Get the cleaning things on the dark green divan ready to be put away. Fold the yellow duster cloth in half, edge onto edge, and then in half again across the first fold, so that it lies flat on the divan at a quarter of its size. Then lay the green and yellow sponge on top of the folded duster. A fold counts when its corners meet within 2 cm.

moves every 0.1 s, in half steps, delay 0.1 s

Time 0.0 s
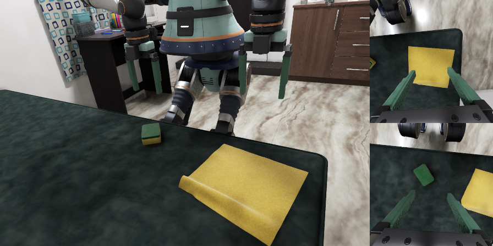C529 R467564419500600500587500451080e422491473 L543558380501600500587500451080e593466419

hold
L501500499
L504498496
L511494491497500500500
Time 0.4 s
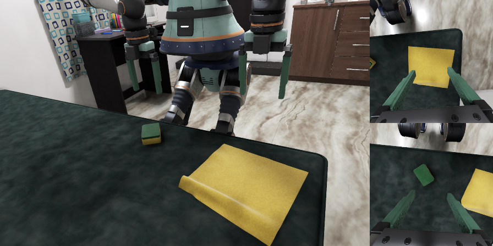C529 R467564419500600500587500451080e422491473 L543558380501600500587500451080e593466419

L520490486494502500500
L530488482494502500500
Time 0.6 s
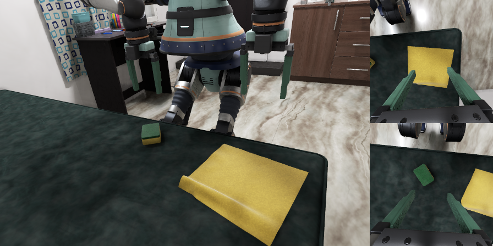C529 R467564419500600500587500451080e422491473 L544558379501600500587499451080e593466420

L538484476493502499500e520494514
L547482473492504497500e521490518
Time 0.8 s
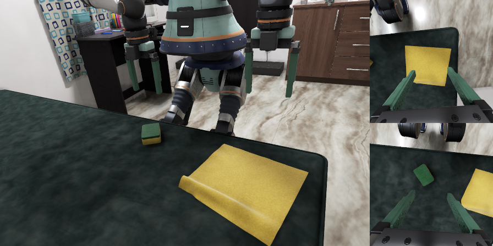C529 R467564419500600500587500451080e422491473 L547556377500600497586498450080e596466421

L551480472492504497500e527494521
L558480473490504499500e533500524
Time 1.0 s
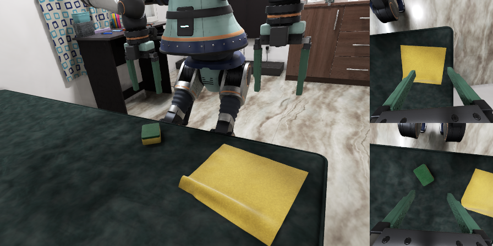C529 R466564419500600500587500451080e422491473 L552554374501600494586496449080e598465423

L565480472490506499500e537500528
L569480473490506499500e538508527
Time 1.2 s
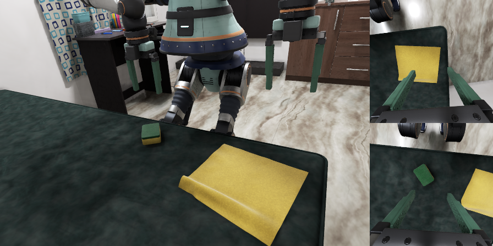C529 R467564419500600500587500451080e422491473 L558552371501600491585494448080e602465426

L571484477492508497500e540512528
L571490480492510497500e540518528
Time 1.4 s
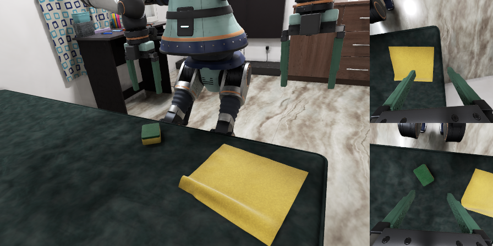C529 R467564419500600500587500451080e422491473 L566550368501599487584492446080e606466429

L571494483493510499500e538522530
L569500487493512499500e538528530
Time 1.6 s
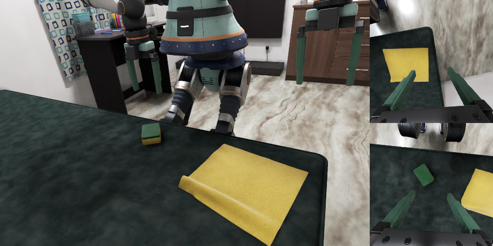C529 R467564419500600500587500451080e422491473 L573549366501599484581490443080e611468432

L565508491494514497500
L557518494496516499500
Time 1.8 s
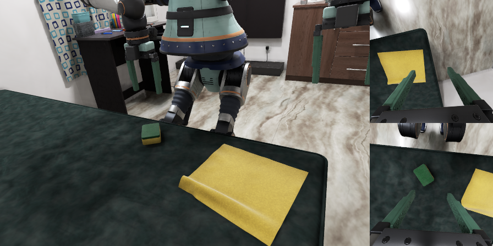C529 R467564419500600500587500451080e422491473 L579548365501598482580489441080e615471435

L544524496497520500500e530546521
L533530496497524500500e525554517
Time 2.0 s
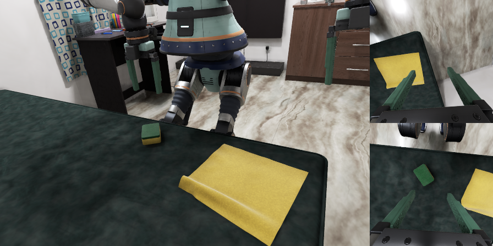C529 R467564419500600500587500451080e422491473 L587550364500598480575487435080e619475438

L520536497497526500500e518556510
L507542496497528500500e511558503
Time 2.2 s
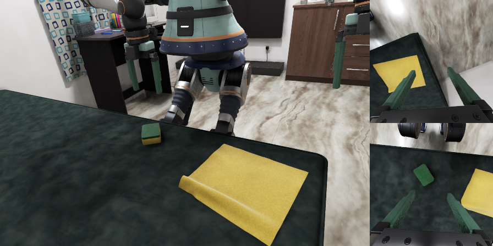C529 R467564419500600500587500451080e422491473 L591553363497598479569487429080e621481440

L492542494497532500500e506556497
L477542492499536499500
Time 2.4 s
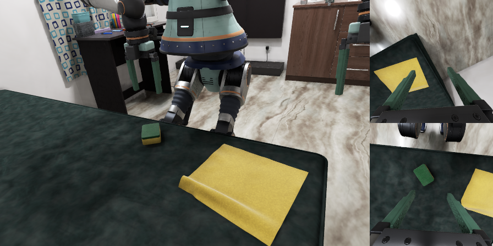C529 R467564419500600500587500451080e422491473 L592558363495598478561486422080e623487440

L463540486497540497500
L450536485496544499500e483554477
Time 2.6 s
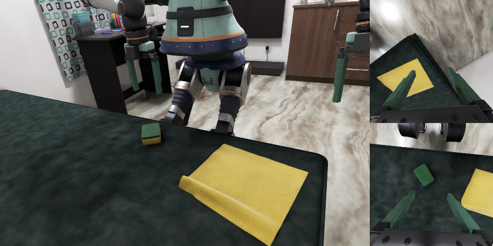C529 R466564419500600500587500451080e422491473 L590562362492597479550486415080e623493439

L441528480494546497500e477540475
L433520476492546494500e472532469
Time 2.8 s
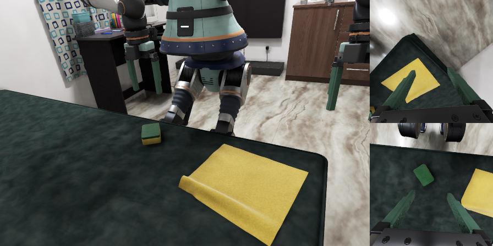C529 R467564419500600500587500451080e422491473 L585567360489597479536484408080e621500437

L431518476493546493500e466532466
L429510478493546490500e460524460
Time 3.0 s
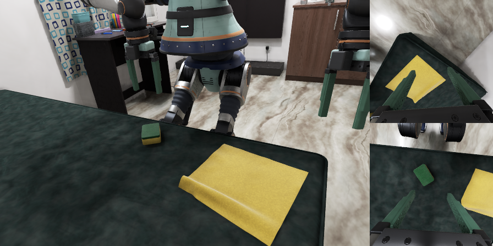C529 R467564419500600500587500451080e422491473 L578569358487597479519481404080e618503434

L432504480496544487500e457516461
L438500480496542484500e455512461
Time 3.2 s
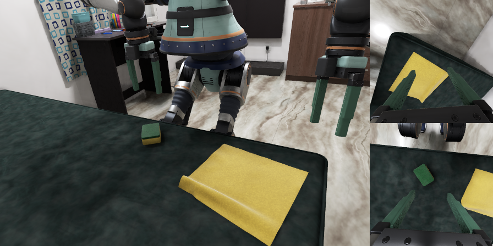C529 R467564419500600500587500451080e422491473 L570570355487597479501479402080e613506429

L443498483499540482500e450506459
L452492486500536480500e452496461
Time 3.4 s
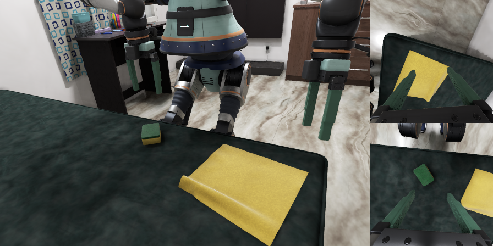C529 R467564419500600500587500451080e422491473 L563570353489597480484478404080e608508425

L459486487500532477500e450490462
L467482487500528475500e450488465
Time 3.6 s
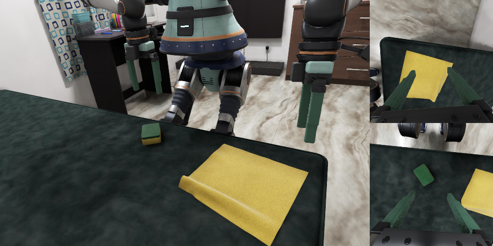C529 R467564419500600500587500451080e422491473 L558570352494598481469480407080e603507421

L475478486500524475500e452486469
L480474486501522476500e456480473
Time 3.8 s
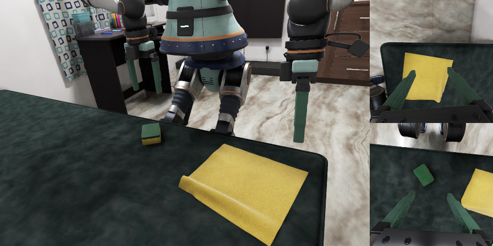C529 R467564419500600500587500451080e422491473 L554568350501598482457484411080e598506417

L486470489500518477500e463476477
L490468487500516477500e466476483
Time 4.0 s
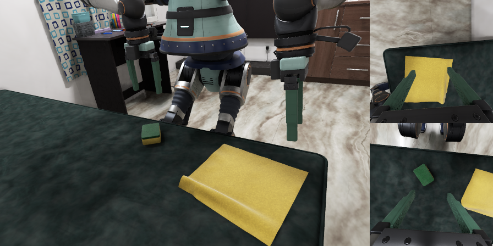C529 R467564419500600500587500451080e422491473 L552565349508598482449488415080e593504414

L493468487499514479500e467480485
L494470489499510482500e472484489
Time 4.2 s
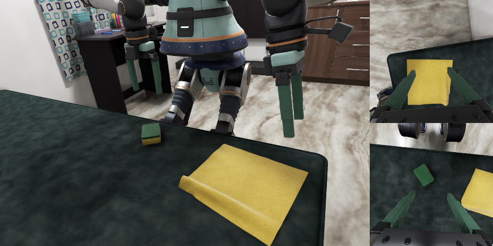C529 R467564419500600500587500451080e422491473 L551562347515597481443493418080e589502412

L497474492500506486500e477486492
L497480494499506490500e483486492
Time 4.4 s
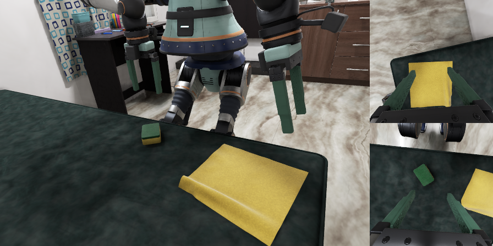C529 R466564419500600500587500451080e422491473 L550558346521596480439497421080e586500411

L499486496499504493500e489490494
L500492497499502496500
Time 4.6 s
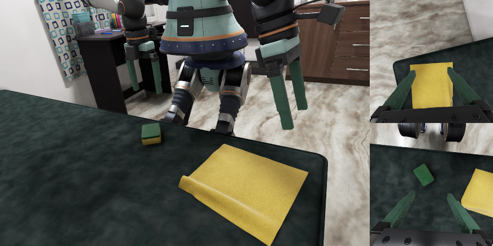C529 R467564419500600500587500451080e422491473 L550556345525595479437499422080e584498410

hold
L500500500
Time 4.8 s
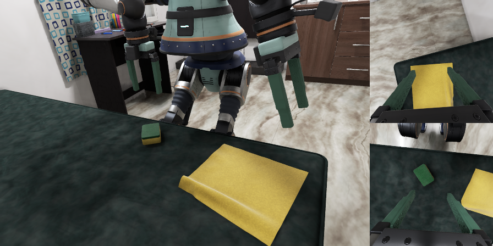C529 R467564419500600500587500451080e422491473 L550555345526594478437500423080e583497410

hold
hold
R507498496501506499500
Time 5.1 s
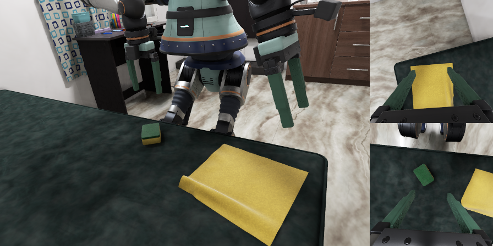C529 R467564419500600500587500451080e422491473 L550555345526594478437500423080e583497410

R514498491506514497497
R521496487508522494500
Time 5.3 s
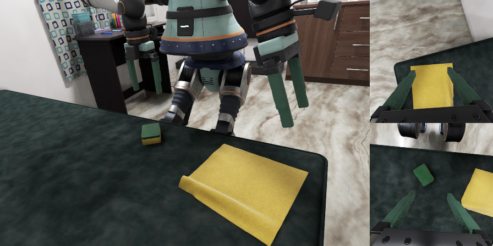C529 R467564419500600501587500450080e423491473 L550555345526594478437500423080e583497410

R525496480511528491495
R535494470513540487500
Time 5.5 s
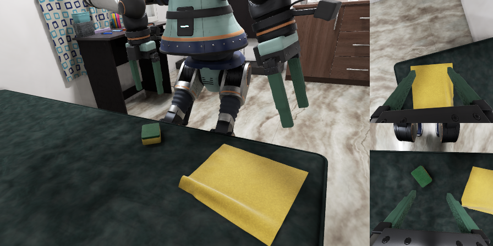C529 R469563418501600503584501445077e425491471 L550555345526594478437500423080e583497409

R545490460516550484496
R548488455516556482500
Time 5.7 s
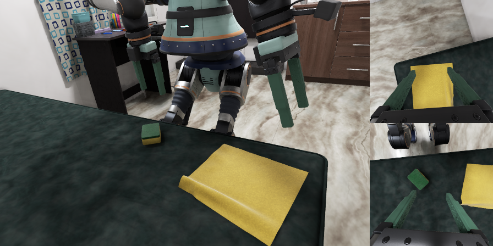C529 R473563414507599508574500432075e430493469 L550555345526594478437500423080e583497410

R549490453514558477497
R549490450511560475500
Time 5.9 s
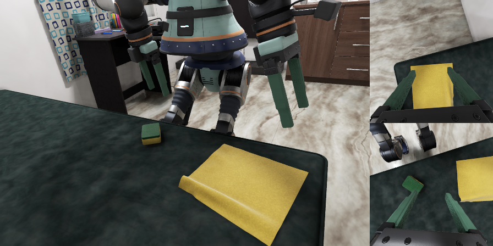C529 R478561410516598512558501419071e437495466 L550555345526594478437500423080e583497410

R549490450508560475497
R548488449506560475500
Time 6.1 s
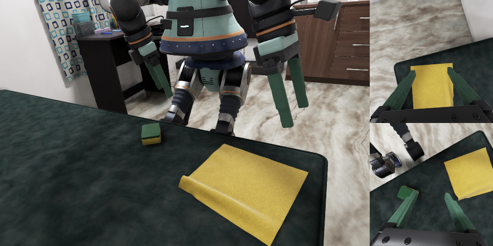C529 R484560404528595512538500408068e444497465 L550555345526594478437500423080e583497410

R547488448503560475496
R547490448499560473500
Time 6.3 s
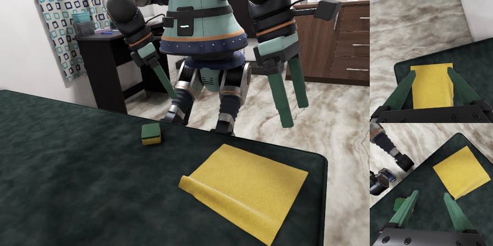C529 R489559399539592507517501401065e448499464 L550555345526594478437500423080e583497410

R548490449496560473497
R547488450494560475500
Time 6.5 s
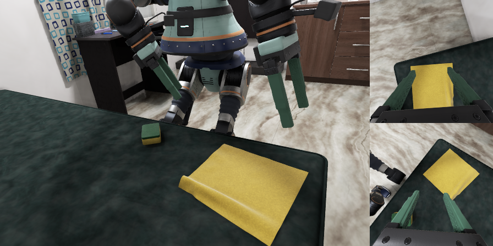C529 R494558394548588498494500400061e447500464 L550555345526594478437500423080e583497410

R545488452491558475500
R539490457489552477500
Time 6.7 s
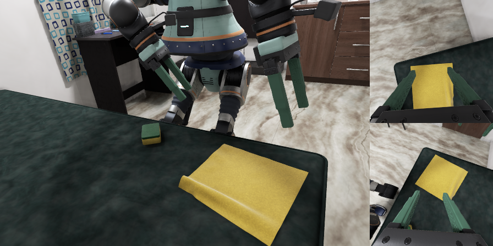C529 R499557388554583485472500404058e444502465 L550555345526594478437500423080e583497410

R532492465490544482497
R525494474493532487500
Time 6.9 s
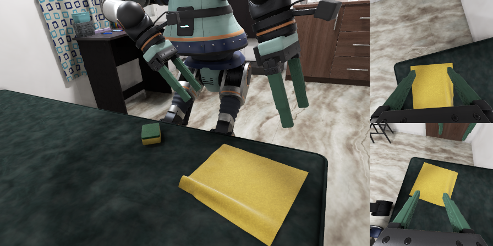C529 R504556384556577471454500411058e440503466 L550555345526594478437500423080e583497410

R514496483494520492500
R510496490494514494500
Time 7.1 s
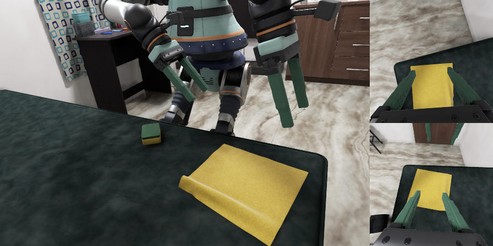C529 R507555381556574462443500418055e439503466 L550555345526594478437500423080e583497410

R508498491496510496500
R506500494499506499500
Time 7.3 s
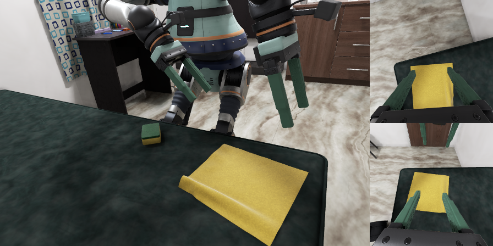C529 R508554379555571457439500421055e439503466 L550555345526594478437500423080e583497410

R501500499
hold
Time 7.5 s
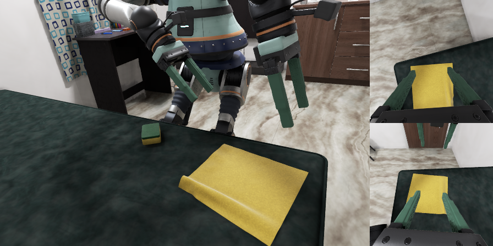C529 R509555379555571455437500423055e439503466 L550555345526594478437500423080e583497410

hold
hold
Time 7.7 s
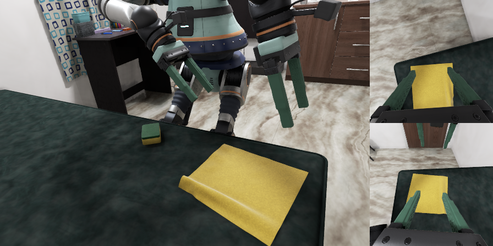C529 R509554379555571455437500423055e439502466 L550555345526594478437500423080e583497410

R500506500e500504500 L500506500e500506500
R500518500e500514500 L500518500e500518500
R500532500e500530500 L500532500e500530500
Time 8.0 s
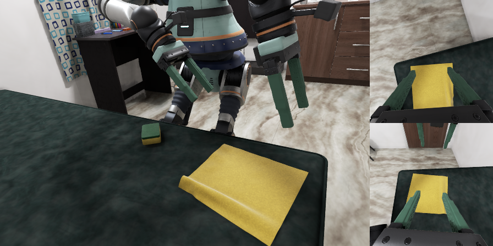C529 R508555379555571455437500423055e439503466 L550555345526594478437500423080e583498410

R500542500e500540500 L500542500e500538500
R501552501e500548500 L500550500e500546500
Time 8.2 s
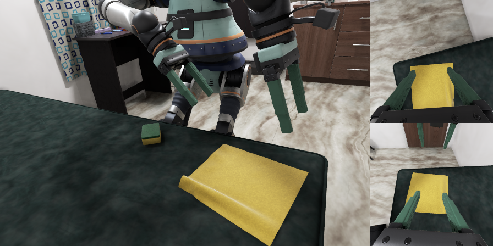C529 R508558379555571455437500423055e439506466 L550559345526594478437500423080e583501410

R501552501e500548500 L500550500e500548500
R500548500e500546500 L500548500e500546500
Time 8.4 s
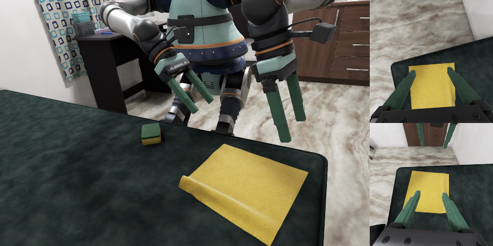C529 R508564379555571455436500423055e439511466 L550564345526594478437500423080e583506410

R500546500e500546500 L500546500e500546500
R500544500e500546500 L500544500e500546500
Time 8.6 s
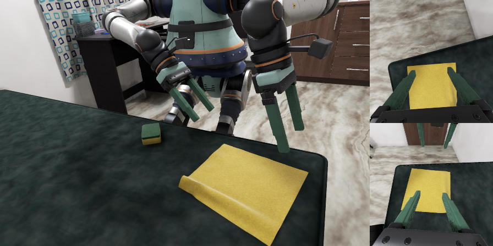C529 R509569379555571455437500423055e439516466 L550569345526594478437500423080e583511410

R500546500e500546500 L500546500e500544500
R500542500e500544500 L500542500e500544500
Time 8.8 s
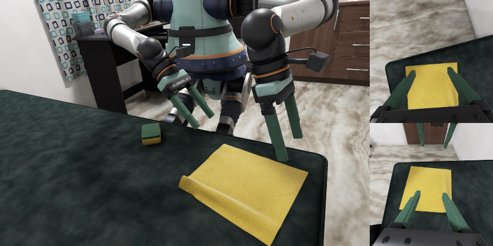C529 R509574379555571455437500423055e439521466 L550575345526594478437500423080e583516410

R500544500e500544500 L500544500e500546500
R500542500e500542500 L500544500e500544500
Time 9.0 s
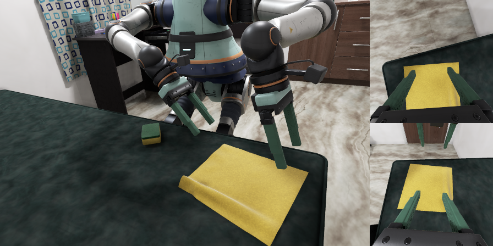C529 R508579379555571455437500423055e439526466 L550579345526594478437500423080e583521410

R500544500e500544500 L500544500e499542499
R500544500e500544500 L500542500e499542499
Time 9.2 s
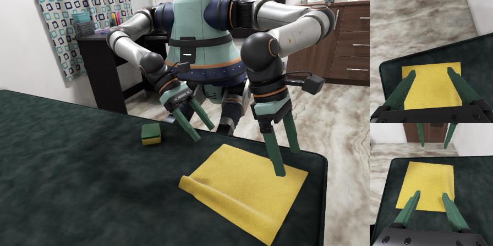C529 R509584379555571455437500423055e439531466 L550584345526594478437500423080e583526410

R500540500e500542500 L500538500e500542500
R500532500e497536500 L500532500e500538500
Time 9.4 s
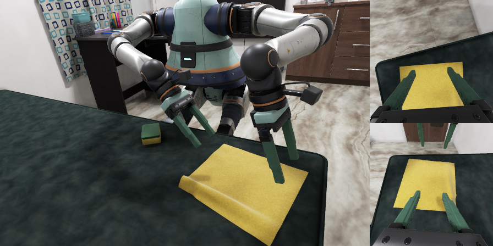C529 R509588379555571455437500423055e439535466 L550589345526594478437500423080e583530410

R500518500e497524500 L500520500e500526500
R500508500e500512500
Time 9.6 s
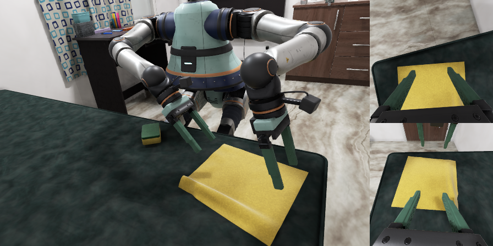C529 R509592379555571455437500423055e439540466 L550592345526594478437500423080e583535410

hold
hold
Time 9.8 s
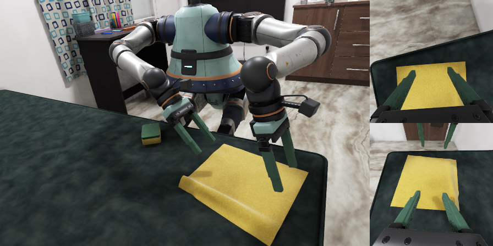C529 R509593379555571455437500423055e439541466 L550593345526594478437500423080e584536410

hold
hold
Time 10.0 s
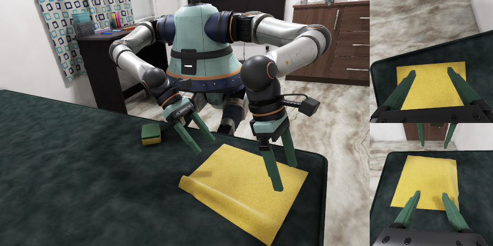C529 R509593379555571455437500423055e439541466 L550593345526594478437500423080e584536410

R500522500 L500522500500500500491
R501544501 L501544501500500500478
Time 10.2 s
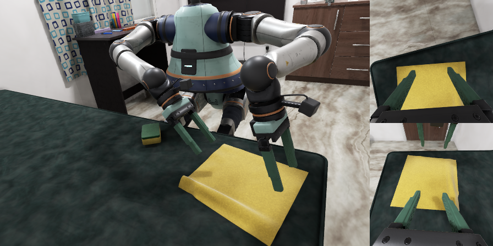C529 R509593379555571455437500423055e439541466 L550593345526594478437500423080e584536410

R503560503 L504560501
R501564501 L504562501500500500486
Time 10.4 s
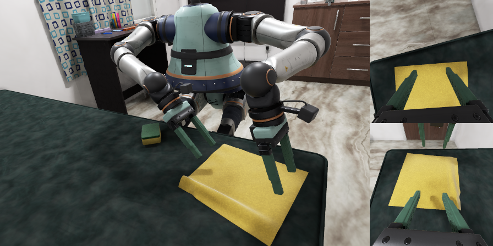C529 R509598379555571455437500423055e440544466 L550598345526594478437500423068e583538410

R500554500 L501554501
R500538500 L501540501
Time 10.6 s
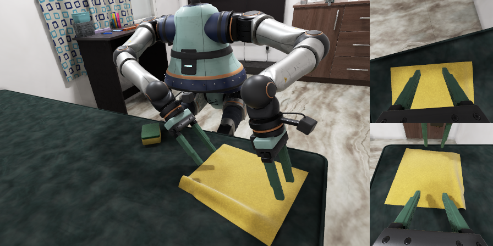C529 R509604379555571455437500423055e441548467 L550605345526594478437500423054e583540410

R500524500 L500526500
R500520500 L500518500
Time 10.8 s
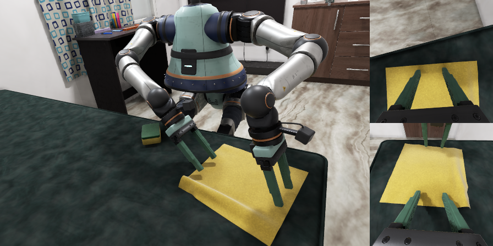C529 R509609379555571455437500423055e442550467 L550609346527594478437500423054e583542410

L499510501
R500508500500500500497
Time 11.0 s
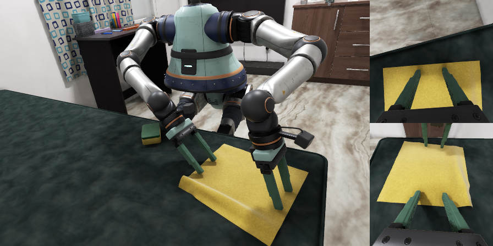C529 R509610379555571455437500423055e443552467 L550611345526594478437500423054e583543410

R500508500500500500496 L500504500
hold
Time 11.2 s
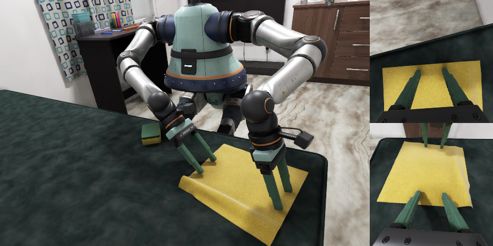C529 R509610379555570455437500423052e443552467 L550611346527594478437500423054e583543410

R499508501501500501503
hold
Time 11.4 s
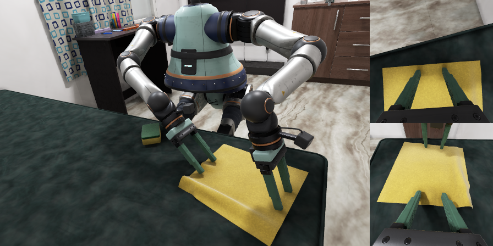C529 R509610379555570455437500423051e443552468 L550611345527594478437500423054e583543410

hold
hold
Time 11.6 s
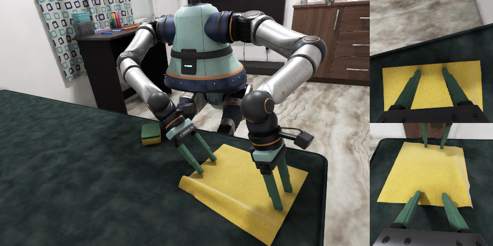C529 R509610379555570455437500423054e443552468 L550611345527594478437500423054e582543410

hold
L500506500
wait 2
R499508501501500501490 L500506500500500500490
L499506501
R497508503501500501490 L497506503500500500490
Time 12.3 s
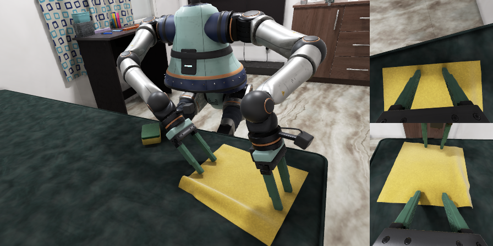C529 R509610379555570455437500423051e443552468 L550611346527594478437500423052e582543410

R497508503501500501490 L497508503501500501490
R496508501501500501490 L497508503501500501490
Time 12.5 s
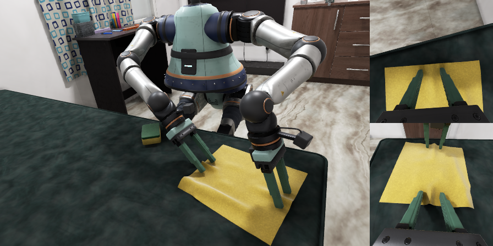C529 R509610379555570455437500423041e443552468 L550611346527594478437500423042e582543410

R496510501501500501490 L496508501500500500490
R494510503501500501490 L496508501500500500490
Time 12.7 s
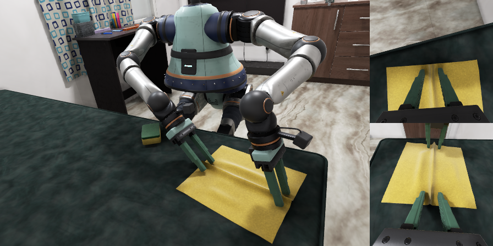C529 R509610379555570455437500423032e443552468 L550611346527594478437500423033e582543410

R496510504501500501490 L497508503501500501490
R496512501501500501490 L497508503501500501490
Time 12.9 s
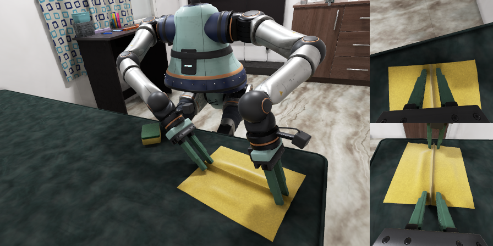C529 R509610379555570454437500423022e442552468 L550611346527594478437500422023e582543410

R496512501503500503492 L497510503500500500493
R493512501503500503493 L496510501500500500493
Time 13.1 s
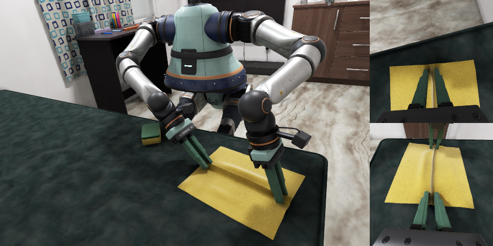C529 R509610380556569454437500423013e442552468 L550611346527594478437500422014e582543410

L497508503
R494512503 L497510503
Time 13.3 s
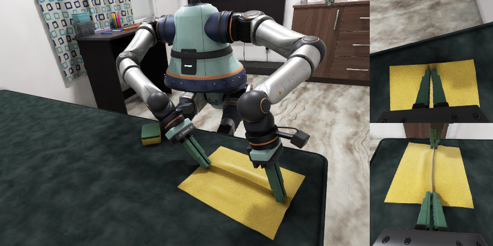C529 R509610380556570455437500422004e442552468 L549611346527594478437500422005e582543410

L497510503501502501495
R496512501
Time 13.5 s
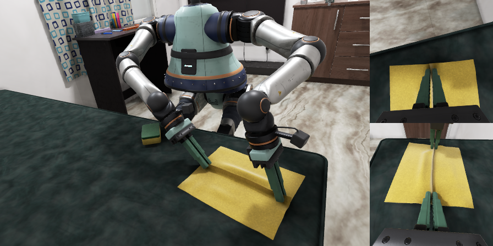C529 R509610380556570455437500422004e442552468 L549611346527594478437500422005e582543410

hold
L499508501503500500500
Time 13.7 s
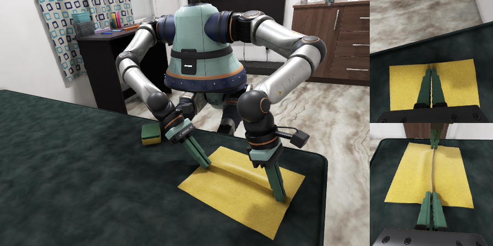C529 R509610380556570455437500422004e442552468 L549611346527594478437500423002e582543410

hold
hold
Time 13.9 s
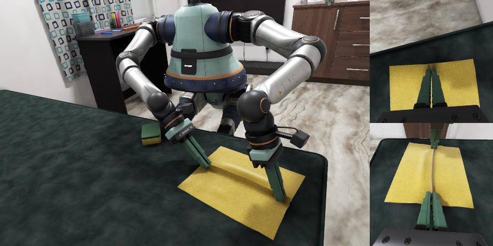C529 R509610380556570455437500422004e442552468 L549611346527594478437500423002e582543410

hold
R496508501 L499504501
R496506501 L499502501
R496500501 L499496501
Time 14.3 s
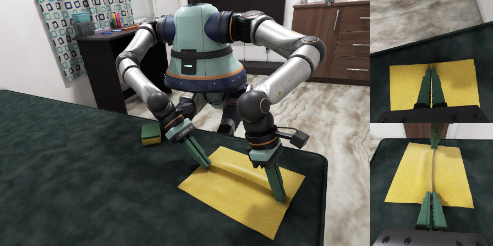C529 R509610380556570455437500422004e442552468 L549611346527594478437501423002e582543410

R493484501 L497482500
R493464499501500501495 L496462499
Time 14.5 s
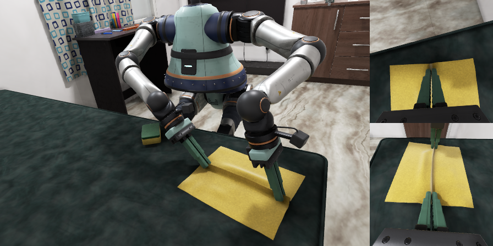C529 R508610380555570455437500422003e442552468 L549611347527594479437501423002e582543410

R493440499 L494440497
R493426499 L494426497
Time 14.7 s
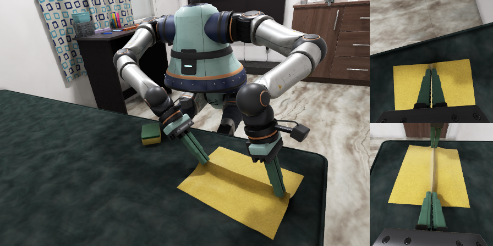C529 R508605380555571455437500422002e440549467 L548606346527594479437501423002e582542410

R493414499 L493416496
R494412497501500501500 L493412496501500501500
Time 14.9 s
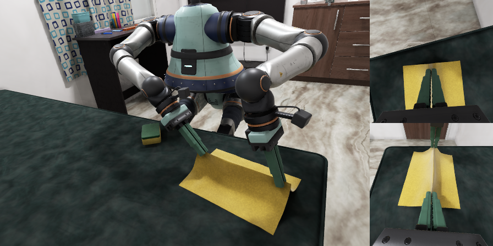C529 R507597380555571455437500422002e438545467 L548597346527594479437501423002e582539409

R492420497 L493420496
R494434497 L494434497
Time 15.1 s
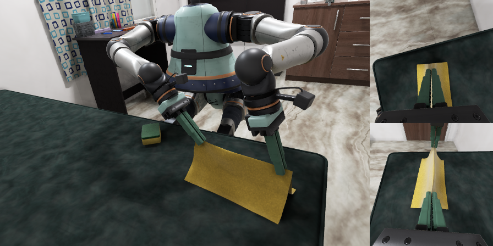C529 R506587379554571456437500423002e437539467 L547587346526594479437500423002e581536409

R496452499 L496454499
R497468500 L497470500
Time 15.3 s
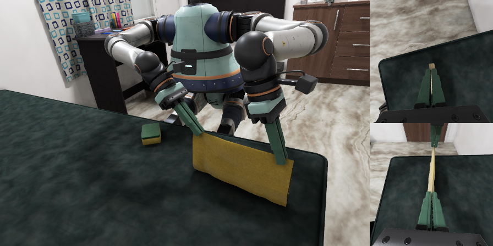C529 R505581379554571456437500423002e436535467 L546581345526594479437500423002e580533408

R499486499 L499484499
R500496500
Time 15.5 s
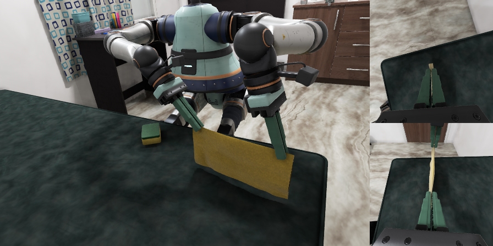C529 R505578379554571456437500423002e436533467 L546578345526594479437501423002e580531408

L500502500
hold
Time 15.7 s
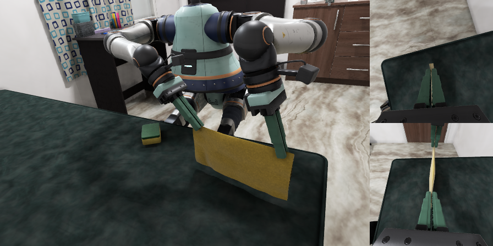C529 R505578379554571456437500423002e436533467 L546578345526594479437501423002e580531408

hold
hold
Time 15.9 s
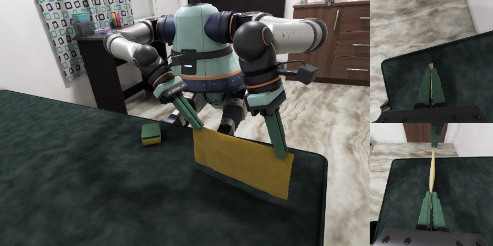C529 R505578379554571456437500423002e436533467 L546578345526594479437501423002e580531408

hold
hold
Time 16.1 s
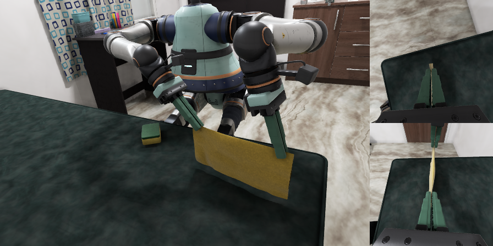C529 R505578379554571456437500423002e436533467 L546578345526594479437501423002e580531408

hold
hold
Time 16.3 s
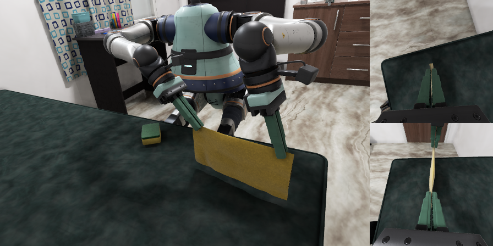C529 R505578379554571456437500423002e436533467 L546578345526594479437501423002e580531408

hold
hold
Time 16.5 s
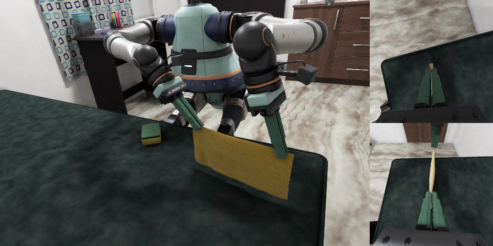C529 R505578379554571456437500423002e436533467 L546578345526594479437501423002e580531408

hold
hold
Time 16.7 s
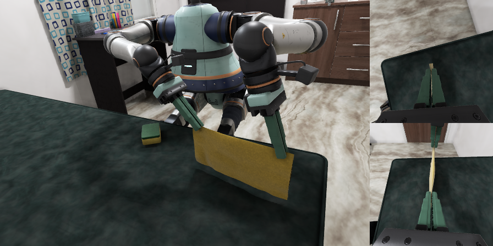C529 R505578379554571456437500423002e436533467 L546578345526594479437501423002e580531408

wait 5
R483492494 L483492494
R465482487 L463484489
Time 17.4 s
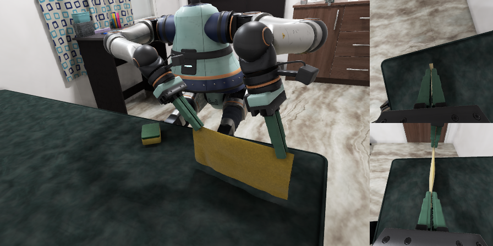C529 R505578379554571456437500423002e436533467 L546578345526594479437501423002e580531408

R443474480 L446474483497500500500
R439474482 L441474483
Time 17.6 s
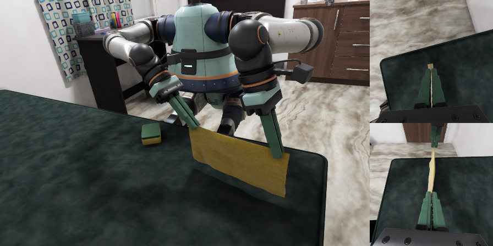C529 R501576378554571456437500423002e435532467 L542576344526594480437501423002e575530407

R456492499499500499500 L453494499e462488496
R484518518 L483520517497500500500
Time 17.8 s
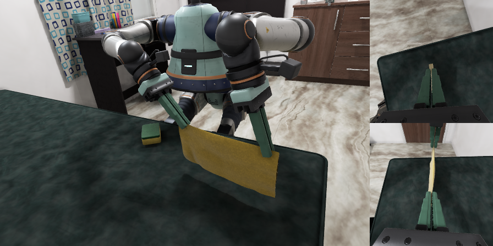C529 R495573375554571456437500423002e433532468 L536574342526594479437500423002e568529406

R514534534497502503500 L514536534496502501500
R531540545496504504500 L534542545496502504500
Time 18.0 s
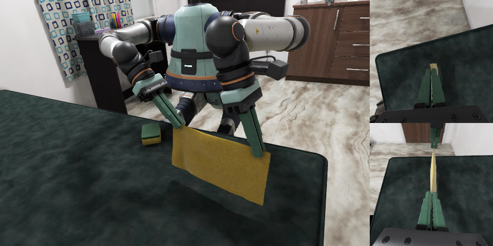C529 R493574377555571455437500423002e430533469 L533575344526594478437499423002e569529406

R543538551496506504500 L543540551496502507500
R544538552497506503500 L543538554496502507500
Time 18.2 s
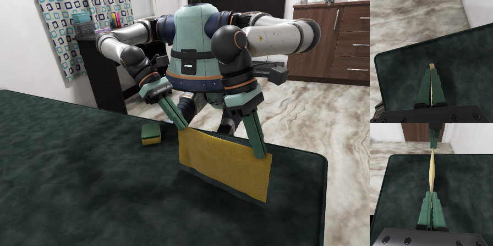C529 R496579382553571453436497424002e426533471 L537580349525594475436497423002e577532408

R543542551496506504500 L541540552494504506500
R537546548496506504500 L540544548494504506500
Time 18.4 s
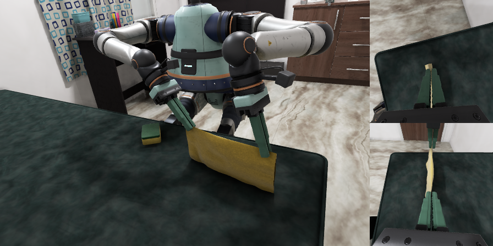C529 R501583388551571451434495425002e425531472 L541584354522594473435493424002e587534411

R537550545494506503500 L537550545494502506500
R534552542496508504500 L534552540493502507500
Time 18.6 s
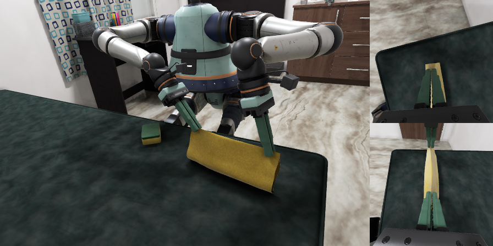C529 R505588393548571448432493427002e425529472 L546589360520593470434490425002e595536414

R533554541496508504500 L533554538493504507500
R534554540496508504500 L533554538494504506500
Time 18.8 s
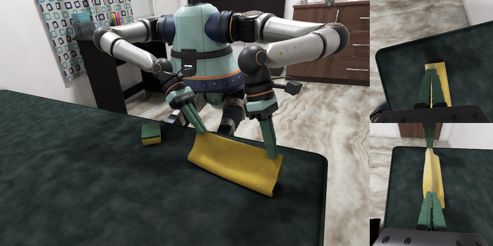C529 R508593397546570446431490429002e426529471 L549594364518593467434487426002e601537418

R530546535494508503500 L528548537494504506500
R528538531494506503500e516542496 L528540534496502504500
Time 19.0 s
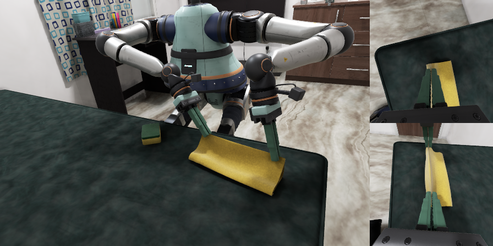C529 R512599402543570443429488431002e427535470 L553600368515592465433483428002e607538422

R527530530 L526530531
R524524530 L524524527
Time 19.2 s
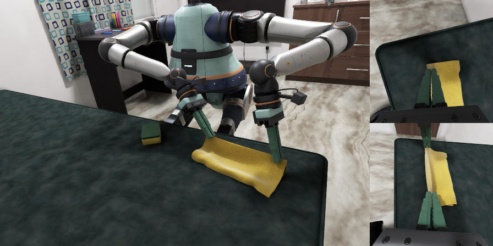C529 R515603405541569441427486433002e429540470 L556604372513592463433481428002e611538426

R521518527 L523518525500500500500
R520514523 L520514523
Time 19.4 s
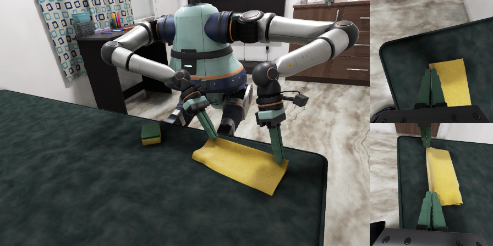C529 R518606409541569440427486433002e430543470 L559607375513592463433481428002e614538428

R511510514 L513510516
R503504506
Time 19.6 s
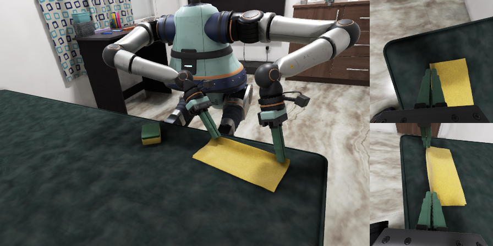C529 R520608411541569440427485433002e431545470 L561609378513592463433480429002e616538431

hold
hold
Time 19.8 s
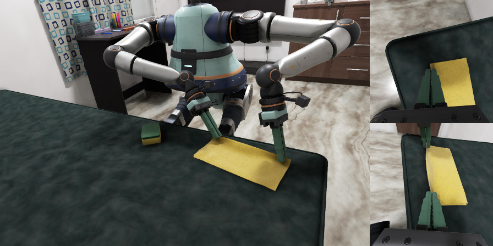C529 R520608412541569440427486433002e431546470 L561609379513592463433480429002e616537431

R501500501500500500513 L501498501500500500513
R504496507500500500524 L506494506500500500525
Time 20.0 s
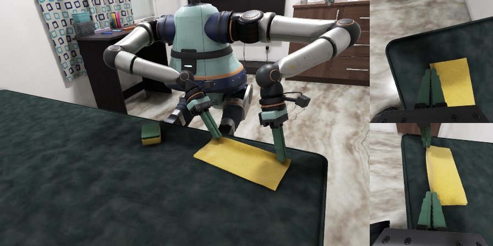C529 R520608412541569440427486433002e431546470 L561609379513592463433481429002e616537431

R513486516 L513484516
R518472521500500500518 L517472523500500500520
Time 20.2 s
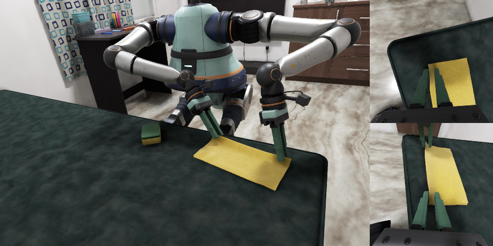C529 R521608413541569441427486433014e431546470 L562609379513592463433481429013e617537432

R517450523e504468493 L516450521500494500500
R503436523 L507436513503482500505
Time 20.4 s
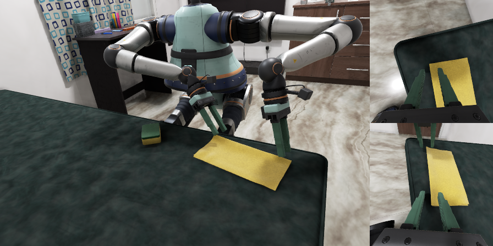C529 R523604416541569441427486433032e431545470 L564605382513592463433480428033e619536434

R472444531503498500500 L496444501508462500500
R441464540504496499500 L484464496514446500503
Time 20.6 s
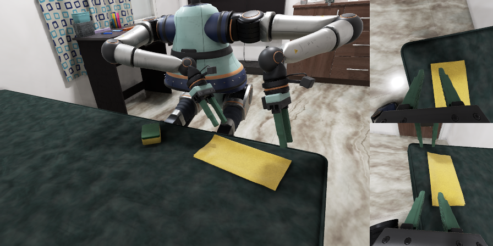C529 R523596418541569441427486433032e431540469 L564597383516592465440481422036e620535435

R422478547504494496500e414470550 L479476490516436501500e445506439
R415484548504494496500e410470562 L477482489514434503500e442502445
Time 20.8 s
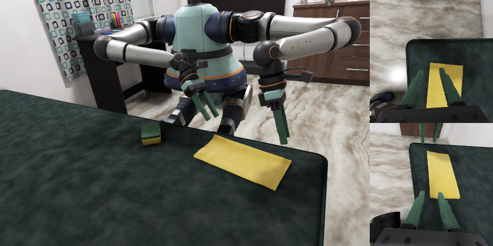C529 R515593423543570442428487431032e424537472 L563594382522594475459486410039e615536430

R415488548506494494500e415472571 L477484489514434503500e445504453
R419492547507492496500 L476488490514434506505e450506462
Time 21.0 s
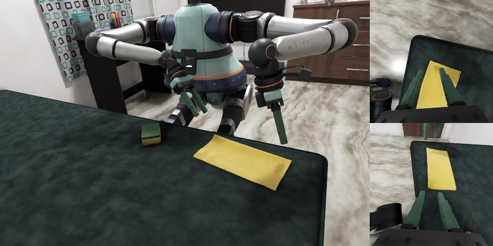C529 R506591428545570444430489430032e414534479 L560592381526596486483490402039e609536424

R421492545506492497500 L475488489513434507500e459500470
R421490545506494497500 L475488489511434508500
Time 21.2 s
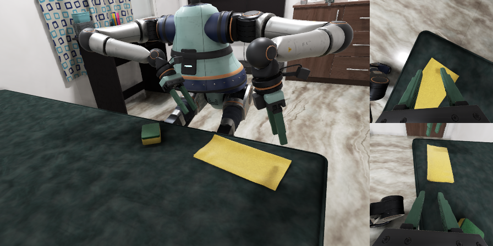C529 R497591433548570447432492427032e405530487 L557591380526597498508495400044e604536420

R421490545506494497500 L475486489510434510500
R422490544506494497500e454456592 L475486489509434511504
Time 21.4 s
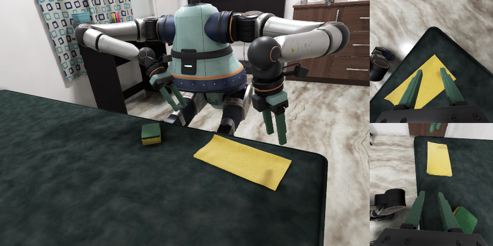C529 R488589438550571450433494426032e398527496 L555589379522597508532500405044e599536417

R427492543504494496500e471452586 L476488487507438513500
R432492540503494497500e478456582 L477490489504444513500
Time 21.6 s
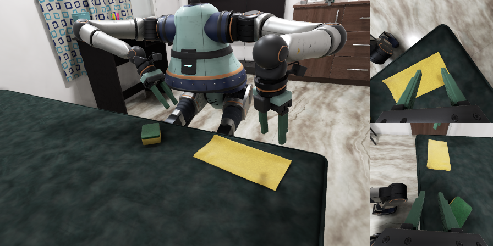C529 R480588443552571452435497425032e393523506 L552588377515598515554505416048e597536415

R449492528503496497500e485480564 L483492492504458510500
R466494520e489502545 L487494496501470507500
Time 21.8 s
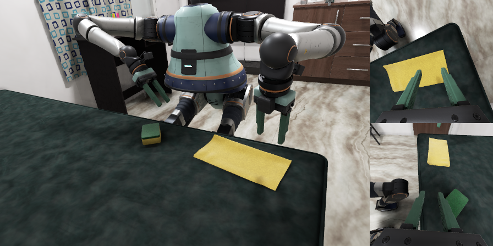C529 R473587447554570453436498423032e391518515 L550587376507598519569509428048e596537415

R477500511503498500500e490510533 L492498497501480504500
R484500510e496506521 L494496497500488503500
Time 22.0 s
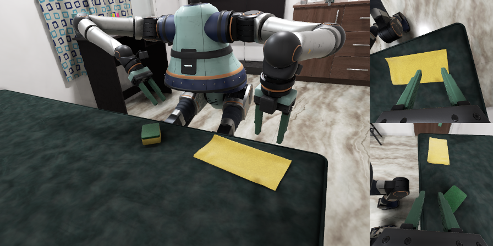C529 R470587449554570454436499423032e389518521 L549586376503598520576511435048e596536415

L497498497500494503500
hold
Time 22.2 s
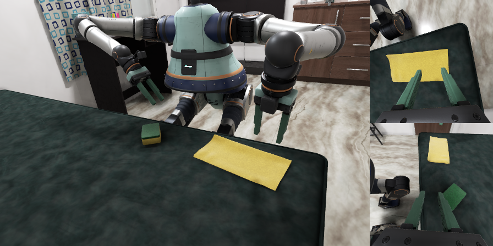C529 R468587449554571455437499423032e388519523 L548586376502598521578512438048e596537415

R500500500
hold
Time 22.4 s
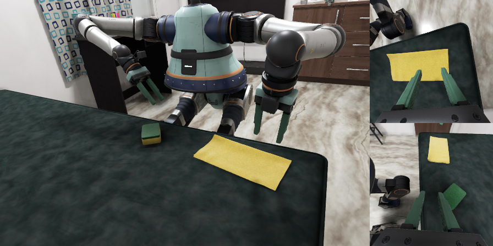C529 R468587450554571455437499423032e388518524 L548586375501598521578512439048e596537415

hold
L506518492500500497500
L513538484497502494500
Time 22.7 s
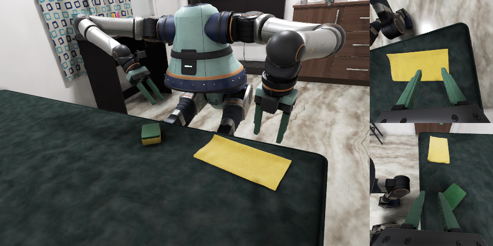C529 R468587450554571455437499423032e388518524 L548586375501598521578512439048e596537415

L517556477496502496500
L518564473496502496500
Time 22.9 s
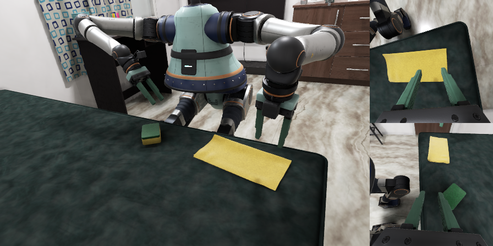C529 R468587449554571455437499423032e388518524 L549590374503598520578510438048e595538415

L520570472496502493500
L520568472496502493500
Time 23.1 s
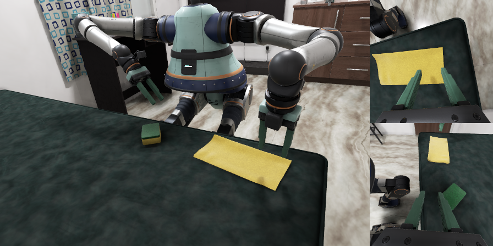C529 R468587449554571455437499423032e388518524 L551597371504598519578508438048e594540414

L514552480496500496500
L510538487
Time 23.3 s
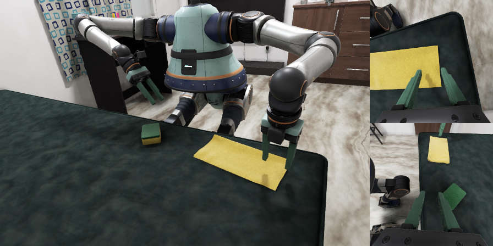C529 R468587449554571455437499423032e388518524 L553603369507598518577506437048e593542414

L504528493
L501520499499502499500
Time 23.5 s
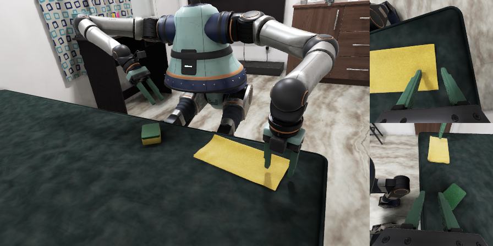C529 R468587449554571455437499423032e388518524 L555609367508598516578504437048e592544414

L500510500
hold
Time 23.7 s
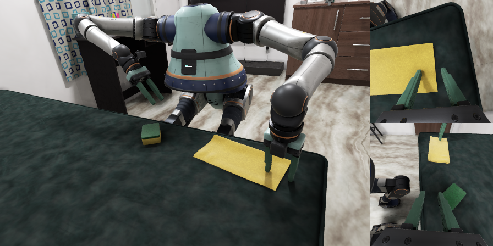C529 R468587449554571455437499423032e388518524 L555611366509598516577504437048e592545414

hold
hold
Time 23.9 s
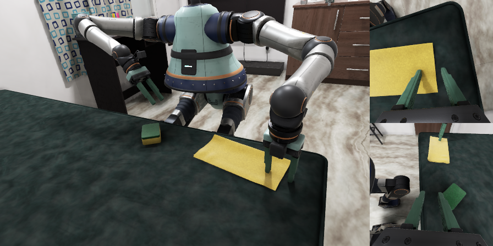C529 R468587450554571455437499423032e388518524 L555612366509598516577503436048e592545414

L500504500
L500506500
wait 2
L497506503
L492506509
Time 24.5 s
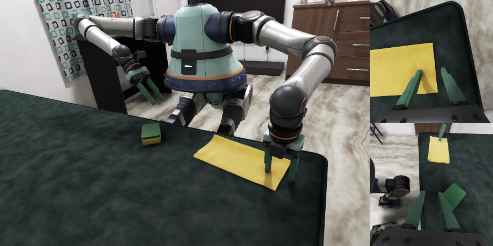C529 R468587450554571455437499423032e388518524 L555612366509598516577503436049e592545414

L487506510500500500493
L487506510501500501500
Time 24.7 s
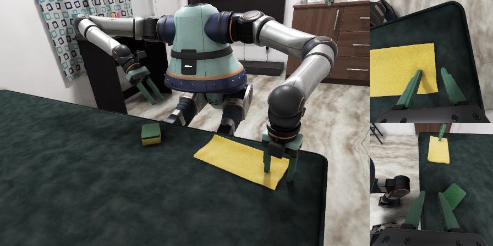C529 R468587450554571455437499423032e388518524 L554612367509598515577503436048e592545414

L489506509503500503487
L492504509
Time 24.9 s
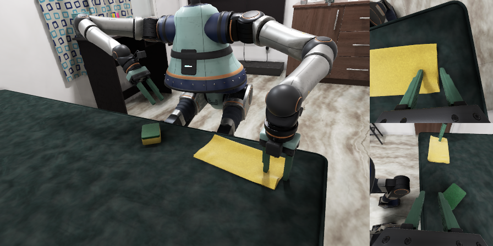C529 R468587450554571455437499423032e388518524 L553612368508598516577504436038e592545414

L492506509503500503490
L490504510
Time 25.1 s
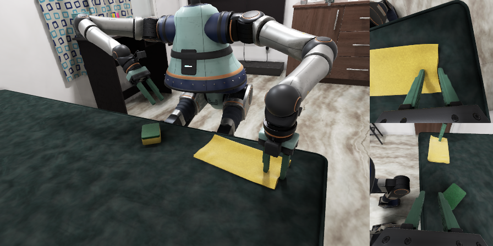C529 R468587450554571455437499423032e388518524 L552612369508598516577504437029e592545414

L492506509503498503490
L490506510
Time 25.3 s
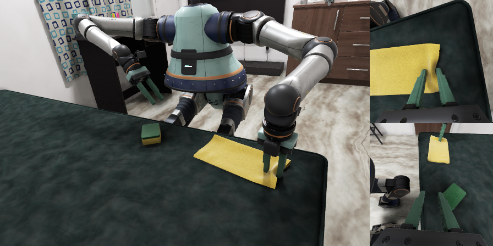C529 R468587450554571455437499423032e388518524 L551612369507598517577506437020e592545414

L493506507501500501492
L492506509503500503500
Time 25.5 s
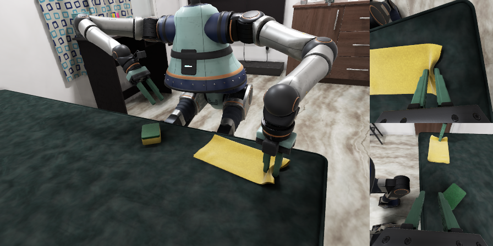C529 R468587450554571455437499423032e388518524 L550612370506598517578507437011e592545414

L493506507
L492504509
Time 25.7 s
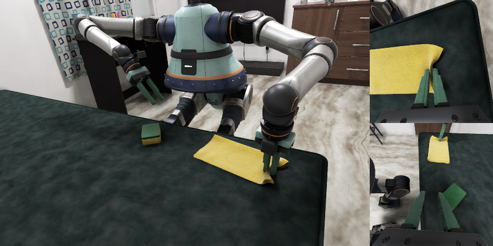C529 R468587450554571455437499423032e388518524 L550612370505598518578508438008e592545414

L492504509504500501500
L496506504
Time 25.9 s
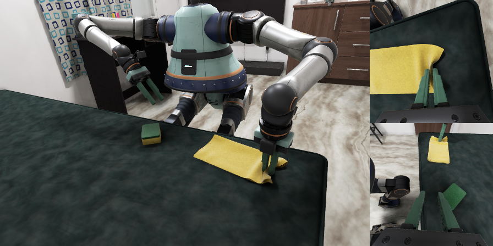C529 R468587450554571455437499423032e388518524 L549612371505598518578508437008e592545414

L497506503501500501500
hold
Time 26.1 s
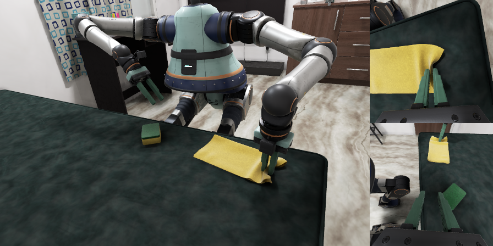C529 R468587450554571455437499423032e388518524 L549612371504598519578509438008e592546414

hold
L499502501
L499504501
hold
L497502503
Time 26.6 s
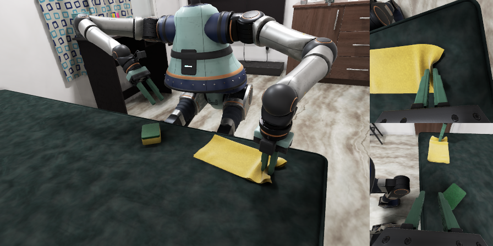C529 R468587450554571455437499423032e388518524 L549612371504598519578509438008e592546414

L496498504499500499500
L493494507496502496500
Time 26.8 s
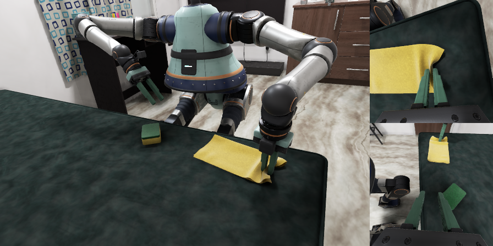C529 R468587449554571455437499423032e388518524 L548611372504598519578509438008e592546414

L487478513493502490500
L479462518490502487495
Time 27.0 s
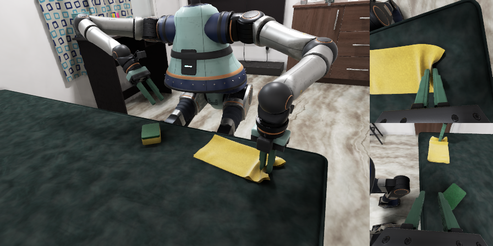C529 R468587449554571455437499423032e388518524 L548611373506598517577506437007e592545414

L472450523487504484500
L468444527486504480500
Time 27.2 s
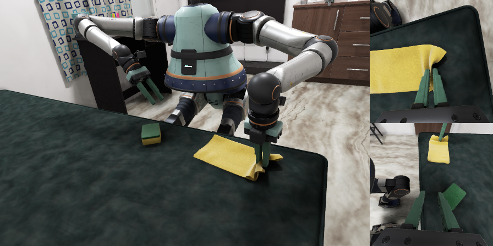C529 R468587449554571455437499423032e388518524 L545606375512598513577499436006e592544414

L466442528484504479500
L465444530482506479500e470472485
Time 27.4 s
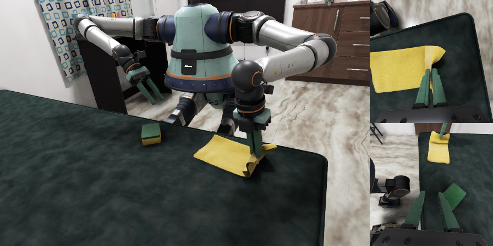C529 R468587449554571455437499423032e388518524 L541599378519598507575490435005e590543413

L460456531480506477500e458460480
L458470534480506475500e445458479
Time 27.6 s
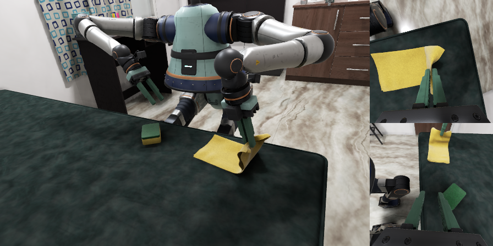C529 R468587449554571455437499423032e388518524 L537594381527596499573479435005e587540411

L458486537482506473500e438466480
Re499500501 L458498537480506475500e429468483
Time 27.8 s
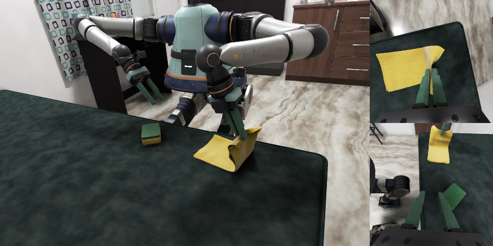C529 R468587449554571455437499423032e388518524 L533591385536593491568467435005e582535409

L459508535480504475500e422470487
L460516534480504477500e415474492
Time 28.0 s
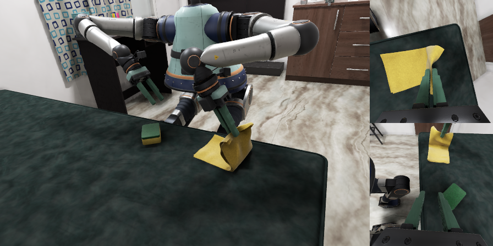C529 R468587449554571455437499423032e388518524 L528591389545588483563455437005e574532407

L465524530483504480500e421480497
L469530526486504483500e425488502
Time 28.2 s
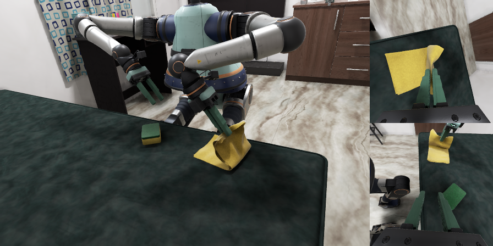C529 R468587449554571455437499423032e388518523 L524593392552582476558446439005e565529406

L472534523487504484500e426494506
L476536521489504486500e429500509
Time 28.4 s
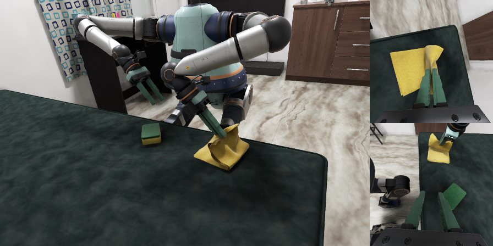C529 R468587449554571455437499423032e388518523 L521597395556577471554439441005e556528406

L476540521489504486500e428504513
L477540520489504486500e427506517
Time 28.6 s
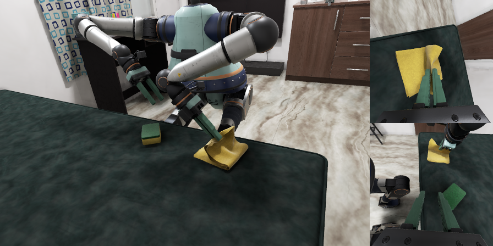C529 R468587449554571455437499423032e388518524 L518601397560573467549434444005e548527407

L482530516491502489500
L486520511494502494500
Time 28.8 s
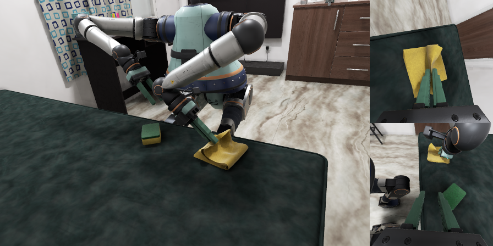C529 R468587449554571455437499423032e388518524 L516605399564568463545429446005e540528409

hold
L499504501
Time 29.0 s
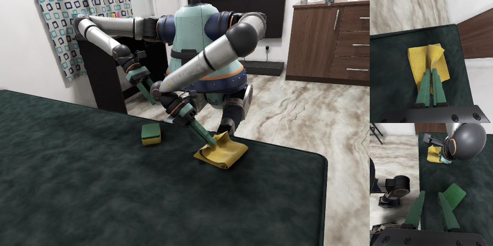C529 R468587449554571455437499423032e388518524 L514607400564566462543427447005e536530410

L500500500500500500500
hold
L500500500499500499510
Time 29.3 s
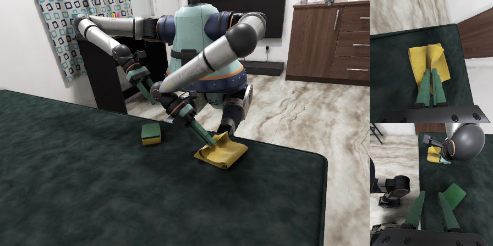C529 R468587449554571455437499423032e388518524 L514607400564566462543427447005e536530410

L500496500
L499492501500500500512
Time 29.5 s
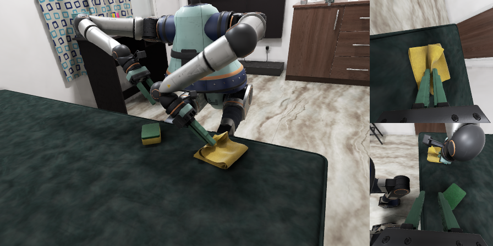C529 R468587449554571455437499423032e388518524 L514607400564566462543427447011e536530410

L490488507
L483490514e480486509
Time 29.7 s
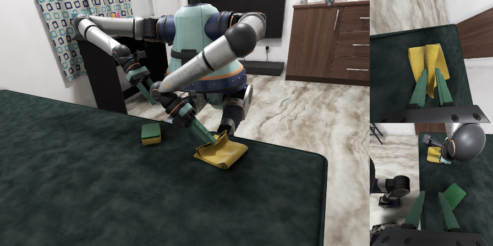C529 R468587449554571455437499423032e388518524 L514606400564566461543427447023e536530410

L472490523e470486513
L466484528504498504512e473482513
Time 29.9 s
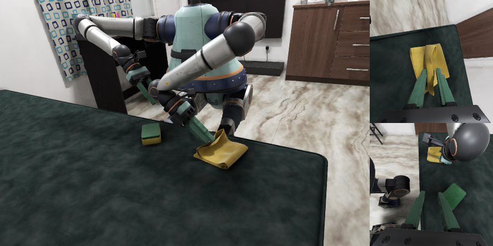C529 R468587449554571455437499423032e388519524 L513605402564566462543427447023e534529411

L469468526514496517500e508466500
L480448517524494530518e548442489
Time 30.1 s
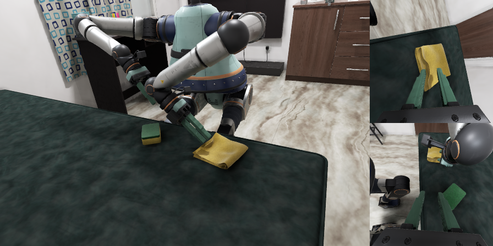C529 R468587449554571455437499423032e388518523 L509603405564567463544428446032e531527412

L497438503533492538500
L510440493537490542521
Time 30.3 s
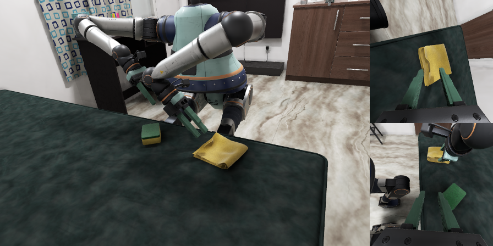C529 R468587449554571455437499423032e388518524 L507598407557576470553438442044e535521411

L523452486537490542500
L528460480534490540517
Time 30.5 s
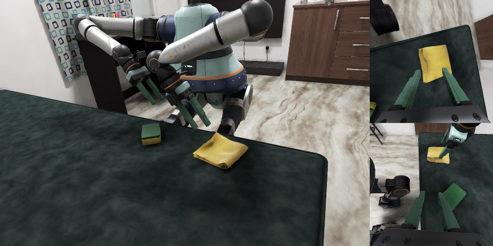C529 R468587450554571455437499423032e388518524 L507591406545588483563455437058e548517409

L530468479531490537500
L528474480527492532507
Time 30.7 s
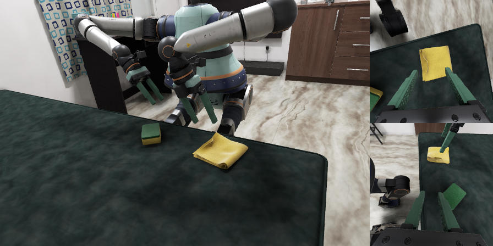C529 R468587450554571455437499423032e388518524 L510587404531595496571474435073e562516408

L521484484520494523500
L513490490511496514500
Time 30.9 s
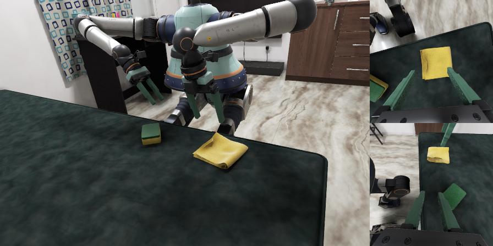C529 R468587450554571455437499423032e388518524 L513584402521598505575487435079e573518408

L507496496506498506500
L501498499501500501500
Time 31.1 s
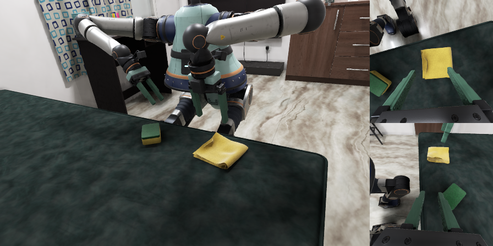C529 R468587449554571455437499423032e388518524 L515583401513598512577498436080e577519409

L500500500
L500500500500500500500
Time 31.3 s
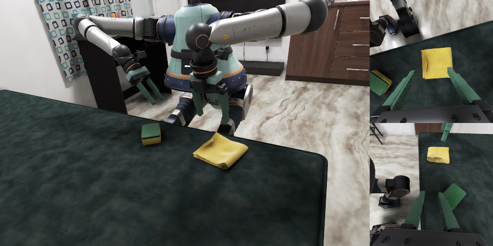C529 R468587449554571455437499423032e388518524 L515582400512598513577499436080e578519409

L499500501
R494500503 L486502509500494500500e492490500
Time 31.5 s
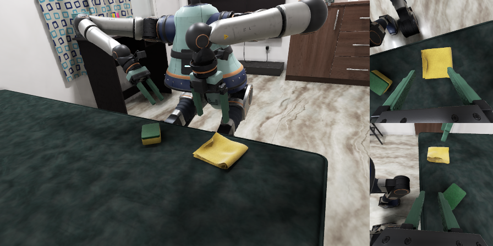C529 R468587449554571455437499423032e388518524 L515582401512598513577499436080e578519409

R486500509 L470504516499486501500
R475500514 L449508526496478501500
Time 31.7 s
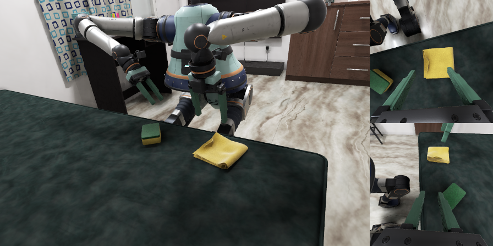C529 R468587450554571455437499423032e388519524 L513583402511599513579499438080e577518409

R468500518 L428512536494468503500
R456502524 L407512545493460504500
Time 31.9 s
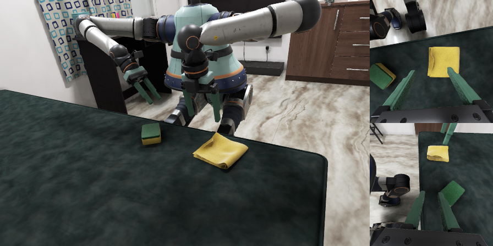C529 R466587451554571455437499423032e388520528 L509583404510599513583499444080e573518408

R451502527 L393514554492454506500
R448500530 L386516555492450506500e404490503
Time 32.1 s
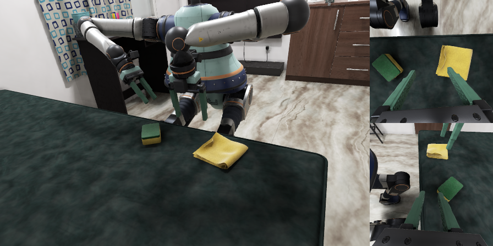C529 R460587454554571455437499423032e387522534 L496585410506599511592499460080e566518407

R448500530 L386516553490450504500e398488512
R448502530 L390514551492452503500e395490520
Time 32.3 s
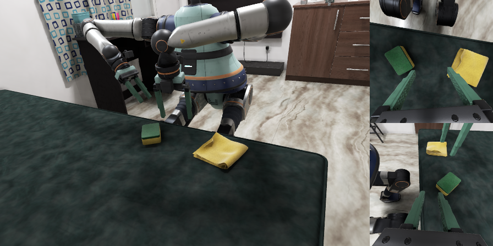C529 R454587458554571455437499423032e386524542 L484587416503600508598499478080e556517408

R452502526501498499500 L398514548492454503500e401496526
R462500521 L415512540492462503500
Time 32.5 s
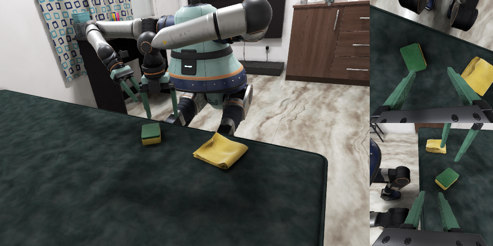C529 R448587461555571455437500423032e387527550 L472589421501600505600499495080e544516410

R472500517 L436510530493470501500
R480500511 L458506520497480500500
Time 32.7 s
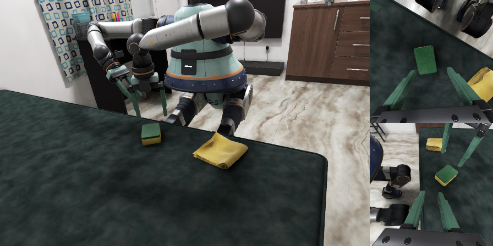C529 R445587463555570456437500422032e388529555 L464590425501600502600499508080e534516413

R487500507 L475502511499488501500
L487502504
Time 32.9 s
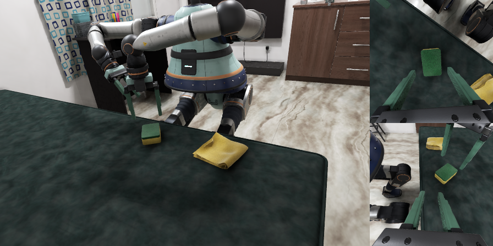C529 R443587464555570456437500422032e389530557 L460590427501600501599499515080e529516415

hold
L500500500
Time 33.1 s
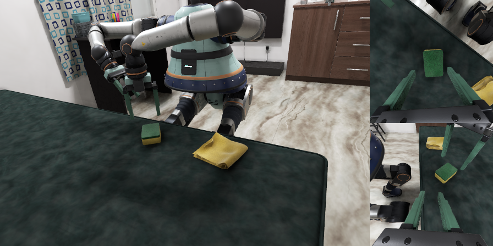C529 R442587464555571456437500422032e389530558 L459590427500600501599500517080e528517415

hold
L500502500
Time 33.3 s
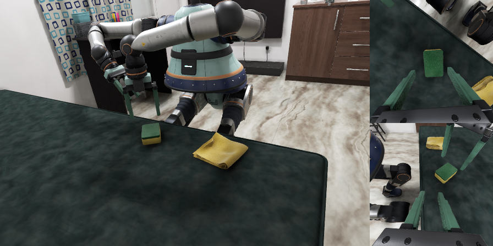C529 R442587464555571456437500422032e389530558 L459591428500600501599500516080e528517415

L503518497499502499500
L506534497499504499500
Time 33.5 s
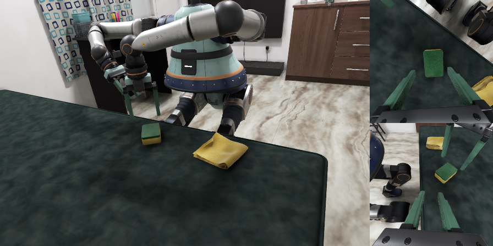C529 R442587464555571456437500422032e389530558 L459591427500600500599500516080e528517415

L507546499500504500500
L508550497499504501500
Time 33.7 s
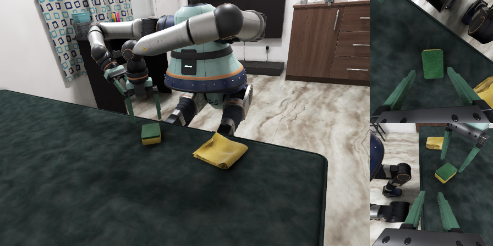C529 R442587464555571456437500422032e389530558 L459595427500600500599500515080e528518415

L504548499
L501544499e494516500
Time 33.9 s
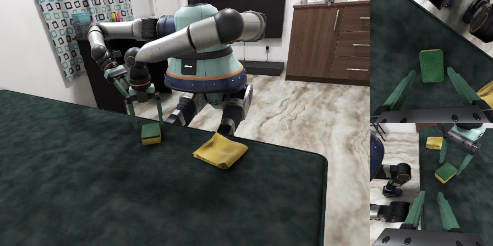C529 R442587464555571456437500422032e389530558 L460601427500600500599500513080e528521414

L500540500
L500532500
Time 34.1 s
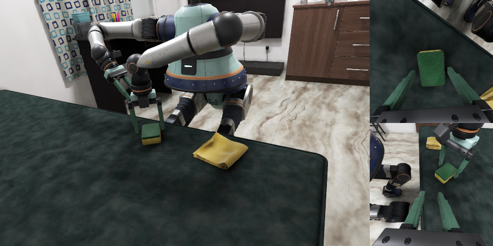C529 R442587464555571456437500422032e389530558 L460604427500600500599500513080e527523414

L500520500
hold
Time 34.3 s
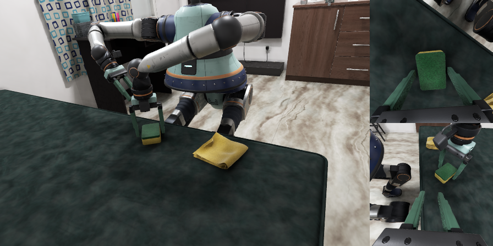C529 R442587464555571456437500422032e389529558 L461609427500600500599500513080e527525414

hold
L500500500500500500470
hold
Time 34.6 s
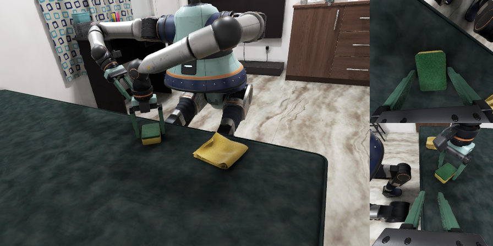C529 R442587464555571456437500422032e389529558 L460609427500600499599500513080e527526414

hold
L500498500
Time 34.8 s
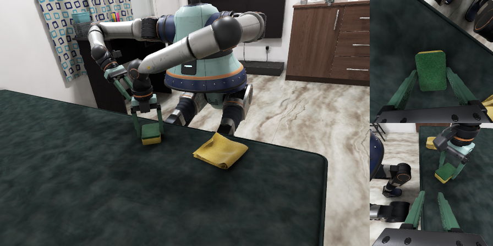C529 R442587464555571456437500422032e389529558 L460609427500600499599500513066e527526414

hold
hold
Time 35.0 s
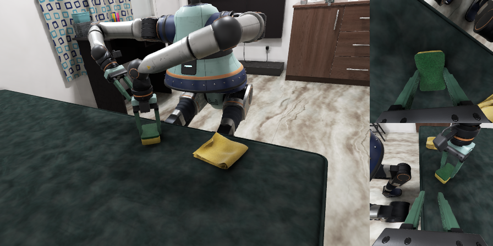C529 R442587464555571456437500422032e389529558 L460609427500600499599500513052e527526414

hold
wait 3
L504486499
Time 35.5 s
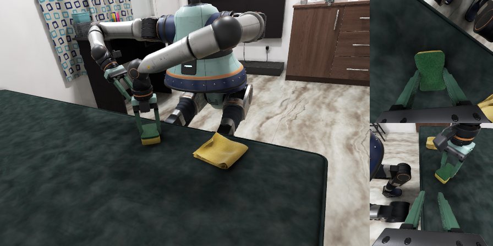C529 R442587464555571456437500422032e389529558 L460609427500600499599500513052e527525414

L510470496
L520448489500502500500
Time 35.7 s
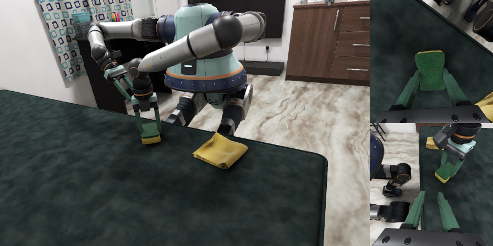C529 R442587464555571456437500422032e389529558 L461607427500600499599500513052e527525414

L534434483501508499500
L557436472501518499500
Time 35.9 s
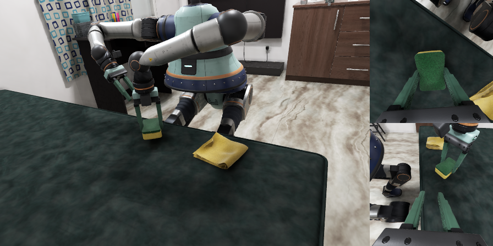C529 R442587464555571456437500422032e389529558 L464600425500600499599500512058e530522413

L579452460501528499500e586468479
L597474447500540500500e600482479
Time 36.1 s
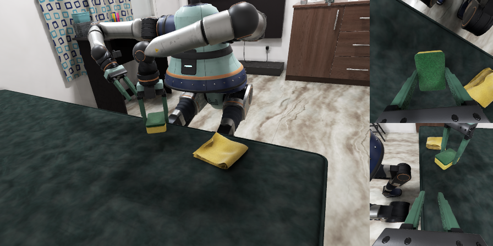C529 R442587464555571456437500422032e389529558 L471594422500600500600500504063e537518411

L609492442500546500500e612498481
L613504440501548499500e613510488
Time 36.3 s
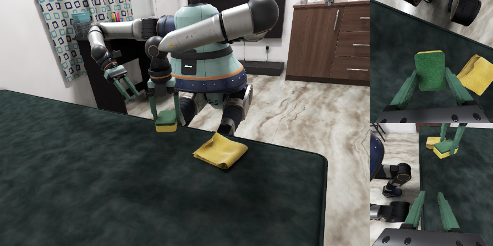C529 R442587464555571456437500422032e389530558 L481592416500600500599500488064e548516409

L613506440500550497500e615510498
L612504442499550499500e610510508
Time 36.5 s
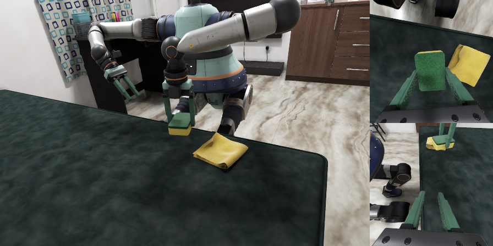C529 R442587464555571456437500422032e389530558 L494592409500600500595500470065e561517407

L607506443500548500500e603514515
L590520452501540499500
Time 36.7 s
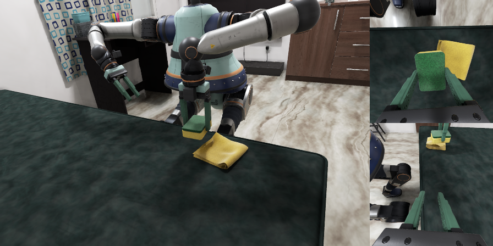C529 R442587464555571456437500422032e389530558 L506593403500600500588500453059e573518408

L566534464499532499500
L541546479499520499500
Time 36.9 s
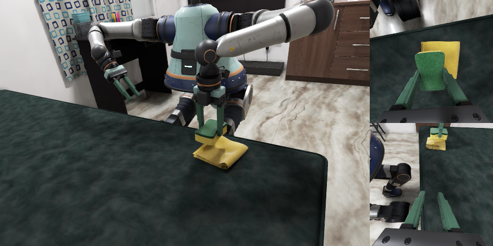C529 R442587464555571456437500422032e389530558 L515595399500600501581501442052e582520410

L521550490499510499500
L507546496
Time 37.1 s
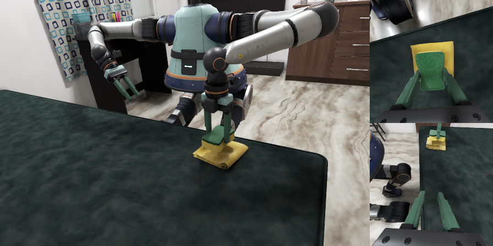C529 R442587464555571456437500422032e389530558 L518601397500600500577500436052e586523411

L501536499
L500520500
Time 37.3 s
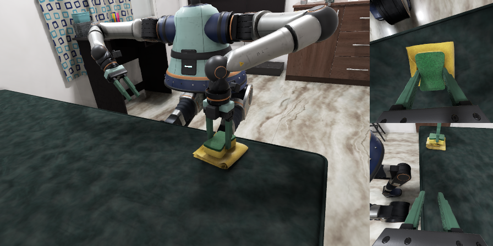C529 R442587464555571456437500422032e389530558 L519605397500600500577500436052e586525411

L500508500
hold
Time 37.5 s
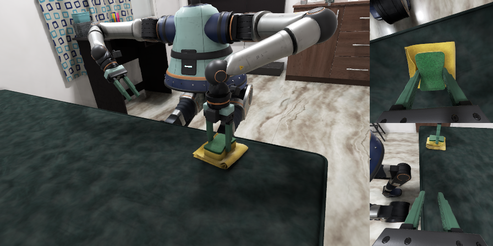C529 R442587464555571456437500422032e389530558 L519607397500600500577500436052e586526411

hold
L500498500500500500525
L500496500
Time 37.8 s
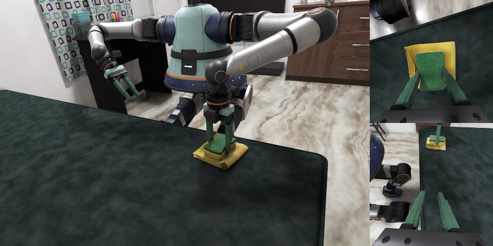C529 R442587464555571456437500422032e389530558 L519607396500600500577500436052e586526411

L500494500
L500492500
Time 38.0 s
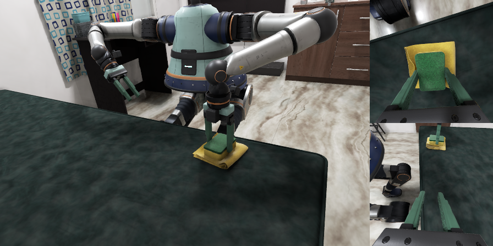C529 R442587464555571456437500422032e389530558 L519607396500600500577500436065e586526411

L500480500
L500464500e507480504
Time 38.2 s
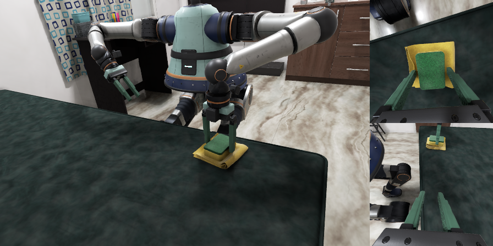C529 R442587464555571456437500422032e389530558 L519606396500600500577500436077e586526411

L501448504e506474506
L504438510
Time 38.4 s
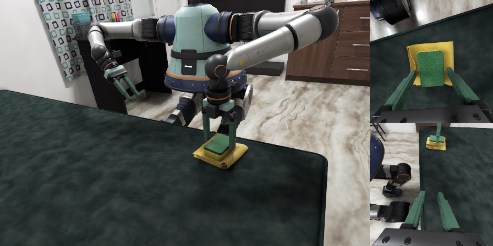C529 R442587464555571456437500422032e389530558 L519602397500600500577500436077e587524411

L511432523
L517426534500500500503
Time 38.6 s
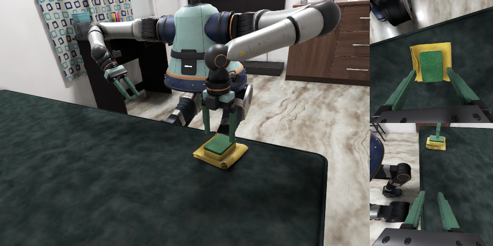C529 R442587464555571456437500422032e389530558 L519596397500600500577500436077e588521412

L523428545
L524434549
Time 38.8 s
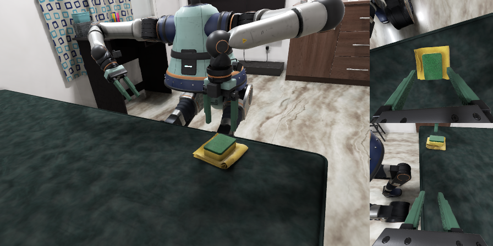C529 R442587464555571456437500422032e389530558 L521590400500600500577500436077e591519414

L520450540
L513466527
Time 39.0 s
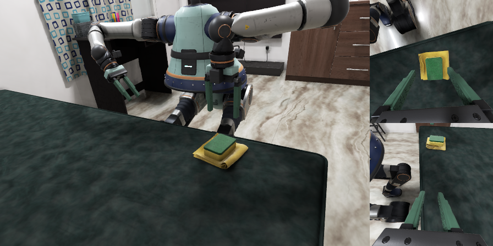C529 R442587464555571456437500422032e389530558 L523582405500600499577500436080e595517416

L507482513
hold
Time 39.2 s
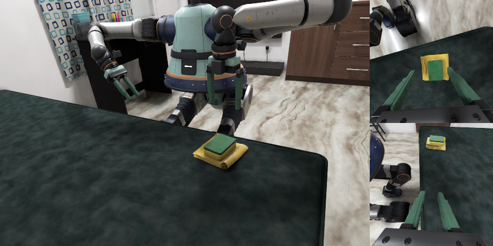C529 R442587464555571456437500422032e389530558 L525576409500600499577500436080e596516417

hold
hold
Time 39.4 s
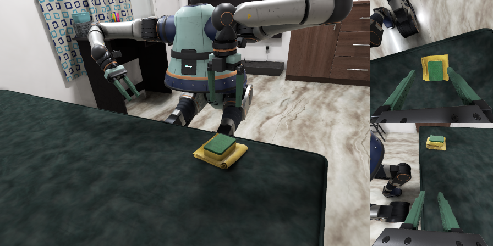C529 R442587464555571456437500422032e389530558 L526576410500600499577500436080e597516417

hold
hold
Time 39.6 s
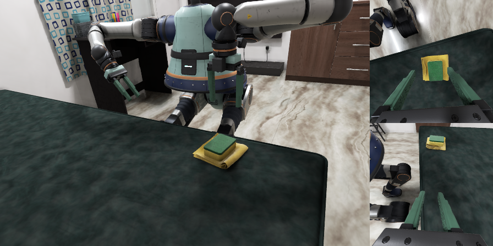C529 R442587464555571456437500422032e389530558 L526576410500600500577500436080e597516417

hold
hold
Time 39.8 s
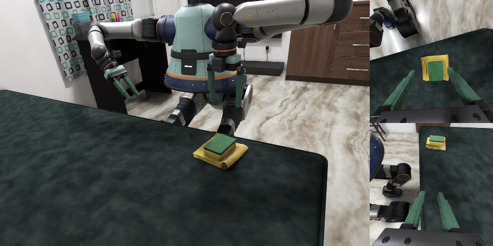C529 R442587464555571456437500422032e389530558 L526576410500600500577500436080e597516417

hold
hold
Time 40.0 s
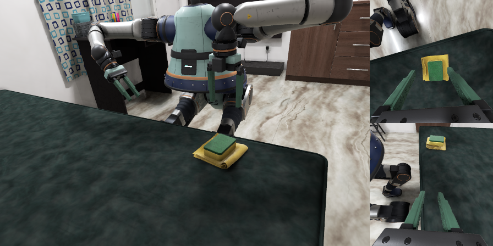C529 R442587464555571456437500422032e389530558 L526576410500600500577500436080e597516417

done
